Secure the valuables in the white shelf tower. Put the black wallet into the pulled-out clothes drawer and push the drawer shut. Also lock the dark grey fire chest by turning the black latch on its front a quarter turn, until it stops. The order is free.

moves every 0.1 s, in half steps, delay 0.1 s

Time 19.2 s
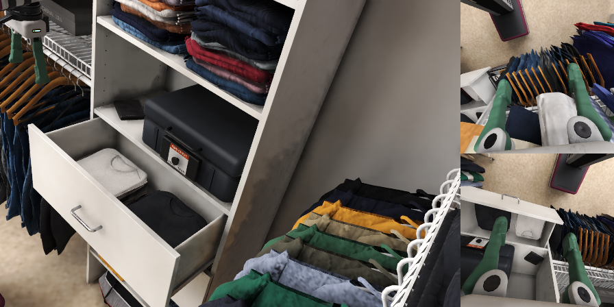C535 R410616455500600500424500564100e394568398 L288616552500600500424500564100e231562532

hold
R502500500
R506502502502506500500
R516504505508514498500
R527508510512524497500
R539514514516534497500
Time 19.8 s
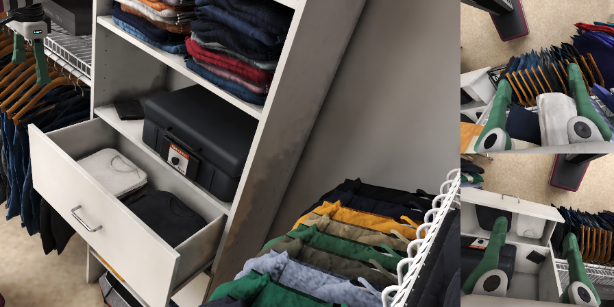C535 R411616456501600503427499568100e395570398 L288616552500600500424500564100e231562532

R547518519522542499500
R555520523526550500500
R562524528528558502500
R566530536532566506500
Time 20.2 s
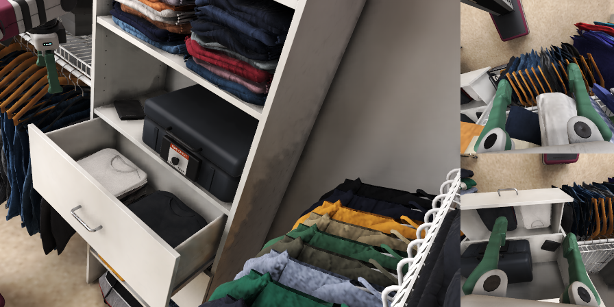C535 R421620460504598518451487586100e402581395 L288616552500600500424500564100e231562532

R569534544535570512500e544588505
R571540552537574518500
R570546558538578526500
R564548564538578532500
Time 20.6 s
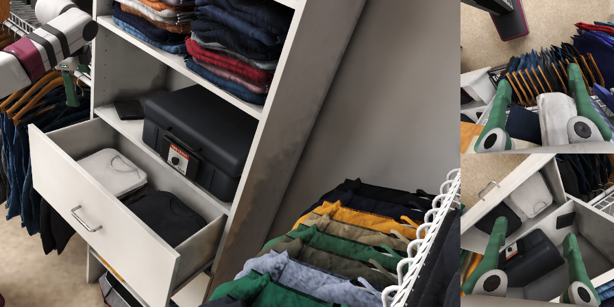C535 R436628469510592538503461592100e411599396 L288616552500600500424500564100e231562532

R558552571536576536500
R551556577534576540500
R539558580533572542500
R529558582531566544500
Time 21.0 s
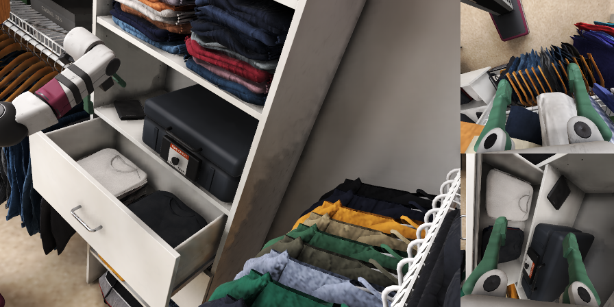C535 R449639484512582555563450560100e418621406 L288616552500600500424500564100e231562532

R519554583527560545500
R509552580523554543500
R502546576520548539500
R496540568516540535500
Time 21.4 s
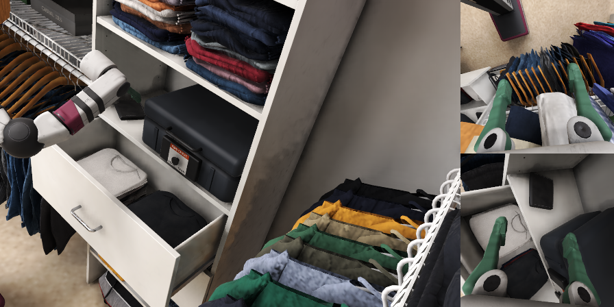C535 R453652502513575565595471515100e419637421 L288616552500600500424500564100e231562532

R491534559514532531500
R491526547510526525500
R492518535507518518500
R493512520505512510500
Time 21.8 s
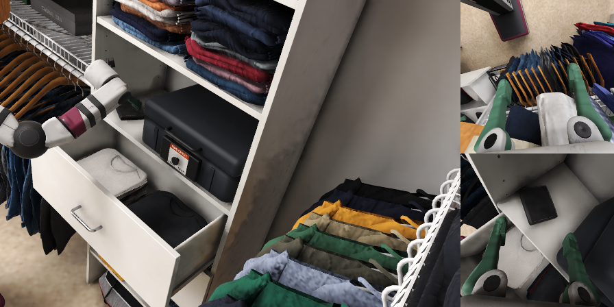C535 R452660515512571569599495488100e417646431 L288616552500600500424500564100e231562531

hold
R500500500
hold
hold
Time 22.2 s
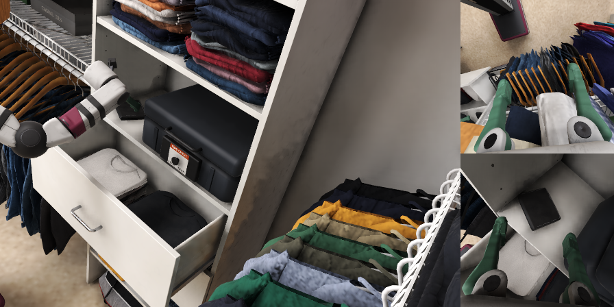C535 R451661518513571569598500482100e417647433 L288616552500600500424500564100e231562532

R503502514500500502496
R508504530500500502489
R510506541
R511508547500500498481
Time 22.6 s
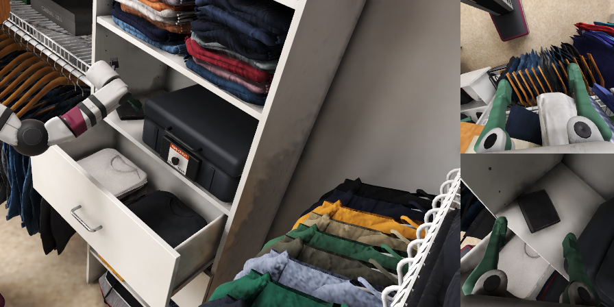C535 R452662521512571570598501482100e417647437 L288616551500600500424500564100e231562532

R511510549
R509510546500500500481
R508510540
R510512535500500500492
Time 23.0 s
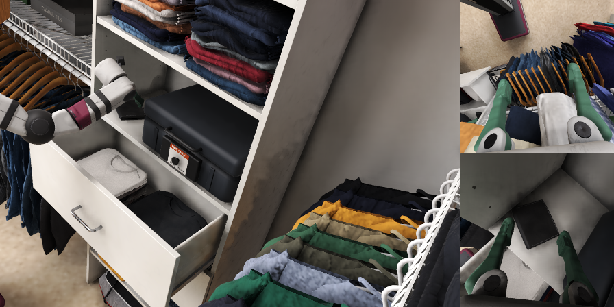C535 R454664532512571570598500483074e416647448 L288616552500600500424500564100e231562532

R510516529
R508516526500502498493
R505520524
R503520522502500500497
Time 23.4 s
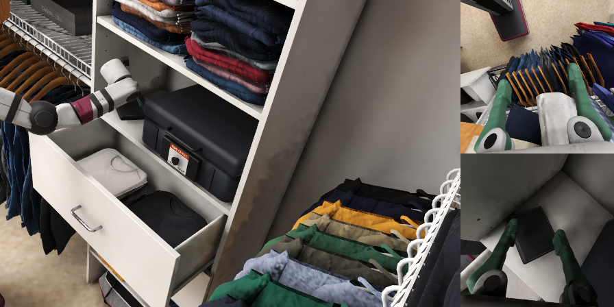C535 R456667539512571569598500483058e415645455 L288616552500600500424500564100e231562532

R501518514
R502514506
R502508502
hold
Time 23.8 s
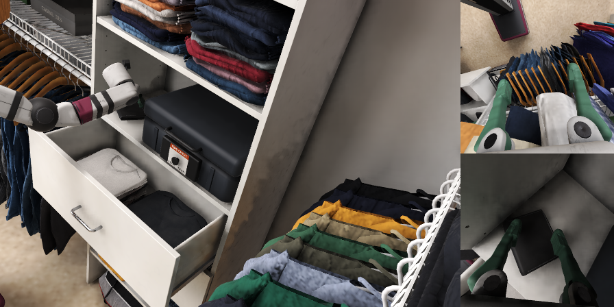C535 R457671542512571570598501483055e414646458 L288616552500600500424500564100e231562532

hold
R498500500
R498502500
R498506500
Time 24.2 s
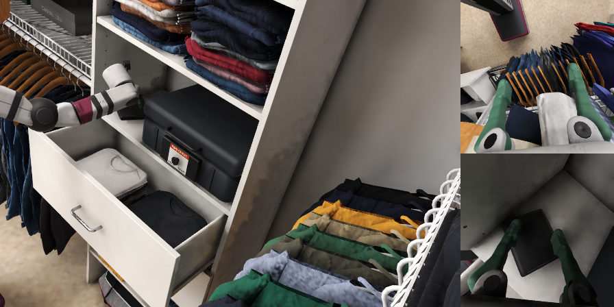C535 R457672542512570570598500483055e414646458 L288616552500600500424500564100e231562532

R498508500
R500508498
R500506498
R500506500
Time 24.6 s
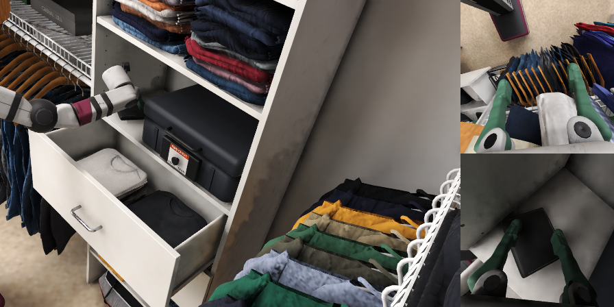C535 R457673542512571570598500483055e413646458 L288616552500600500424500564100e231562532

R500504502
R500506500
R500508500
R500500500
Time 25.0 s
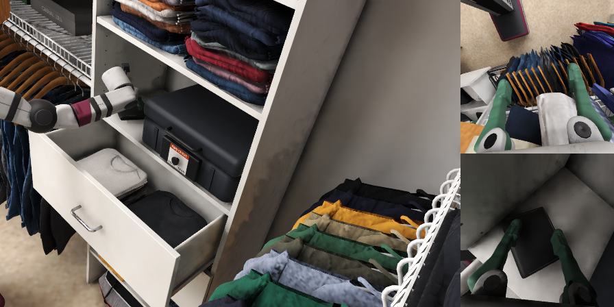C535 R457674542512570570598500483055e413647458 L288616552500600500424500564100e231562532

hold
hold
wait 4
R500502498500502500500
R502504496500504500500
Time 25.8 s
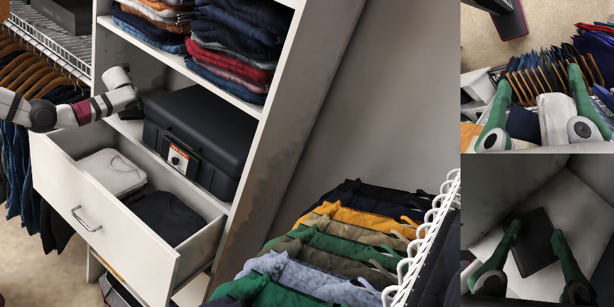C535 R456674542512571570598500483055e413647458 L288616552500600500424500564100e231562532

R502504492498506500500
R503506488498508500500
R503506484500510500500
R503506482500510500500
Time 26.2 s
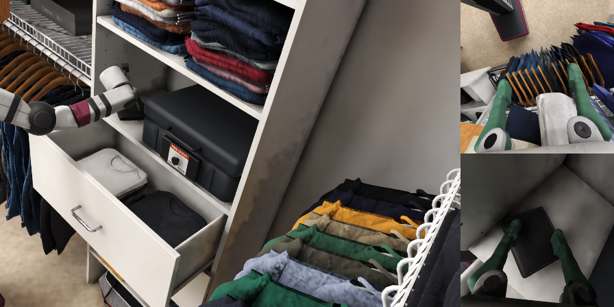C535 R457674541515571569598500478055e413648457 L287616552500600500424500564100e231562532

R503506484498510500500
R503506484498510500500
R503506484498510500500
R503506482498512500500
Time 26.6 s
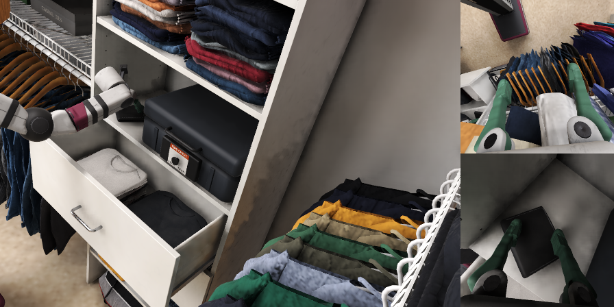C535 R457674538521570568596500471055e412651453 L288616552500600500424500564100e231562531

R503506482500512500500
R501506482500510502500
R501506482498510502500
R501506482498512500500
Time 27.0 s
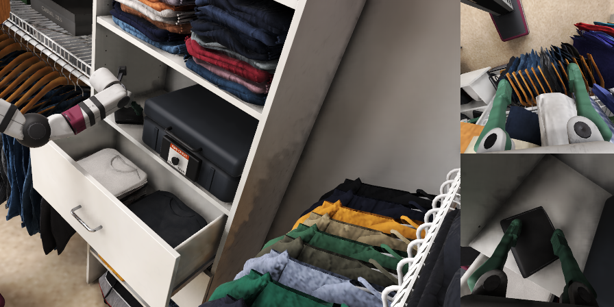C535 R457674534526570566593500463055e412653449 L287616552500600500424500564100e231562532

R499506484498512500500
R499506484498510500500
R499506482498510502500
R499506482498512502500
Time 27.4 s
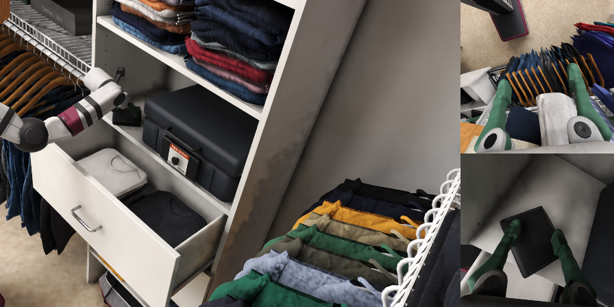C535 R457674531532570564590500456055e412654446 L287616552500600500424500564100e231562532

R499506482500512500500
R497506482500510500500
R497506484498510502500
R497506486498508502500
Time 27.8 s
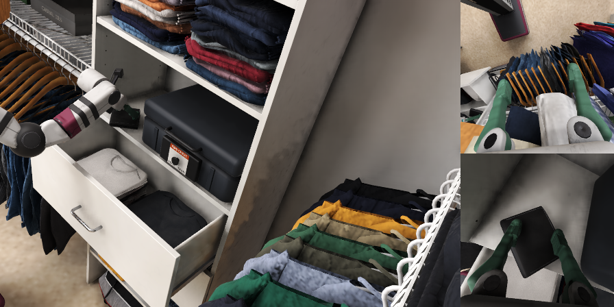C535 R456674527537570561586500449055e411656443 L287616552500600500424500564100e231562532

R499506488498506500500
R500506492498506500500
hold
hold
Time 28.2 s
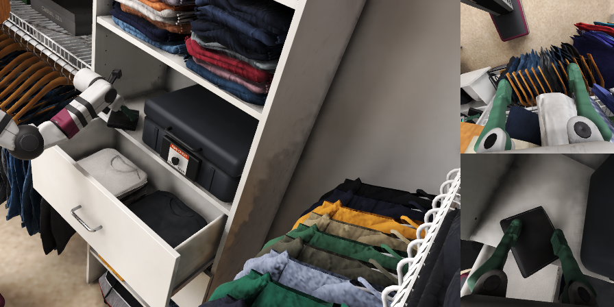C535 R455674525540570559583500444055e411657442 L287616552500600500424500564100e231562532

hold
R502500498
R502498498498500502505
R500496498496494502500
R498496500494490500511
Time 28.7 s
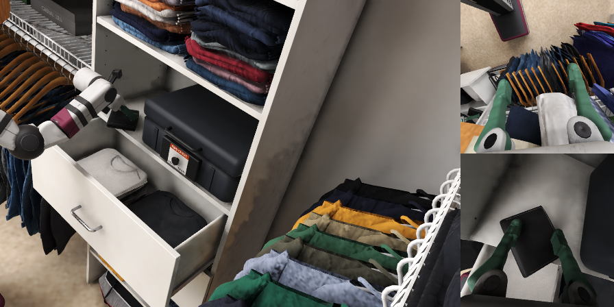C535 R455674525540571558583500444055e411656442 L288616552500600500424500564100e231562532

R498496500490484503500
R498496500486478505517
R498496500484476505500
R496498500482476505508
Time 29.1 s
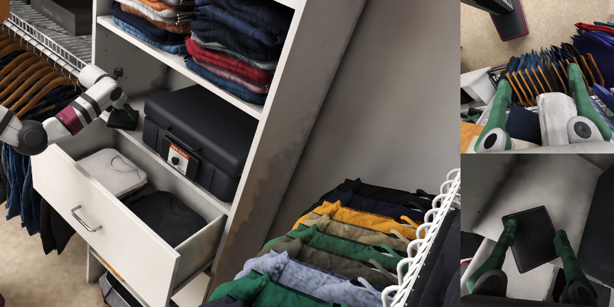C535 R455673525531576557589498454071e413653444 L288616552500600500424500564100e231562532

R496500500482476505500
R496500502484476505506
R498500502484476505500
R498502500484476503505
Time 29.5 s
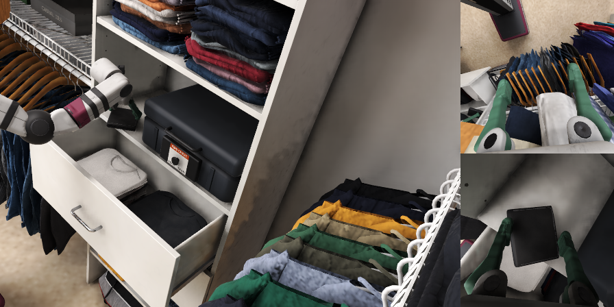C535 R454673525518584552596497472086e415648449 L288616552500600500424500564100e231562532

R498502500484476503500
R500504500482476505505
R500504500482476505500
R498504498484478503503
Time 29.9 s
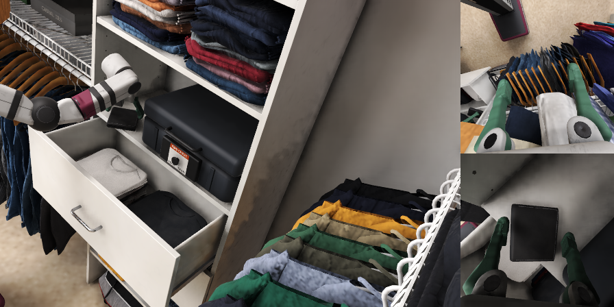C535 R454673525506590543600498491097e416641456 L288616552500600500424500564100e231562532

R498504498488482503500
R500504498492488502500
R500500500496494502500
hold
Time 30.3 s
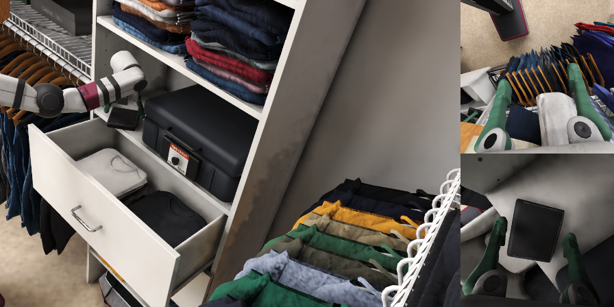C535 R454674525498594535600500505100e417636461 L288616552500600500424500564100e231562532

R500500500
hold
hold
R500504498
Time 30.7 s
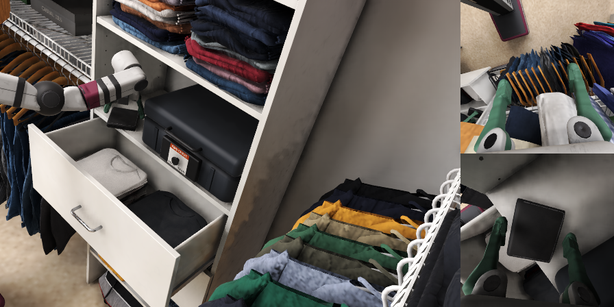C535 R454674525498594534600500506100e417635462 L288616552500600500424500564100e231562532

R500508498
R500510500
R500510500
R500508500
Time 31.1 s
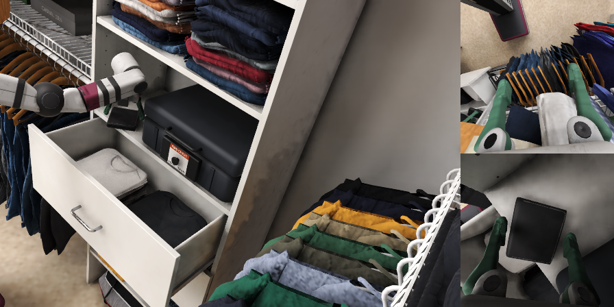C535 R454676525498594534600500505100e417636462 L288616552500600500424500564100e231562532

R500508500
R500510500
R500510500
R500508500
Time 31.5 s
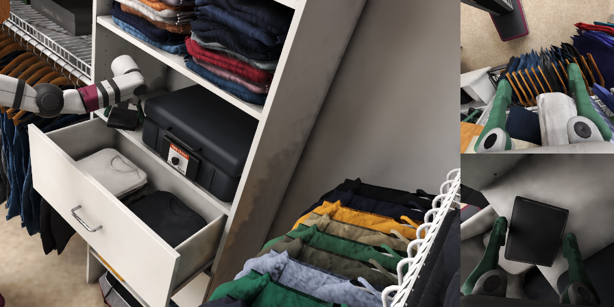C535 R454678525498594534600500505100e416637462 L288616552500600500424500564100e231562532

R500508500
hold
hold
hold
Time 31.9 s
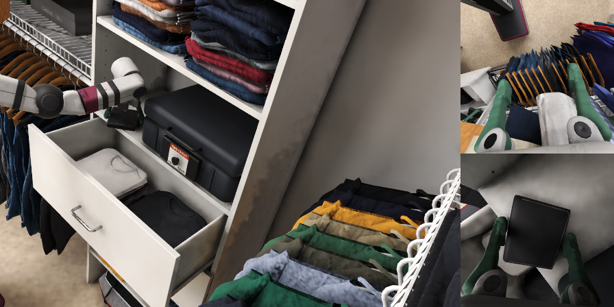C535 R454679525498594534600500505100e416637462 L288616552500600500424500564100e231562532

R498500500500500500480
hold
R500500500
hold
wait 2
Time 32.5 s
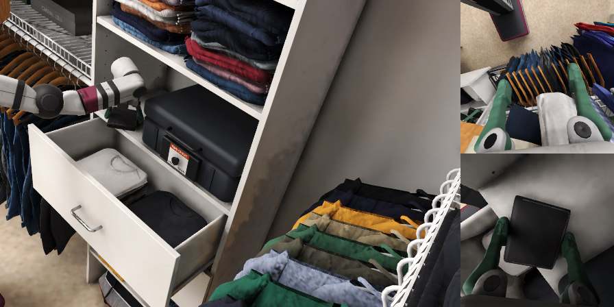C535 R454680525498594534600500505093e416637462 L288616552500600500424500564100e231562532

hold
hold
hold
hold
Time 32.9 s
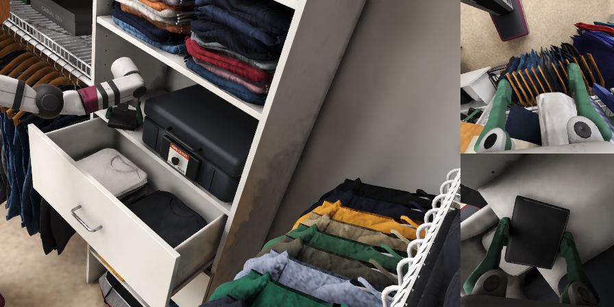C535 R454680525498594534600500505089e416637462 L288616552500600500424500564100e231562532

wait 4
R500496498500498500500
R498492498500496500500
R498486496500494498500
R495482490500494498500
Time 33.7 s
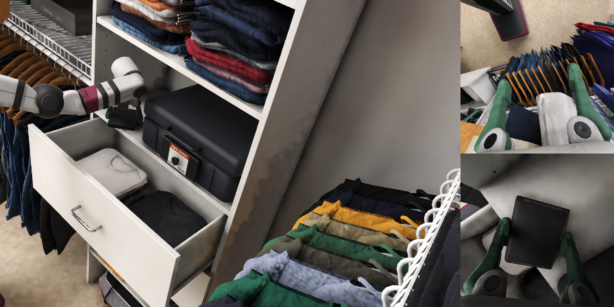C535 R454679525497594534600500507089e416637462 L288616552500600500424500564100e231562532

R493480482500492500500
R493480478500490502500
R491482477500490502500
R488486473500490500500
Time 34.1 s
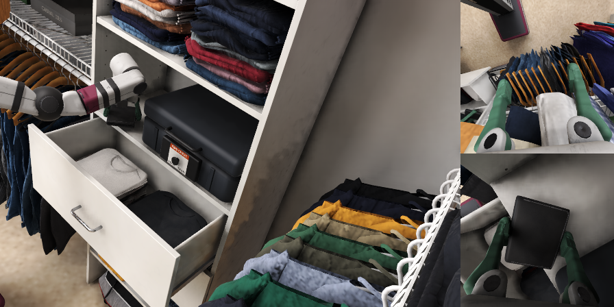C535 R453675522496594534599500513089e417637459 L288616552500600500424500564100e231562532

R486488467500490500500
R484490463500490502500
R484492461498490502500
R482496461498490500500
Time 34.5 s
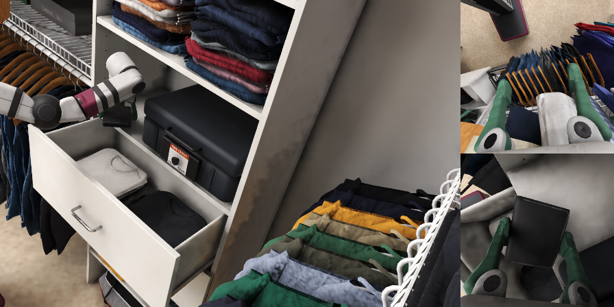C535 R450672515493594534598500520089e418640452 L288616552500600500424500564100e231562532

R482500461500490500500
R484502461500490502500
R484504461500490502500
R484508461500492500500
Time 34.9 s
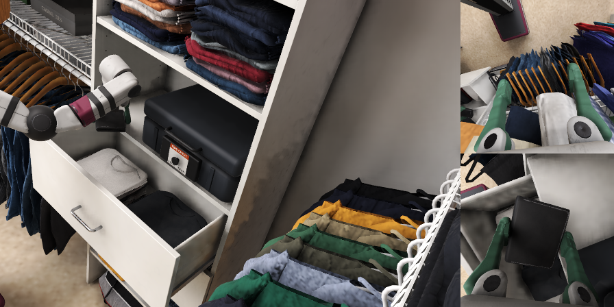C535 R446672506491594533596500528089e418643444 L288616552500600500424500564100e231562532

R484512465500490500500
R486514467500490502500
R488518473500490502500
R491520477500490500500
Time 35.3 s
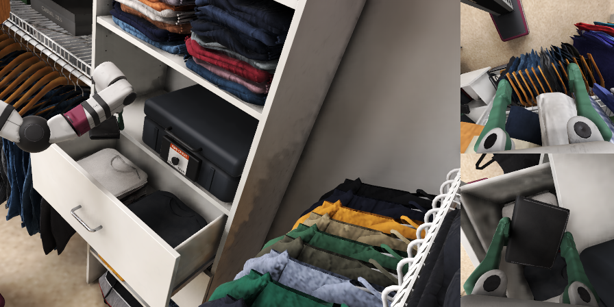C535 R443674498488594532594500534089e418645435 L288616552500600500424500564100e231562532

R491522482498492500500
R493520486498494500500
R496516492500494500500
R498512496500496500500
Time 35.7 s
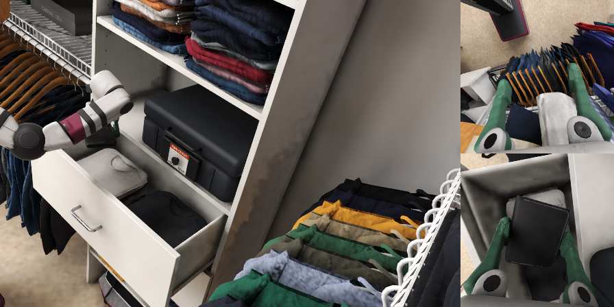C535 R441679494486594531592500540089e416648431 L288616552500600500424500564100e231562532

R500508500
hold
hold
hold
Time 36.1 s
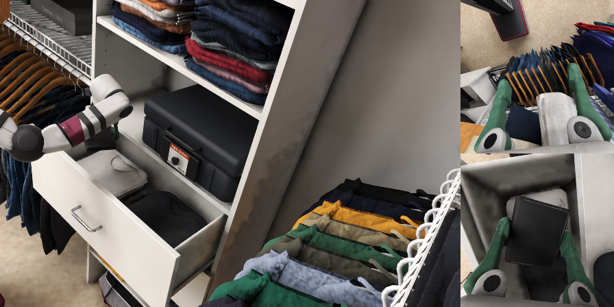C535 R441681494486594531591500542089e416648431 L288616552500600500424500564100e231562532

R500508498
R500518498
R500530500
R500538500
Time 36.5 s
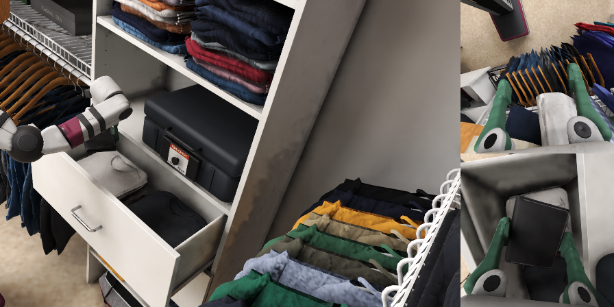C535 R441683494486594531591500542089e416649431 L288616552500600500424500564100e231562532

R500544500
R498546500
R500544502
R502544500
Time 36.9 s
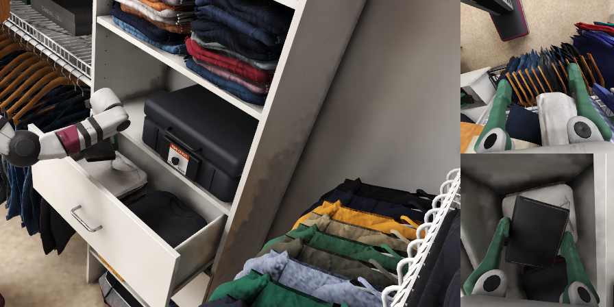C535 R441692494486594531591500542089e413653431 L288616552500600500424500564100e231562532

R502544500
R502544502
R502542502
R500542502
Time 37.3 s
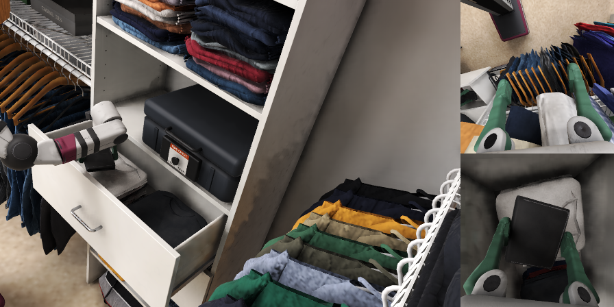C535 R441702494486594531591500542089e411657432 L288616552500600500424500564100e231562532

R500540502
R500538502
R500530502
R502520502
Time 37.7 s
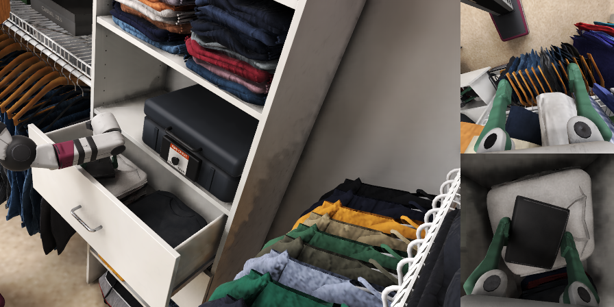C535 R442712495485594531591500542089e409660434 L288616552500600500424500564100e231562532

R502510500
R500502500
hold
hold
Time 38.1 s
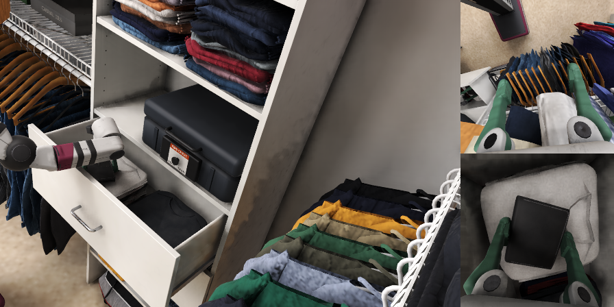C535 R442715495486594531591500542089e408660435 L288616552500600500424500564100e231562532

R500500500
R500504500
R500508502
R500508502
R500508500
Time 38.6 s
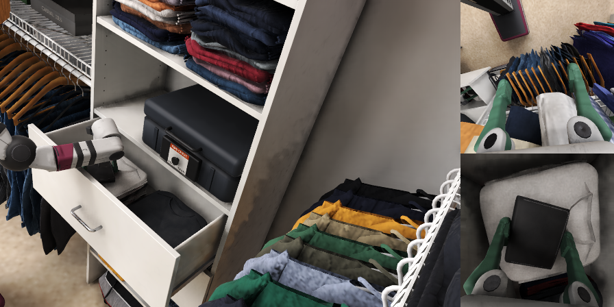C535 R442716495486594531591500542089e408661436 L288616552500600500424500564100e231562532

R502508500
R502508500
R500506500
R500508500
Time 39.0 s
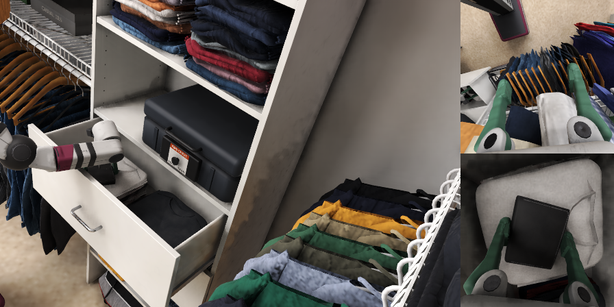C535 R442718495486594531591500542089e408661436 L288616552500600500424500564100e231562532

R500510500
R500498500
hold
hold
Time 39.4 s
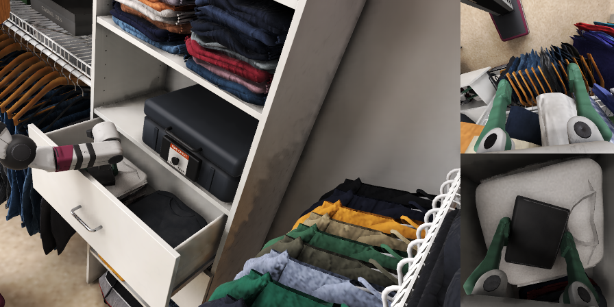C535 R442718495486594531591500542089e408661437 L288616552500600500424500564100e231562532

hold
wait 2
R500500500500500500514
hold
hold
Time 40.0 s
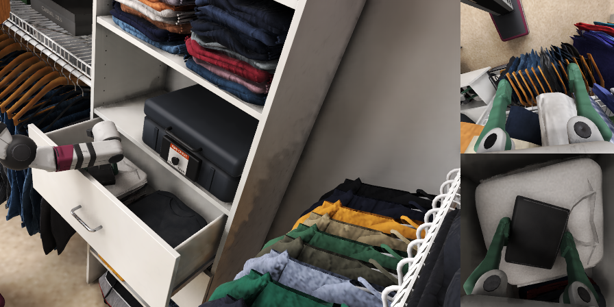C535 R442718495486594531591500542089e408661436 L288616552500600500424500564100e231562532

hold
hold
hold
R498496500
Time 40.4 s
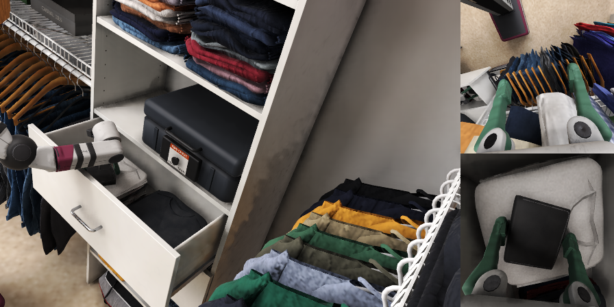C535 R442718495486594531591500542100e408661437 L288616552500600500424500564100e231562532

R498490498
R500484498
R500476498
R498468498
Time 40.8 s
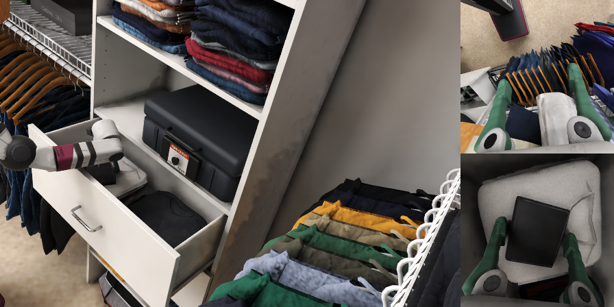C535 R442716495486594531591500542100e408661436 L288616552500600500424500564100e231562532

R498460498
R498456498
R500454498
R500454500
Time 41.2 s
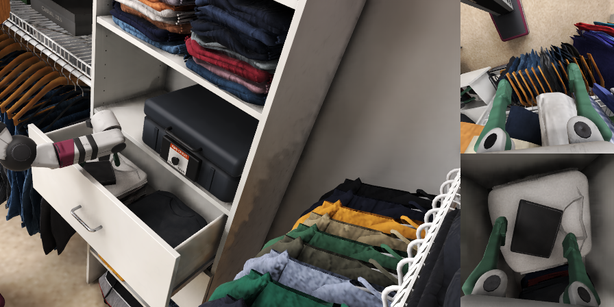C535 R442708494486594531591500542100e410659433 L288616552500600500424500564100e231562532

R500454498
R500452496500500500496
R500452496500502500500
R498460496500504500500
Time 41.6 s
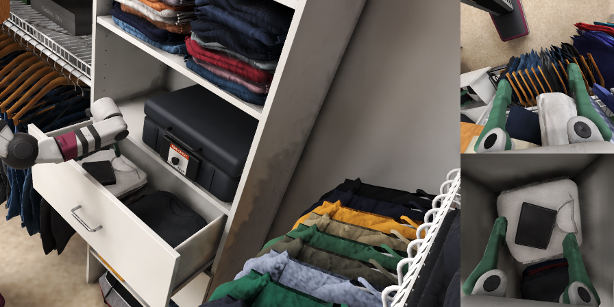C535 R442697494486594531591500542100e412655432 L288616552500600500424500564100e231562532

R498478498500504502506
hold
hold
hold
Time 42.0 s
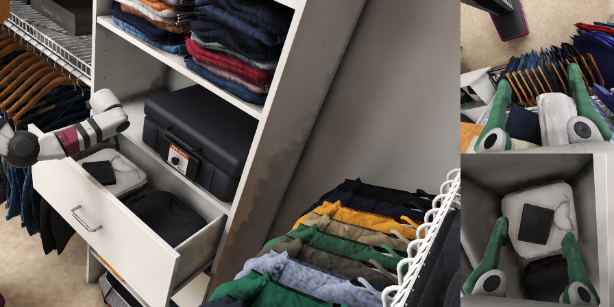C535 R441692493486594531592500539096e413653431 L288616552500600500424500564100e231562532

hold
hold
hold
R500480496500506500493
R498460492500512500484
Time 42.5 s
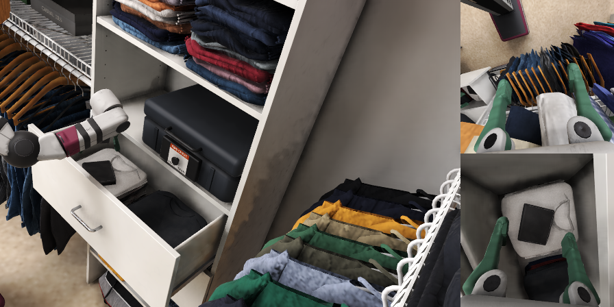C535 R441691493486594531592501539096e413653431 L288616552500600500424500564100e231562532

R493454488500516498500
R487456485500518500472
R485460479500520500500
R482466473500522500474
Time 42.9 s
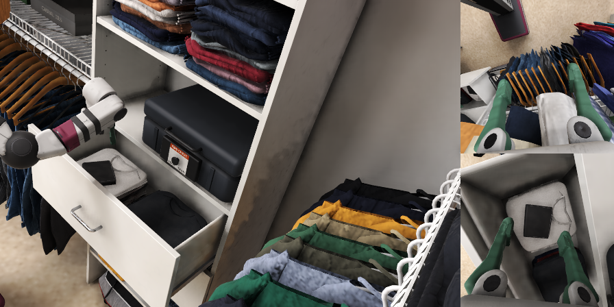C535 R440681491491594533596500527077e415650426 L288616552500600500424500564100e231562532

R480474469498524500500
R478478467498526502479
R476482467498526502500
R474486467496526500483
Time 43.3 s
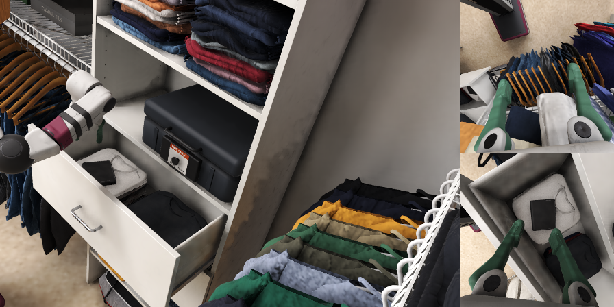C535 R435676484498594533600500508043e415645416 L288616552500600500424500564100e231562532

R474490465496526500500
R474494463496526502485
R474496461496526502500
R476498459496526502489
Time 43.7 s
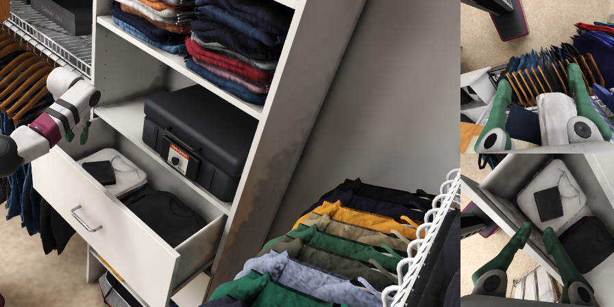C535 R429674476504595530599500487019e414639406 L288616552500600500424500564100e231562532

R477502457496524502500
R481508457496522502495
R485512457496520502500
R489516457496518502495
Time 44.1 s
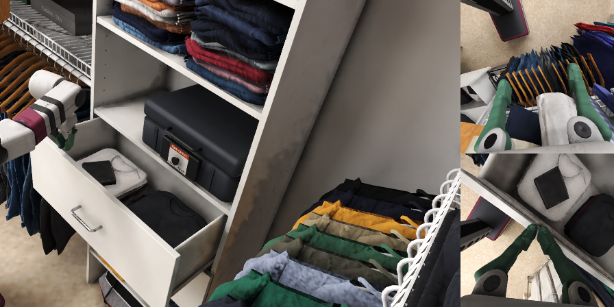C535 R425675467509596526595500470002e411629395 L288616552500600500424500564100e231562532

R496520458496514502500
R502526462496512502500
R506532466496510502500
R508538471
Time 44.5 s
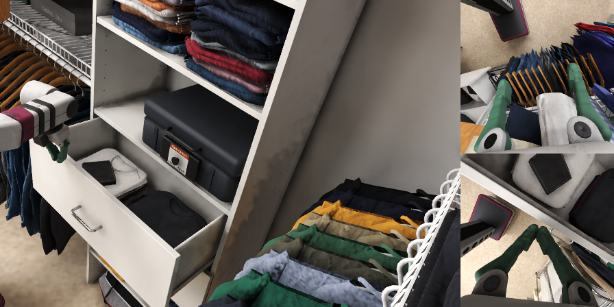C535 R424680458510597522591500459000e408618388 L288616552500600500424500564100e231562532

R509540481498502500500
R507542488
R506536494498500500500
R504530498
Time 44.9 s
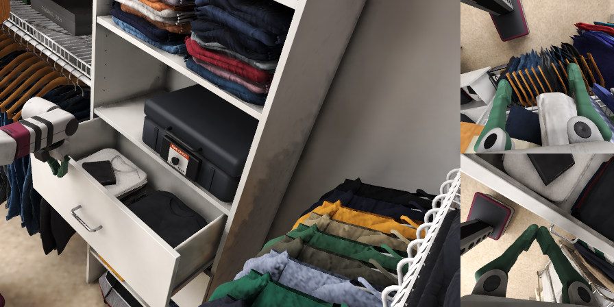C535 R426689454510597521591500458000e405623386 L288616552500600500424500564100e231562532

R502524500
R500516502
R500508502
hold
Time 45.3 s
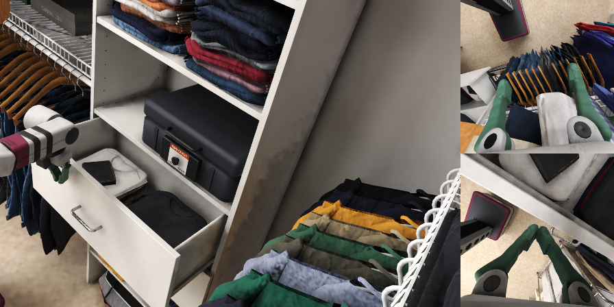C535 R426694454510597520591500458000e404631386 L288616552500600500424500564100e231562532

hold
hold
R502500502
R504500504502502500500
R506500506504502498500
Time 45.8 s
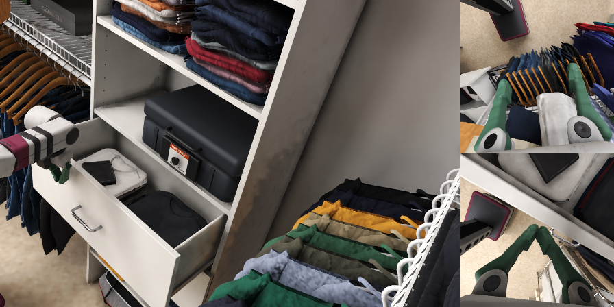C535 R427694454510597521591500458000e404632387 L288616552500600500424500564100e231562532

R508500508506502498500
R511500513508502498500
R513500517508504496500
R515500519508504496500
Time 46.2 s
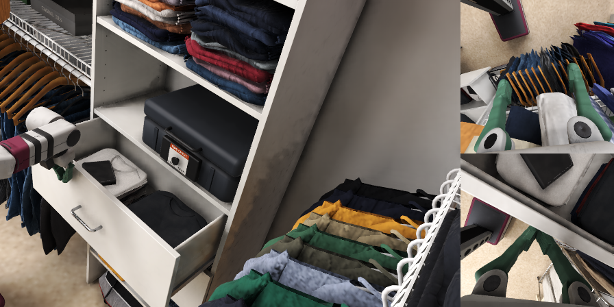C535 R429694456512596525590500456000e404633387 L288616552500600500424500564100e231562532

R517500523510504495500
R520500527512504493500
R522502529512504493500
R522502529512504493500
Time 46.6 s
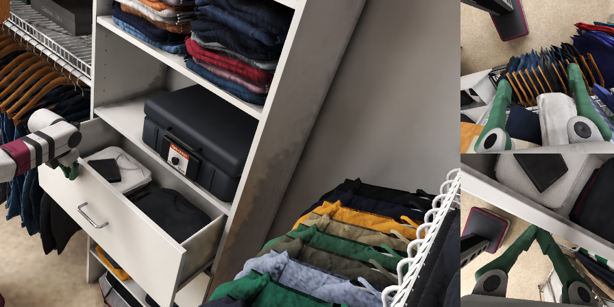C535 R432694461517593532588500453000e403636388 L288616551500600500424500564100e231562532

R524502529512504493500
R524500529512506493500
R524500527512506493500
R522502527512504493500
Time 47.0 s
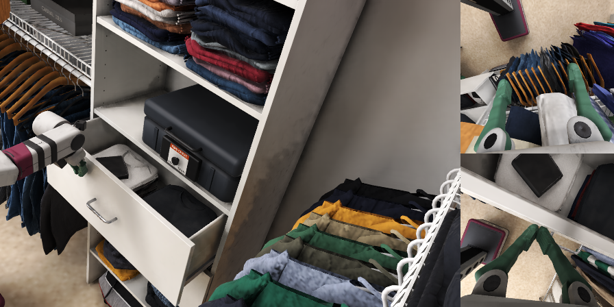C535 R437694467522589539586500450000e403641390 L287616551500600500424500564100e231562532

R522502527512504491500
R521502525512504491500
R524502527512506493500
R524500527512506493500
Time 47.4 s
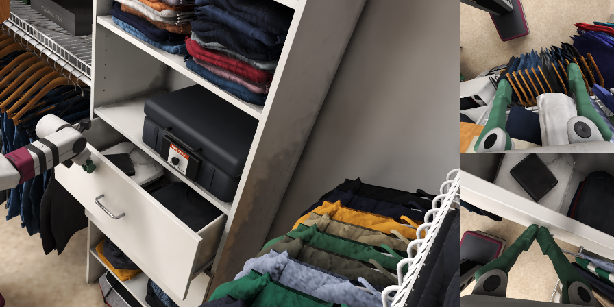C535 R442695473529584546585500447000e403645393 L287616551500600500424500564100e231562532

R524500527512504491500
R524500527512504491500
R524500527512504493500
R522500527512504493500
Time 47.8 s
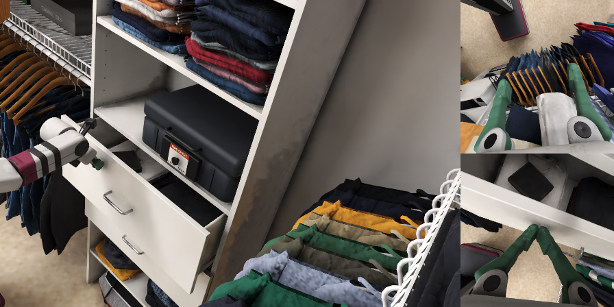C535 R447695479535578552583500444000e402650396 L288616552500600500424500564100e231562532

R522500527512506491500
R522500529512506491500
R524500529510504491500
R524502529510504493500
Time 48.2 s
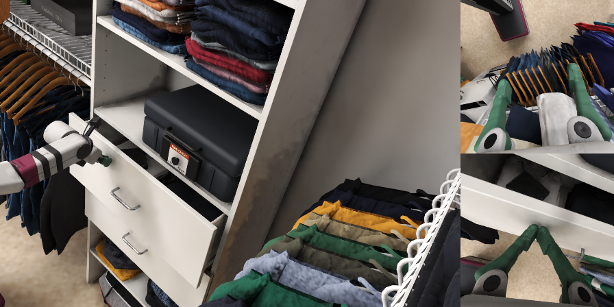C535 R451695484542571557580500440000e401655399 L288616551500600500424500564100e231562532

R522502527510504493500
R519502523510504493500
R517502521510504493500
R515502521508504494500
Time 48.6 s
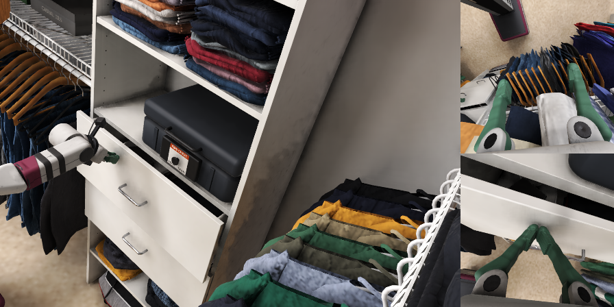C535 R456695490547564560579500438000e401659404 L288616552500600500424500564100e231562532

R515502519506504494500
R513500515506502496500
R511500513504502496500
R509500512504502496500
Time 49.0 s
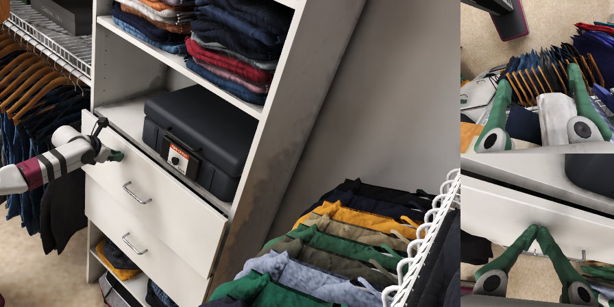C535 R459695493551559562577500436000e400662407 L288616552500600500424500564100e231562532

R506500508
hold
R502500502
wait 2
R502500504
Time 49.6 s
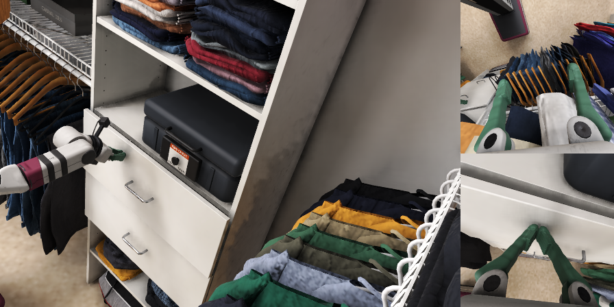C535 R460695494553558563577500436000e400663409 L288616552500600500424500564100e231562532

R504500506
R506500508
R506500508
R506500508
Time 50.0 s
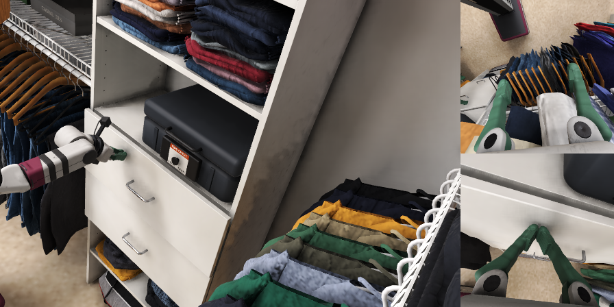C535 R460695495552558563577500436000e400663410 L288616551500600500424500564100e231562532

R506500508
R506500508
R506498508
R506500508
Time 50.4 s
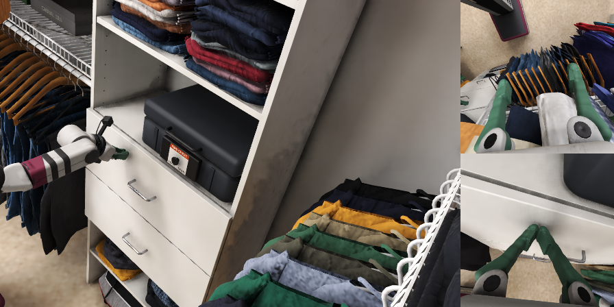C535 R461695496552558563577500436000e401663411 L288616551500600500424500564100e231562532

R511500511
R513500513
R515500515
R504504506500500500500
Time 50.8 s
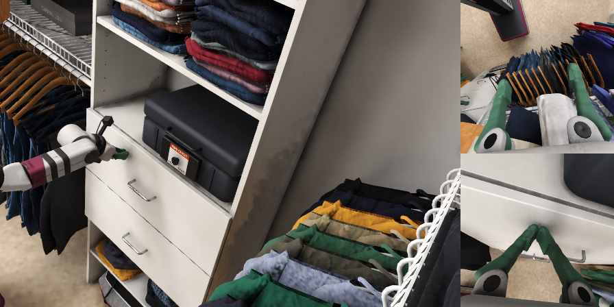C535 R461695497552558562577500436000e401664413 L287616551500600500424500565100e231562532

R506502506
hold
hold
hold
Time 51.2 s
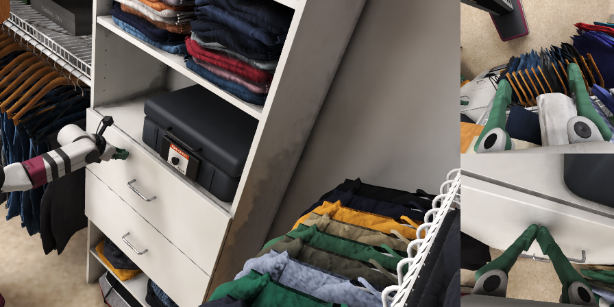C535 R461695497552558562577500436000e401663412 L287616551500600500423500564100e231562532

R506502506
R506500506502500500500
R504498502
R502496496
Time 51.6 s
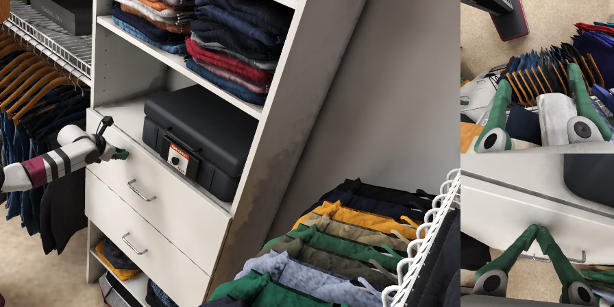C535 R461695497552558563577500436000e401663412 L287616551500600500424500564100e231562532

R499494486
R497494476
R496492468
R498488466502502500514
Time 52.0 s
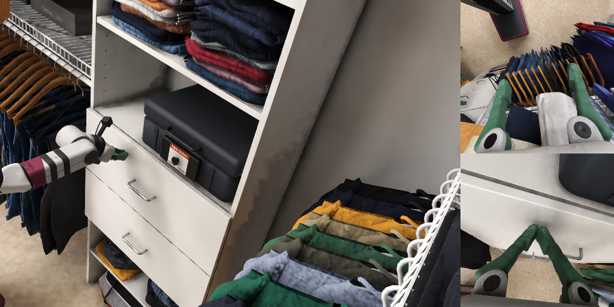C535 R461694493552558563577500436000e401662409 L288616552500600500423500564100e231562531

R504484466506502500506
R508484469508502502508
R510486471510502503500
R510484473512504503500
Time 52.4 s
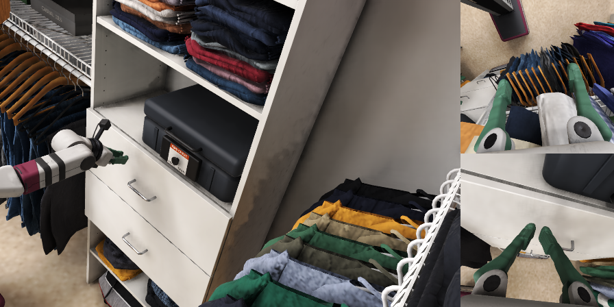C535 R462690486553555565576504435006e401657401 L288616552500600500424500565100e231562531

R513484475514504503510
R517484475518504505514
R518484473520506505500
R518484473520506505506
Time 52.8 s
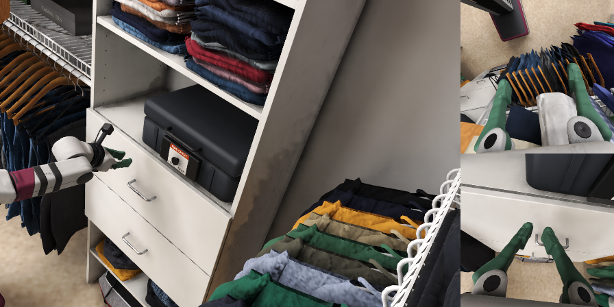C535 R465687480553549569573515434018e400654396 L288616552500600500424500564100e231562532

R519484475522506505500
R519484475524506505506
R521482475526508506500
R523484475526508506505
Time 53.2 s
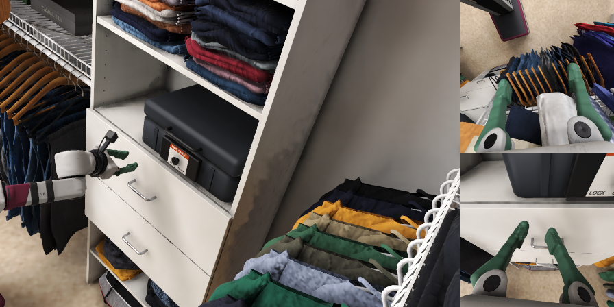C535 R470683474554540575569530434031e396655394 L288616552500600500424500564100e231562532

R523484477526508504500
R523484479526508504505
R523484479526508506500
R523484479526508506504
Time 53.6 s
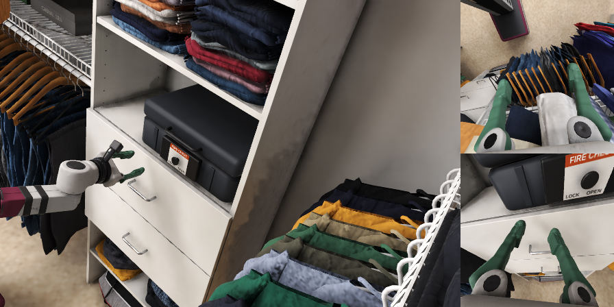C535 R475679469556528578564546438042e394658393 L288616552500600500424500564100e231562532

R525484479526508506500
R527482478524508507503
R529482480524508507500
R529482482522508505500
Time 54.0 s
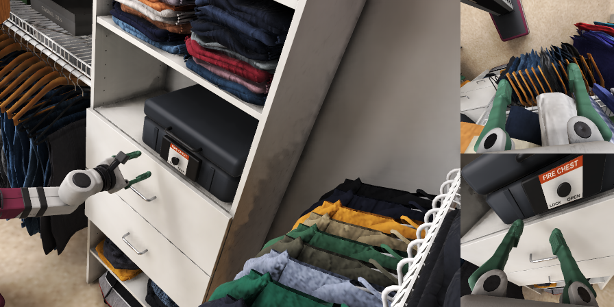C535 R480676464559516579558560445049e393659394 L288616552500600500424500564100e231562532

R527484484520508505500
R527484486520506505500
R529484486518506505500
R529484486514506503500
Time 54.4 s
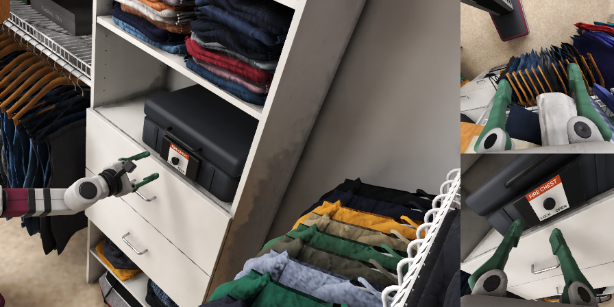C535 R486672460562506578553571453049e395660397 L288616552500600500424500564100e231562532

R531484490512504503500
R532486494510502503500
R530490500506502502500
R526494504504502500500
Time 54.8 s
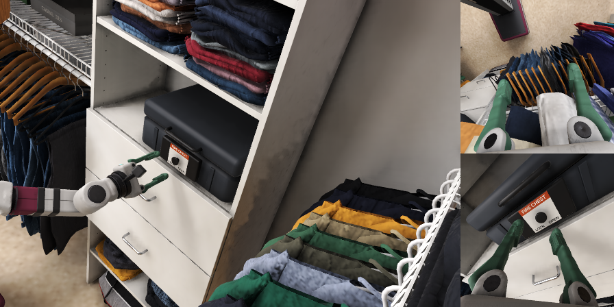C535 R493669458564501577550576458049e399659401 L288616552500600500424500564100e231562532

R520496505502502500500
R512498505
R506498504
hold
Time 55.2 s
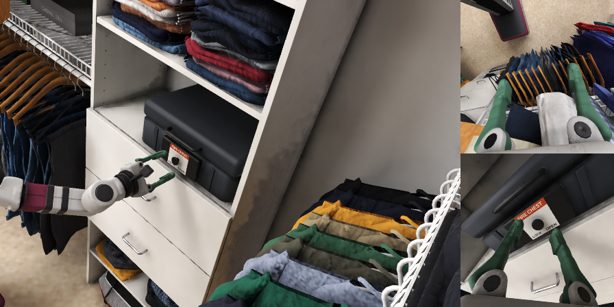C535 R497668460564500577549577459049e402659407 L288616552500600500424500564100e231562532

hold
R500500500500500500497
R502500502
R506500506500500500493
R506500508
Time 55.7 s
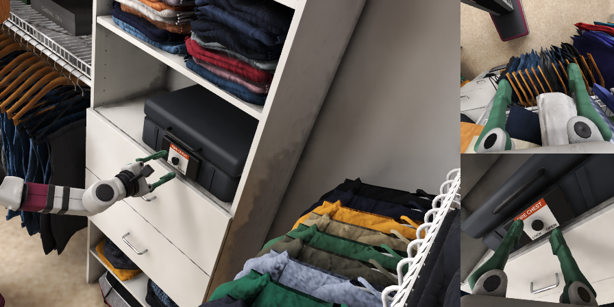C535 R497668460564500577549577459049e403659407 L288616552500600500424500564100e231562532

R506500508
R506500508
R506500508
R506500508
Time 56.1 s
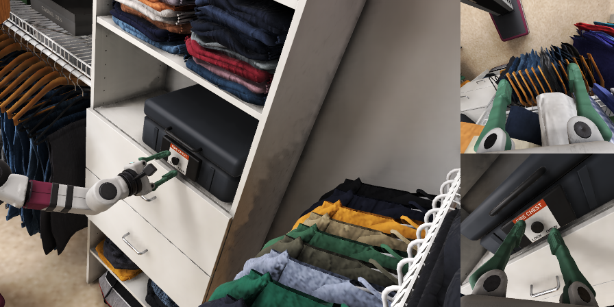C535 R499668462564500577549576458042e404659410 L288616552500600500424500564100e231562532

R506500508500500500503
R506500508500500500503
R506500508500500500503
R507500510500500500503
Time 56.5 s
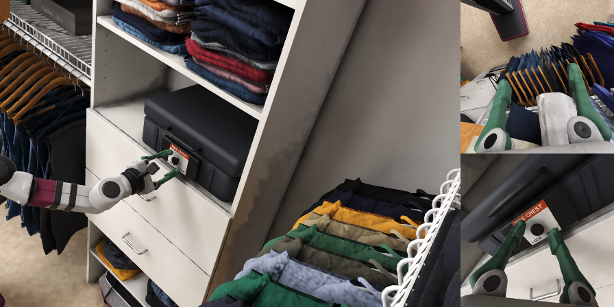C535 R500668463564500577549577459042e405659413 L288616552500600500424500564100e231562532

R506500508500500500494
R506500506
R504500506
R502500506500500500505
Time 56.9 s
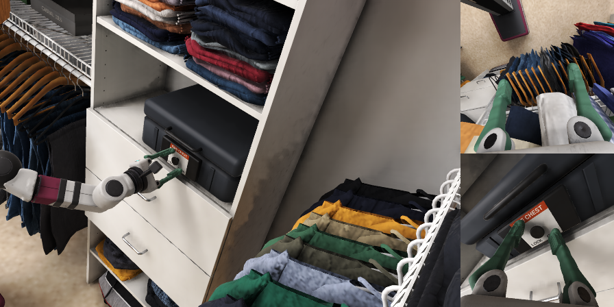C535 R502668465564500577549577459045e407658417 L288616552500600500424500564100e231562532

R502498504
R502498504
R502500504
R502500504
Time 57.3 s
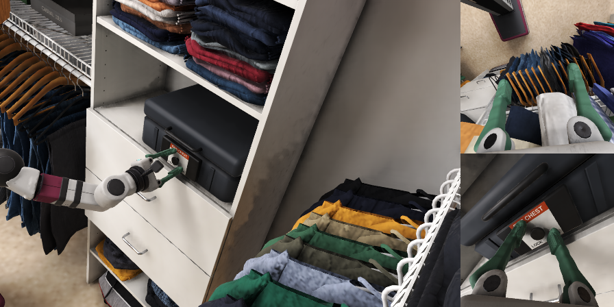C535 R502668466564500577550577459040e408658418 L288616552500600500424500564100e231562532

R502500504
R502500502
hold
hold
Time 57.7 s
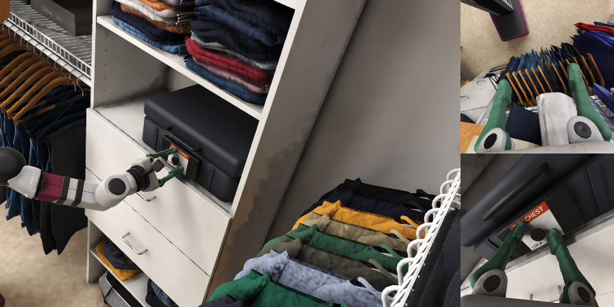C535 R503668467564500577549576459040e408658419 L288616552500600500424500564100e231562532

hold
hold
R500500500500500500490
R500500500500500500460
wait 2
R498500502
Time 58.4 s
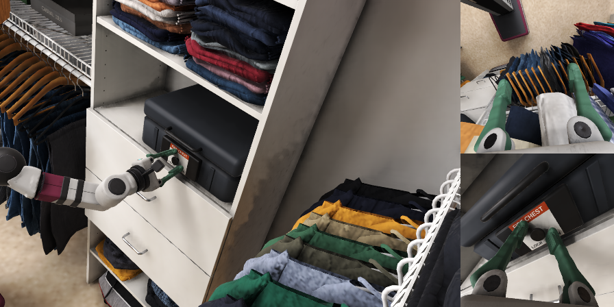C535 R503668467564500577549577459030e408658419 L288616552500600500424500564100e231562532

hold
hold
hold
hold
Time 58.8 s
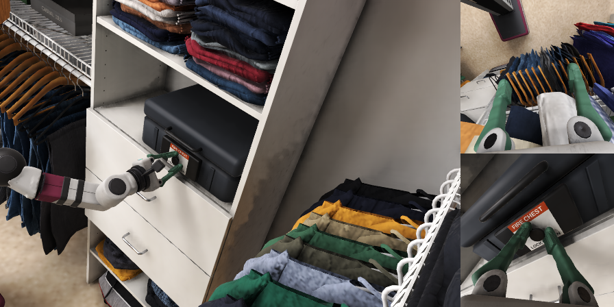C535 R503668467565500576549577459022e408658419 L288616552500600500424500564100e231562532

hold
hold
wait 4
R496500500506500508500
R498500500513500515500
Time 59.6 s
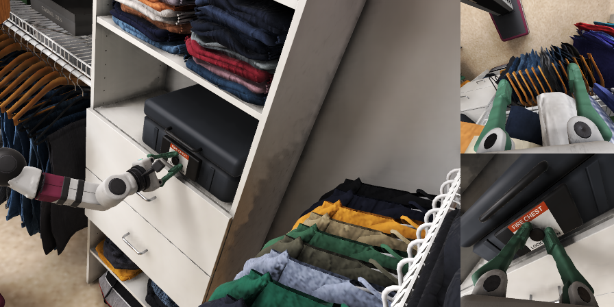C535 R503668467565500576549577459021e408658419 L288616552500600500424500564100e231562532

R498498500500500500500
hold
hold
hold
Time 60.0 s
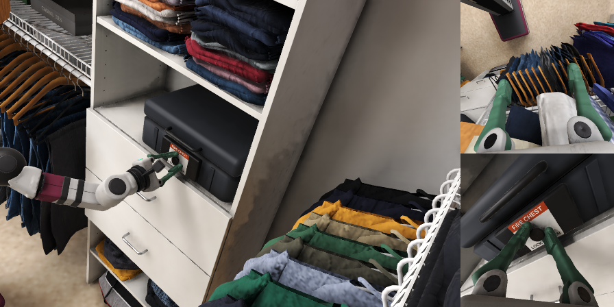C535 R503668467565500576548577459021e408658419 L288616552500600500424500564100e231562532

hold
R498498500496500496500
R498498500494500494500
R498498500494500492500
R498498500491500490500
R498498500502500502500
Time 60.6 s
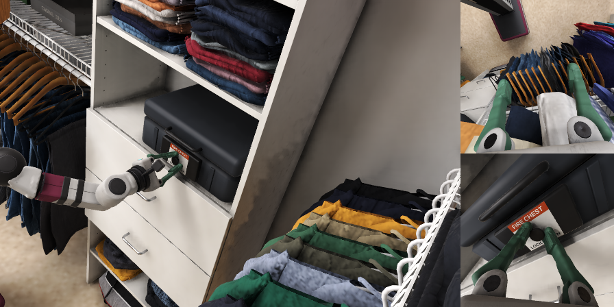C535 R503668467565500576550576458021e408658419 L288616552500600500424500564100e231562532

hold
hold
hold
hold
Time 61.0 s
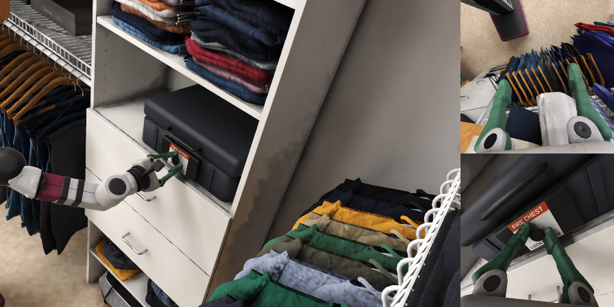C535 R503668467565500576550576458021e408658419 L288616552500600500424500564100e231562532

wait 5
R498498500502500504500
R498498500506500506500
R498498500509500510500
R498498500511500511500
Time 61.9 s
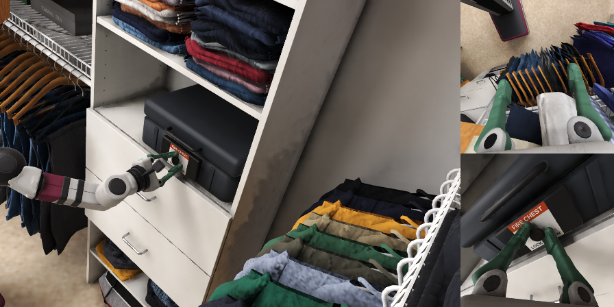C535 R503668467565500576548577459021e408658419 L288616552500600500424500564100e231562532

R498498500498500498500
hold
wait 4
R498498500496500496500
R498500500494500494500
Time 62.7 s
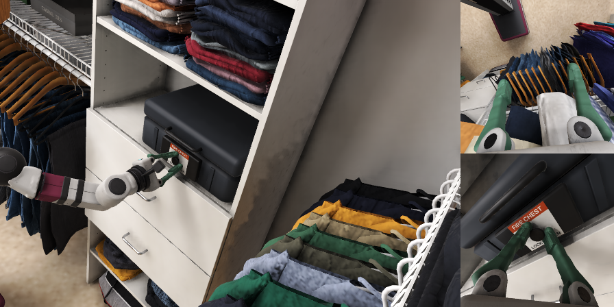C535 R503668467565500576548578459021e408658419 L288616552500600500424500564100e231562532

R498500500494500492500
R498500500491500490500
R498500500491500490500
R498500500493500490500
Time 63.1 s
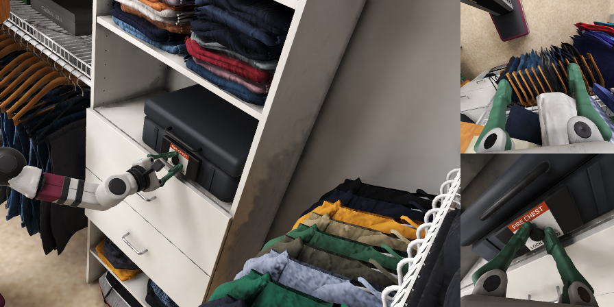C535 R503668467565500576551575457021e408658419 L288616552500600500424500564100e231562532

R498500500494500492500
hold
R498498500496500496500
R498498500496500496500
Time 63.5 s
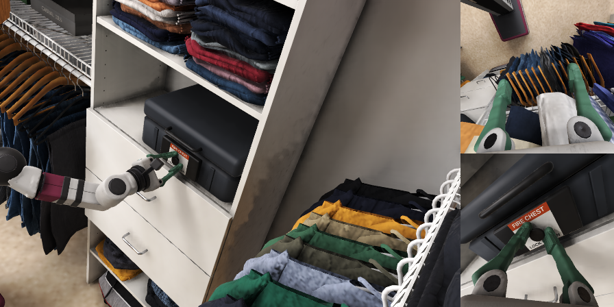C535 R503668467565500576553572455021e408658419 L288616552500600500424500564100e231562532

R498498500496500494500
R498498500494500492500
R498498500494500492500
R498498500491500490500
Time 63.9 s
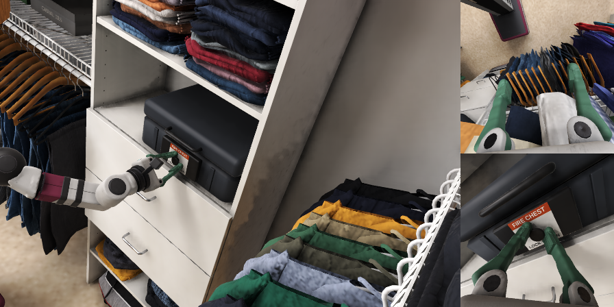C535 R503668467565500576555570454021e408658419 L288616552500600500424500564100e231562532

R498498500491500490500
R498498500493500490500
R498498500494500492500
hold
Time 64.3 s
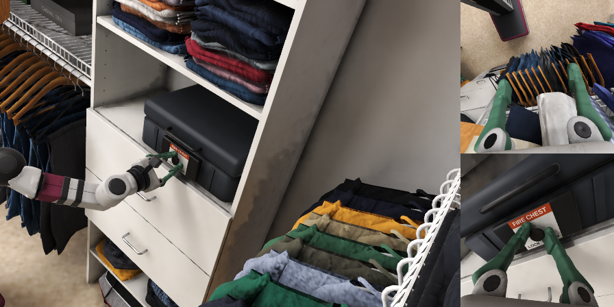C535 R503668467565500576558565451021e408658419 L288616552500600500424500564100e231562532

R498498500496500494500
hold
R500498500496500496500
R500498500496500494500
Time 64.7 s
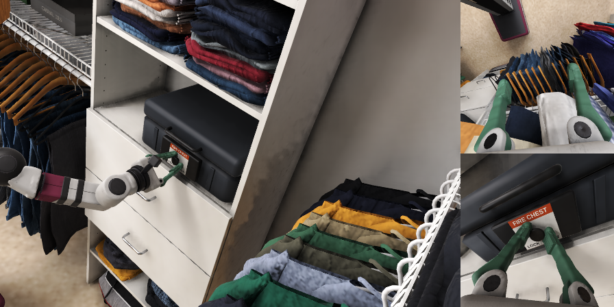C535 R503668467565500576559563450021e408658419 L288616552500600500424500564100e231562532

R500498500494500492500
R500498500494500492500
hold
R500498500496500496500
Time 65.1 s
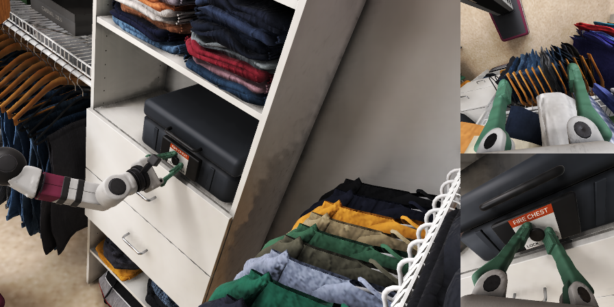C535 R503668467565500576561560449021e408658419 L288616552500600500424500564100e231562532

hold
hold
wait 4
R498498500496500494500
R498498500494500492500
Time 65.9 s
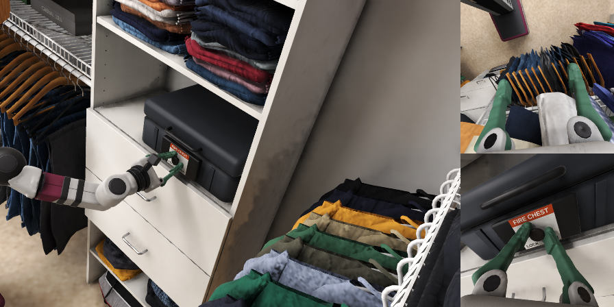C535 R503668467565500576562559448021e408658419 L288616552500600500424500564100e231562532

R498498500491500488500
R498498500489500487500
R498498500502500502500
R498498500504500506500
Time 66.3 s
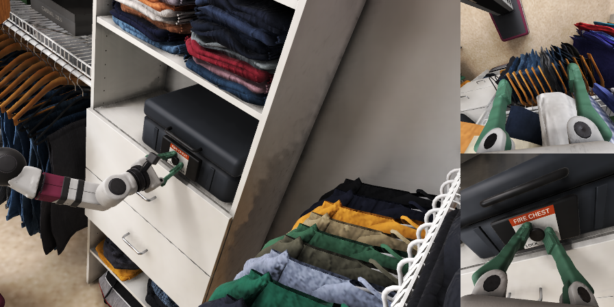C535 R503668467565500576564554446021e408658419 L288616552500600500424500564100e231562532

hold
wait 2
R498498500500500500500
R498498500498500496500
R498498500494500492500
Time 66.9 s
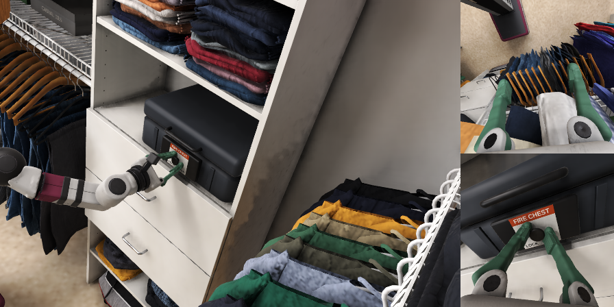C535 R503668467565500576563556447021e408658419 L288616552500600500424500564100e231562532

R498498500491500490500
R498498500489500489500
R498498500502500502500
hold
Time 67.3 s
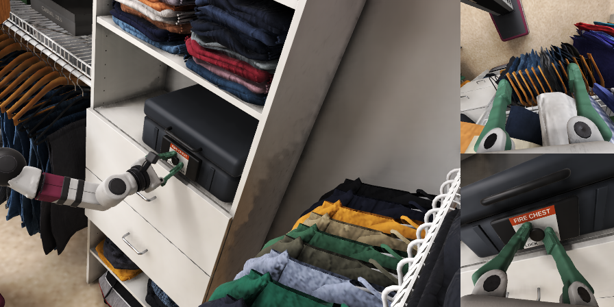C535 R503668467565500576565552445021e408658419 L288616552500600500424500564100e231562532

hold
hold
hold
R498498500502500502515
R498498500502500502509
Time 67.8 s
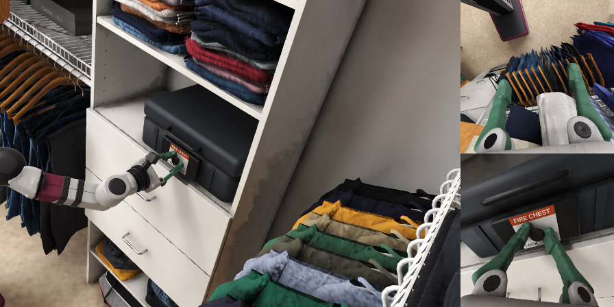C535 R503668467565500576565554446021e408658419 L288616552500600500424500564100e231562532

hold
hold
hold
hold
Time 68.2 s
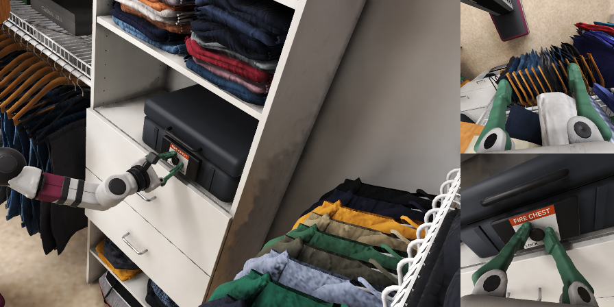C535 R503668467565500576564554446022e408658419 L288616552500600500424500564100e231562532

hold
hold
R502504500504500506504
R500502498513500517500
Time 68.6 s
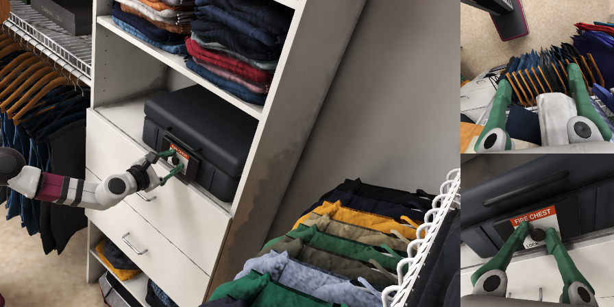C535 R503668467565500576564555446030e408658419 L288616552500600500424500564100e231562532

R498500498521500525500
R496498496524500527500
R496500498519500523500
hold
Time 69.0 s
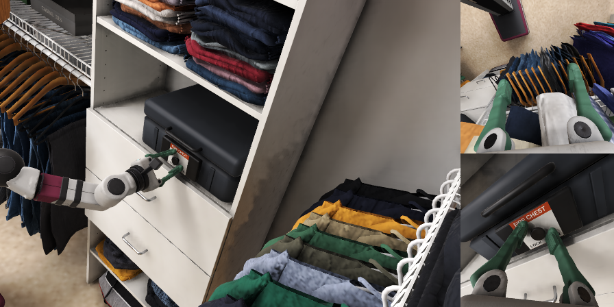C535 R502668466565500576552573456034e407658418 L288616552500600500424500564100e231562532

hold
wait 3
R500500498
hold
R500500500
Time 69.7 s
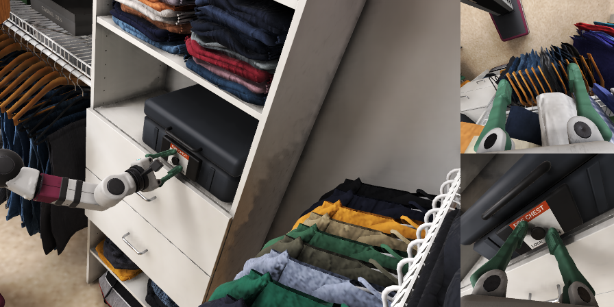C535 R502668466565500576550575458034e407658418 L288616552500600500424500564100e231562532

hold
hold
R500500500500500500466
hold
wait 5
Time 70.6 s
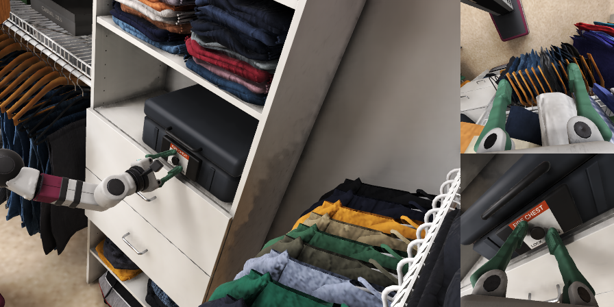C535 R502668466565500576550575458032e407658418 L288616552500600500424500564100e231562532

hold
hold
hold
hold
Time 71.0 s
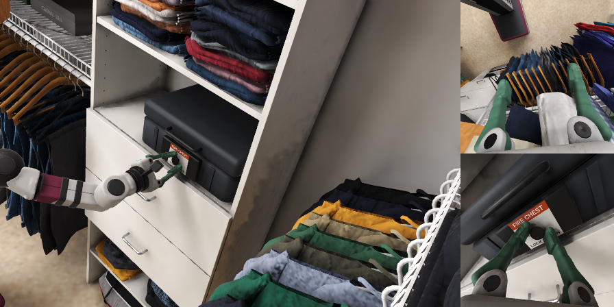C535 R502669466564500576551575458025e407658418 L288616552500600500424500564100e231562532

hold
hold
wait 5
R498498500498502498500
R498498500496502496500
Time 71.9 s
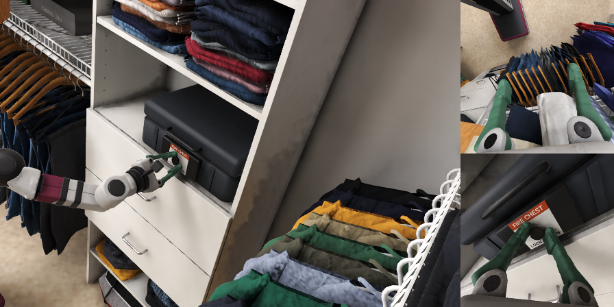C535 R503669466564499577551575458024e407658418 L288616552500600500424500564100e231562532

R498498500494500494500
R498498500492500492500
R498498500489502491500
R498498500489502491500
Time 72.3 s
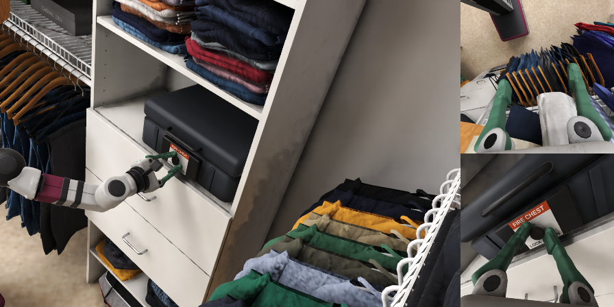C535 R503669466564499577554572456023e408658419 L288616552500600500424500564100e231562532

R498498500489502491500
R498498498489502491500
hold
R498498498496502498500
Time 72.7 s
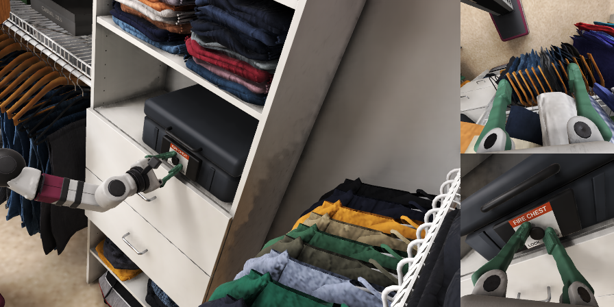C535 R503669466564499577559564451023e408658418 L288616552500600500424500564100e231562532

hold
hold
R498498500
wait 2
R498498500496502498500
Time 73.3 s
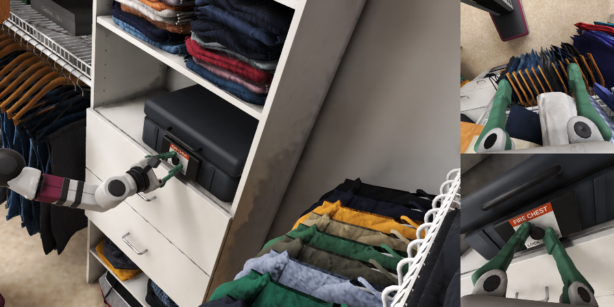C535 R503669466564499577560563451023e408658418 L288616552500600500424500564100e231562532

R498498500494502494500
R498498498492502492500
R498498498489502491500
R498498500487502489500
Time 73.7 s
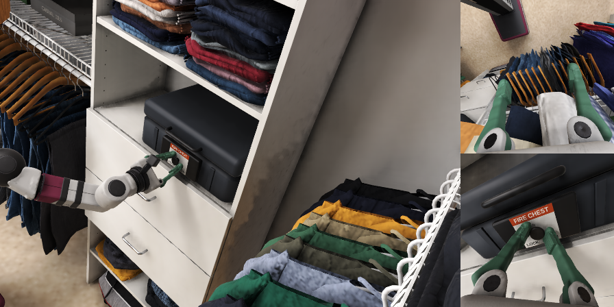C535 R503669466564499577563558448023e408658418 L288616552500600500424500564100e231562532

R498498500487502487500
R498498500487502487500
R498498500487502487500
R498498500487502487500
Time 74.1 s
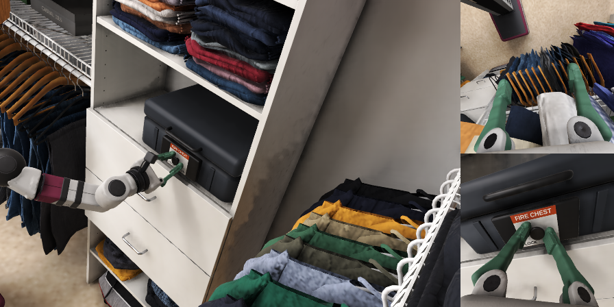C535 R503669466564499577568547444023e408658419 L288616552500600500424500564100e231562532

R498498500487502487500
R498498500487502485500
R498498500487502485500
R498498500487502487500
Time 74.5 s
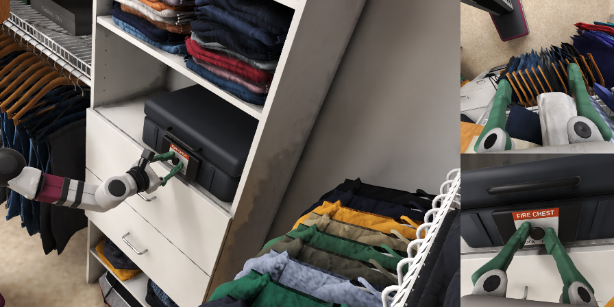C535 R503669466564499577573534440023e408658419 L288616552500600500424500564100e231562532

R498498500487504487500
R498498500487504485500
R498498500487502485500
R498498500487502487500
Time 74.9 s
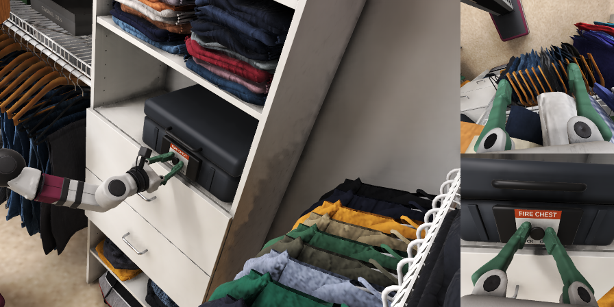C535 R503669466564499577576520438023e408658418 L288616551500600500424500564100e231562532

R498498500487504487500
R498498500487504485500
R498498500487502485500
R498498500487504485500
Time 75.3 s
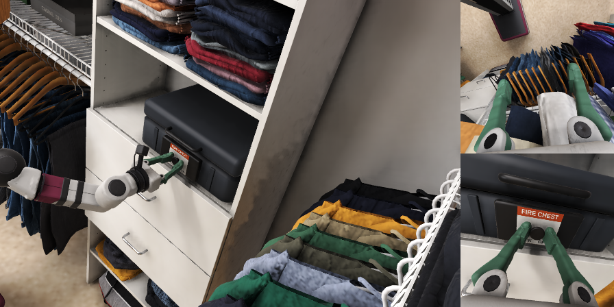C535 R503669466564500577577507437023e408658418 L288616551500600500424500564100e231562532

R498498498487504487500
R498498498489502487500
R498498498489504487500
R498500498489504489500
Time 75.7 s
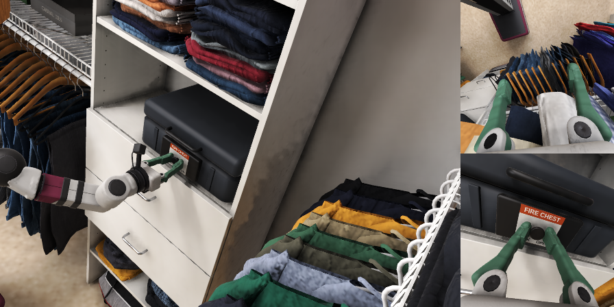C535 R503669466563500577577493437023e408658418 L288616552500600500424500564100e231562532

R498500500491504490500
R498500500494504492500
R498500500494502492500
R498500500494502492500
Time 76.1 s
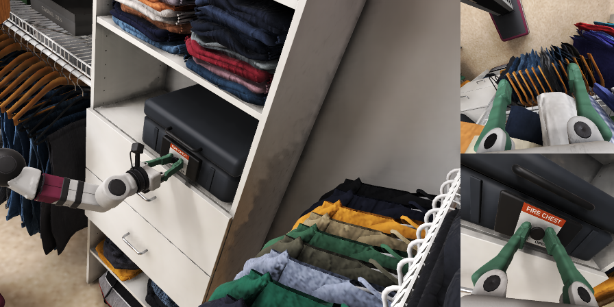C535 R503669466564500577576485437023e408658418 L288616551500600500424500564100e231562532

R498500500494504492500
R498500500494504492500
R498500498494504492500
R498500498496504492500
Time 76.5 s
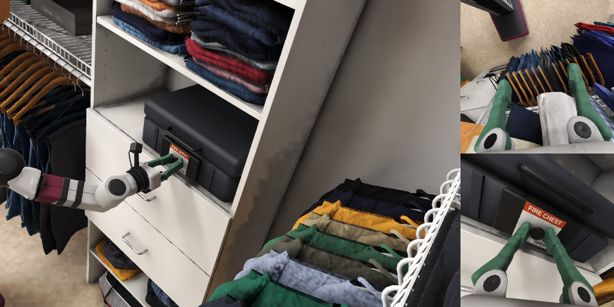C535 R503669466564500577575478438023e408658418 L288616551500600500424500564100e231562532

R498500498496504492500
R498500498493502490500
R498500500493502490500
R498500500496504492500
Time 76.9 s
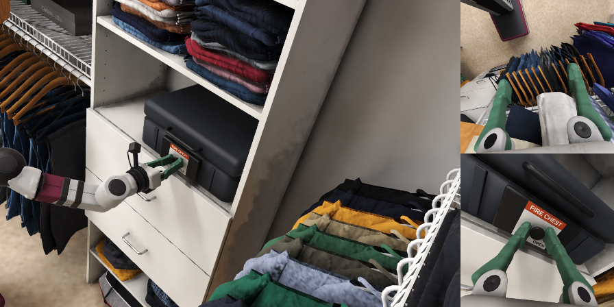C535 R503669466563500577574470440023e408658418 L288616552500600500424500564100e231562532

R498500500496504492500
R498500500496504492500
R498500500496504492500
R498500500494502492500
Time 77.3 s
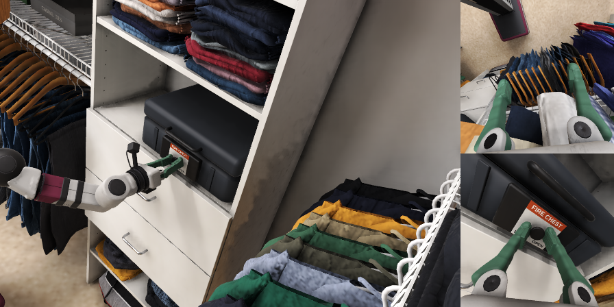C535 R503669466564500577572464441023e408658418 L288616552500600500424500564100e231562532

R498498498493502490500
R498498498495504490500
R498498500500500500500
hold
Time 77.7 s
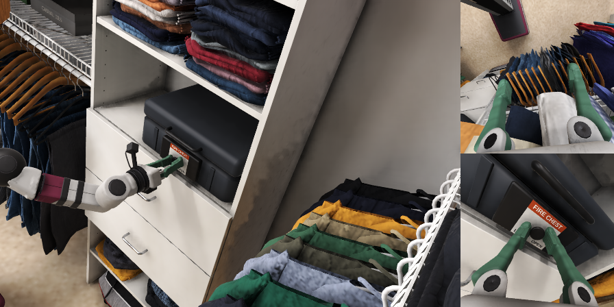C535 R503669466563500577571460442023e408658418 L288616552500600500424500564100e231562532

hold
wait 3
R498498500500502498500
R498498500500502496500
R498498500498502496500
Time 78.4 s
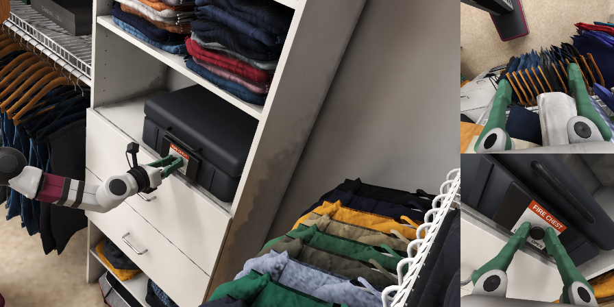C535 R503669466563501578572460443023e408657419 L288616552500600500424500564100e231562532

hold
R498498500498502496500
R498498500500500500500
hold
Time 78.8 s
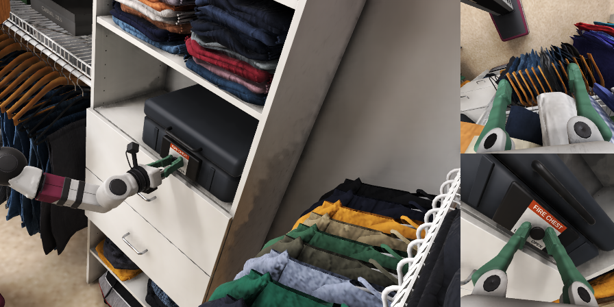C535 R503669466562501578572460443023e408657419 L288616552500600500424500564100e231562532

hold
hold
hold
R498498500500502498517
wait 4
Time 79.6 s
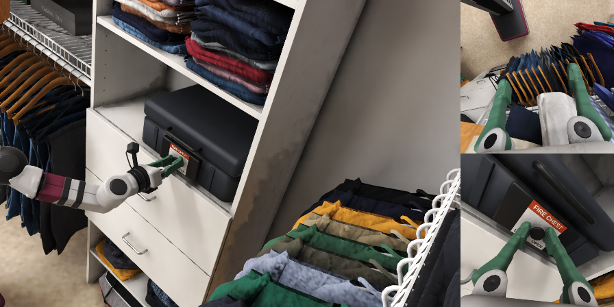C535 R503669466562501578572460444028e409657419 L288616552500600500424500564100e231562532

hold
R500500498
R496500494
R489500487
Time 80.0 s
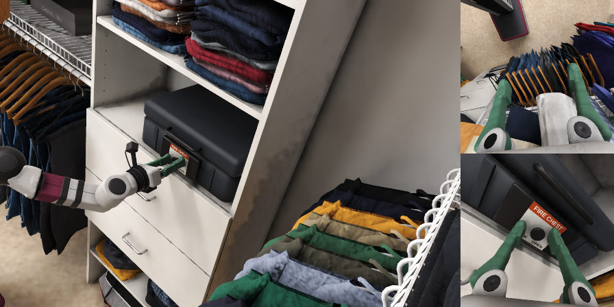C535 R502668466563501578571459443040e408657419 L288616552500600500424500564100e231562532

R483500481
R479498477500500500507
R474496473
R474498469502500500522
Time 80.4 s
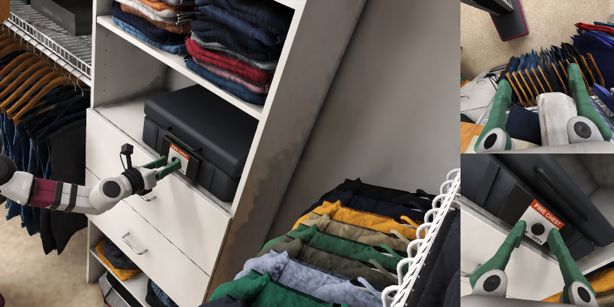C535 R499668463563501578571459443040e405658412 L288616552500600500424500564100e231562532

R476500469
R474502471500500500526
R474502471
R474500471500498500523
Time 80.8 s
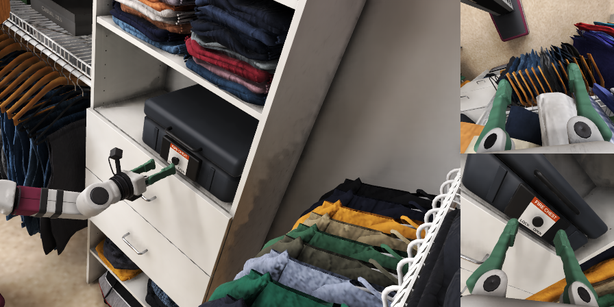C535 R493668456563501578571460443070e400658401 L288616552500600500424500564100e231562532

R474500469
R474500471500500500513
R477500475
R481500479
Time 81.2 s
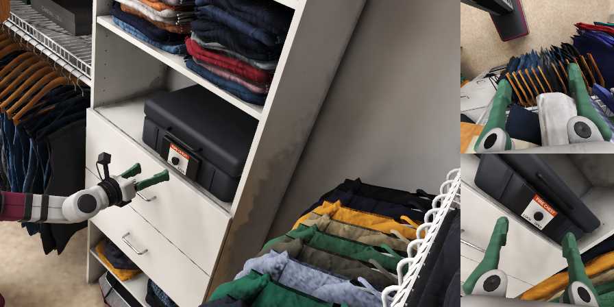C535 R488669449563502578572460443100e395655392 L288616552500600500424500564100e231562532

R487500485
R491500490
hold
hold
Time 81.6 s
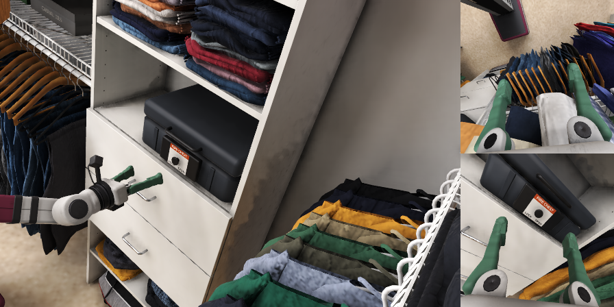C535 R485669446563502578572460443099e393653387 L288616552500600500424500564100e231562532

hold
hold
R500500500
hold
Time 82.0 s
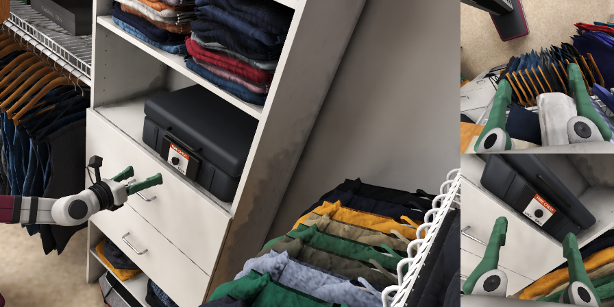C535 R485669446563502578572460443099e392653387 L288616552500600500424500564100e231562532

hold
hold
hold
hold
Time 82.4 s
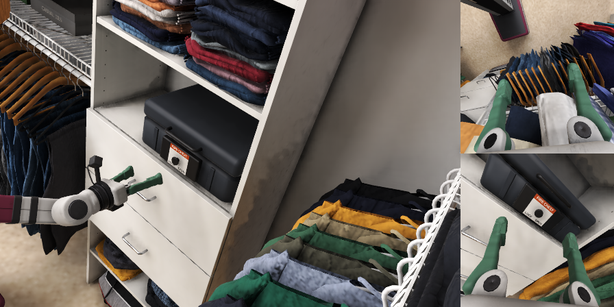C535 R485669446563502578572460443099e393653387 L288616552500600500424500564100e231562532

hold
hold
hold
hold
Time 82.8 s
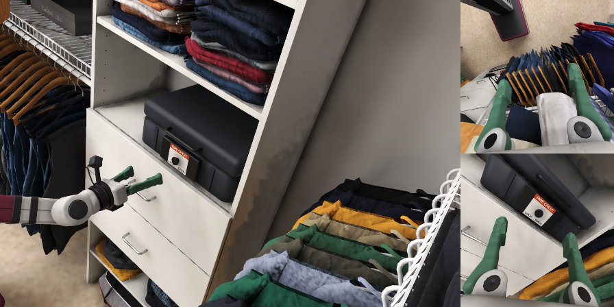C535 R485669446563502578572460443099e392653387 L288616552500600500424500564100e231562532

hold
hold
hold
hold
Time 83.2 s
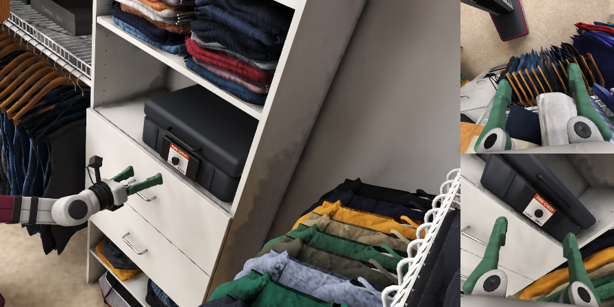C535 R485669446563502578572460443099e392653387 L288616552500600500424500564100e231562532

done
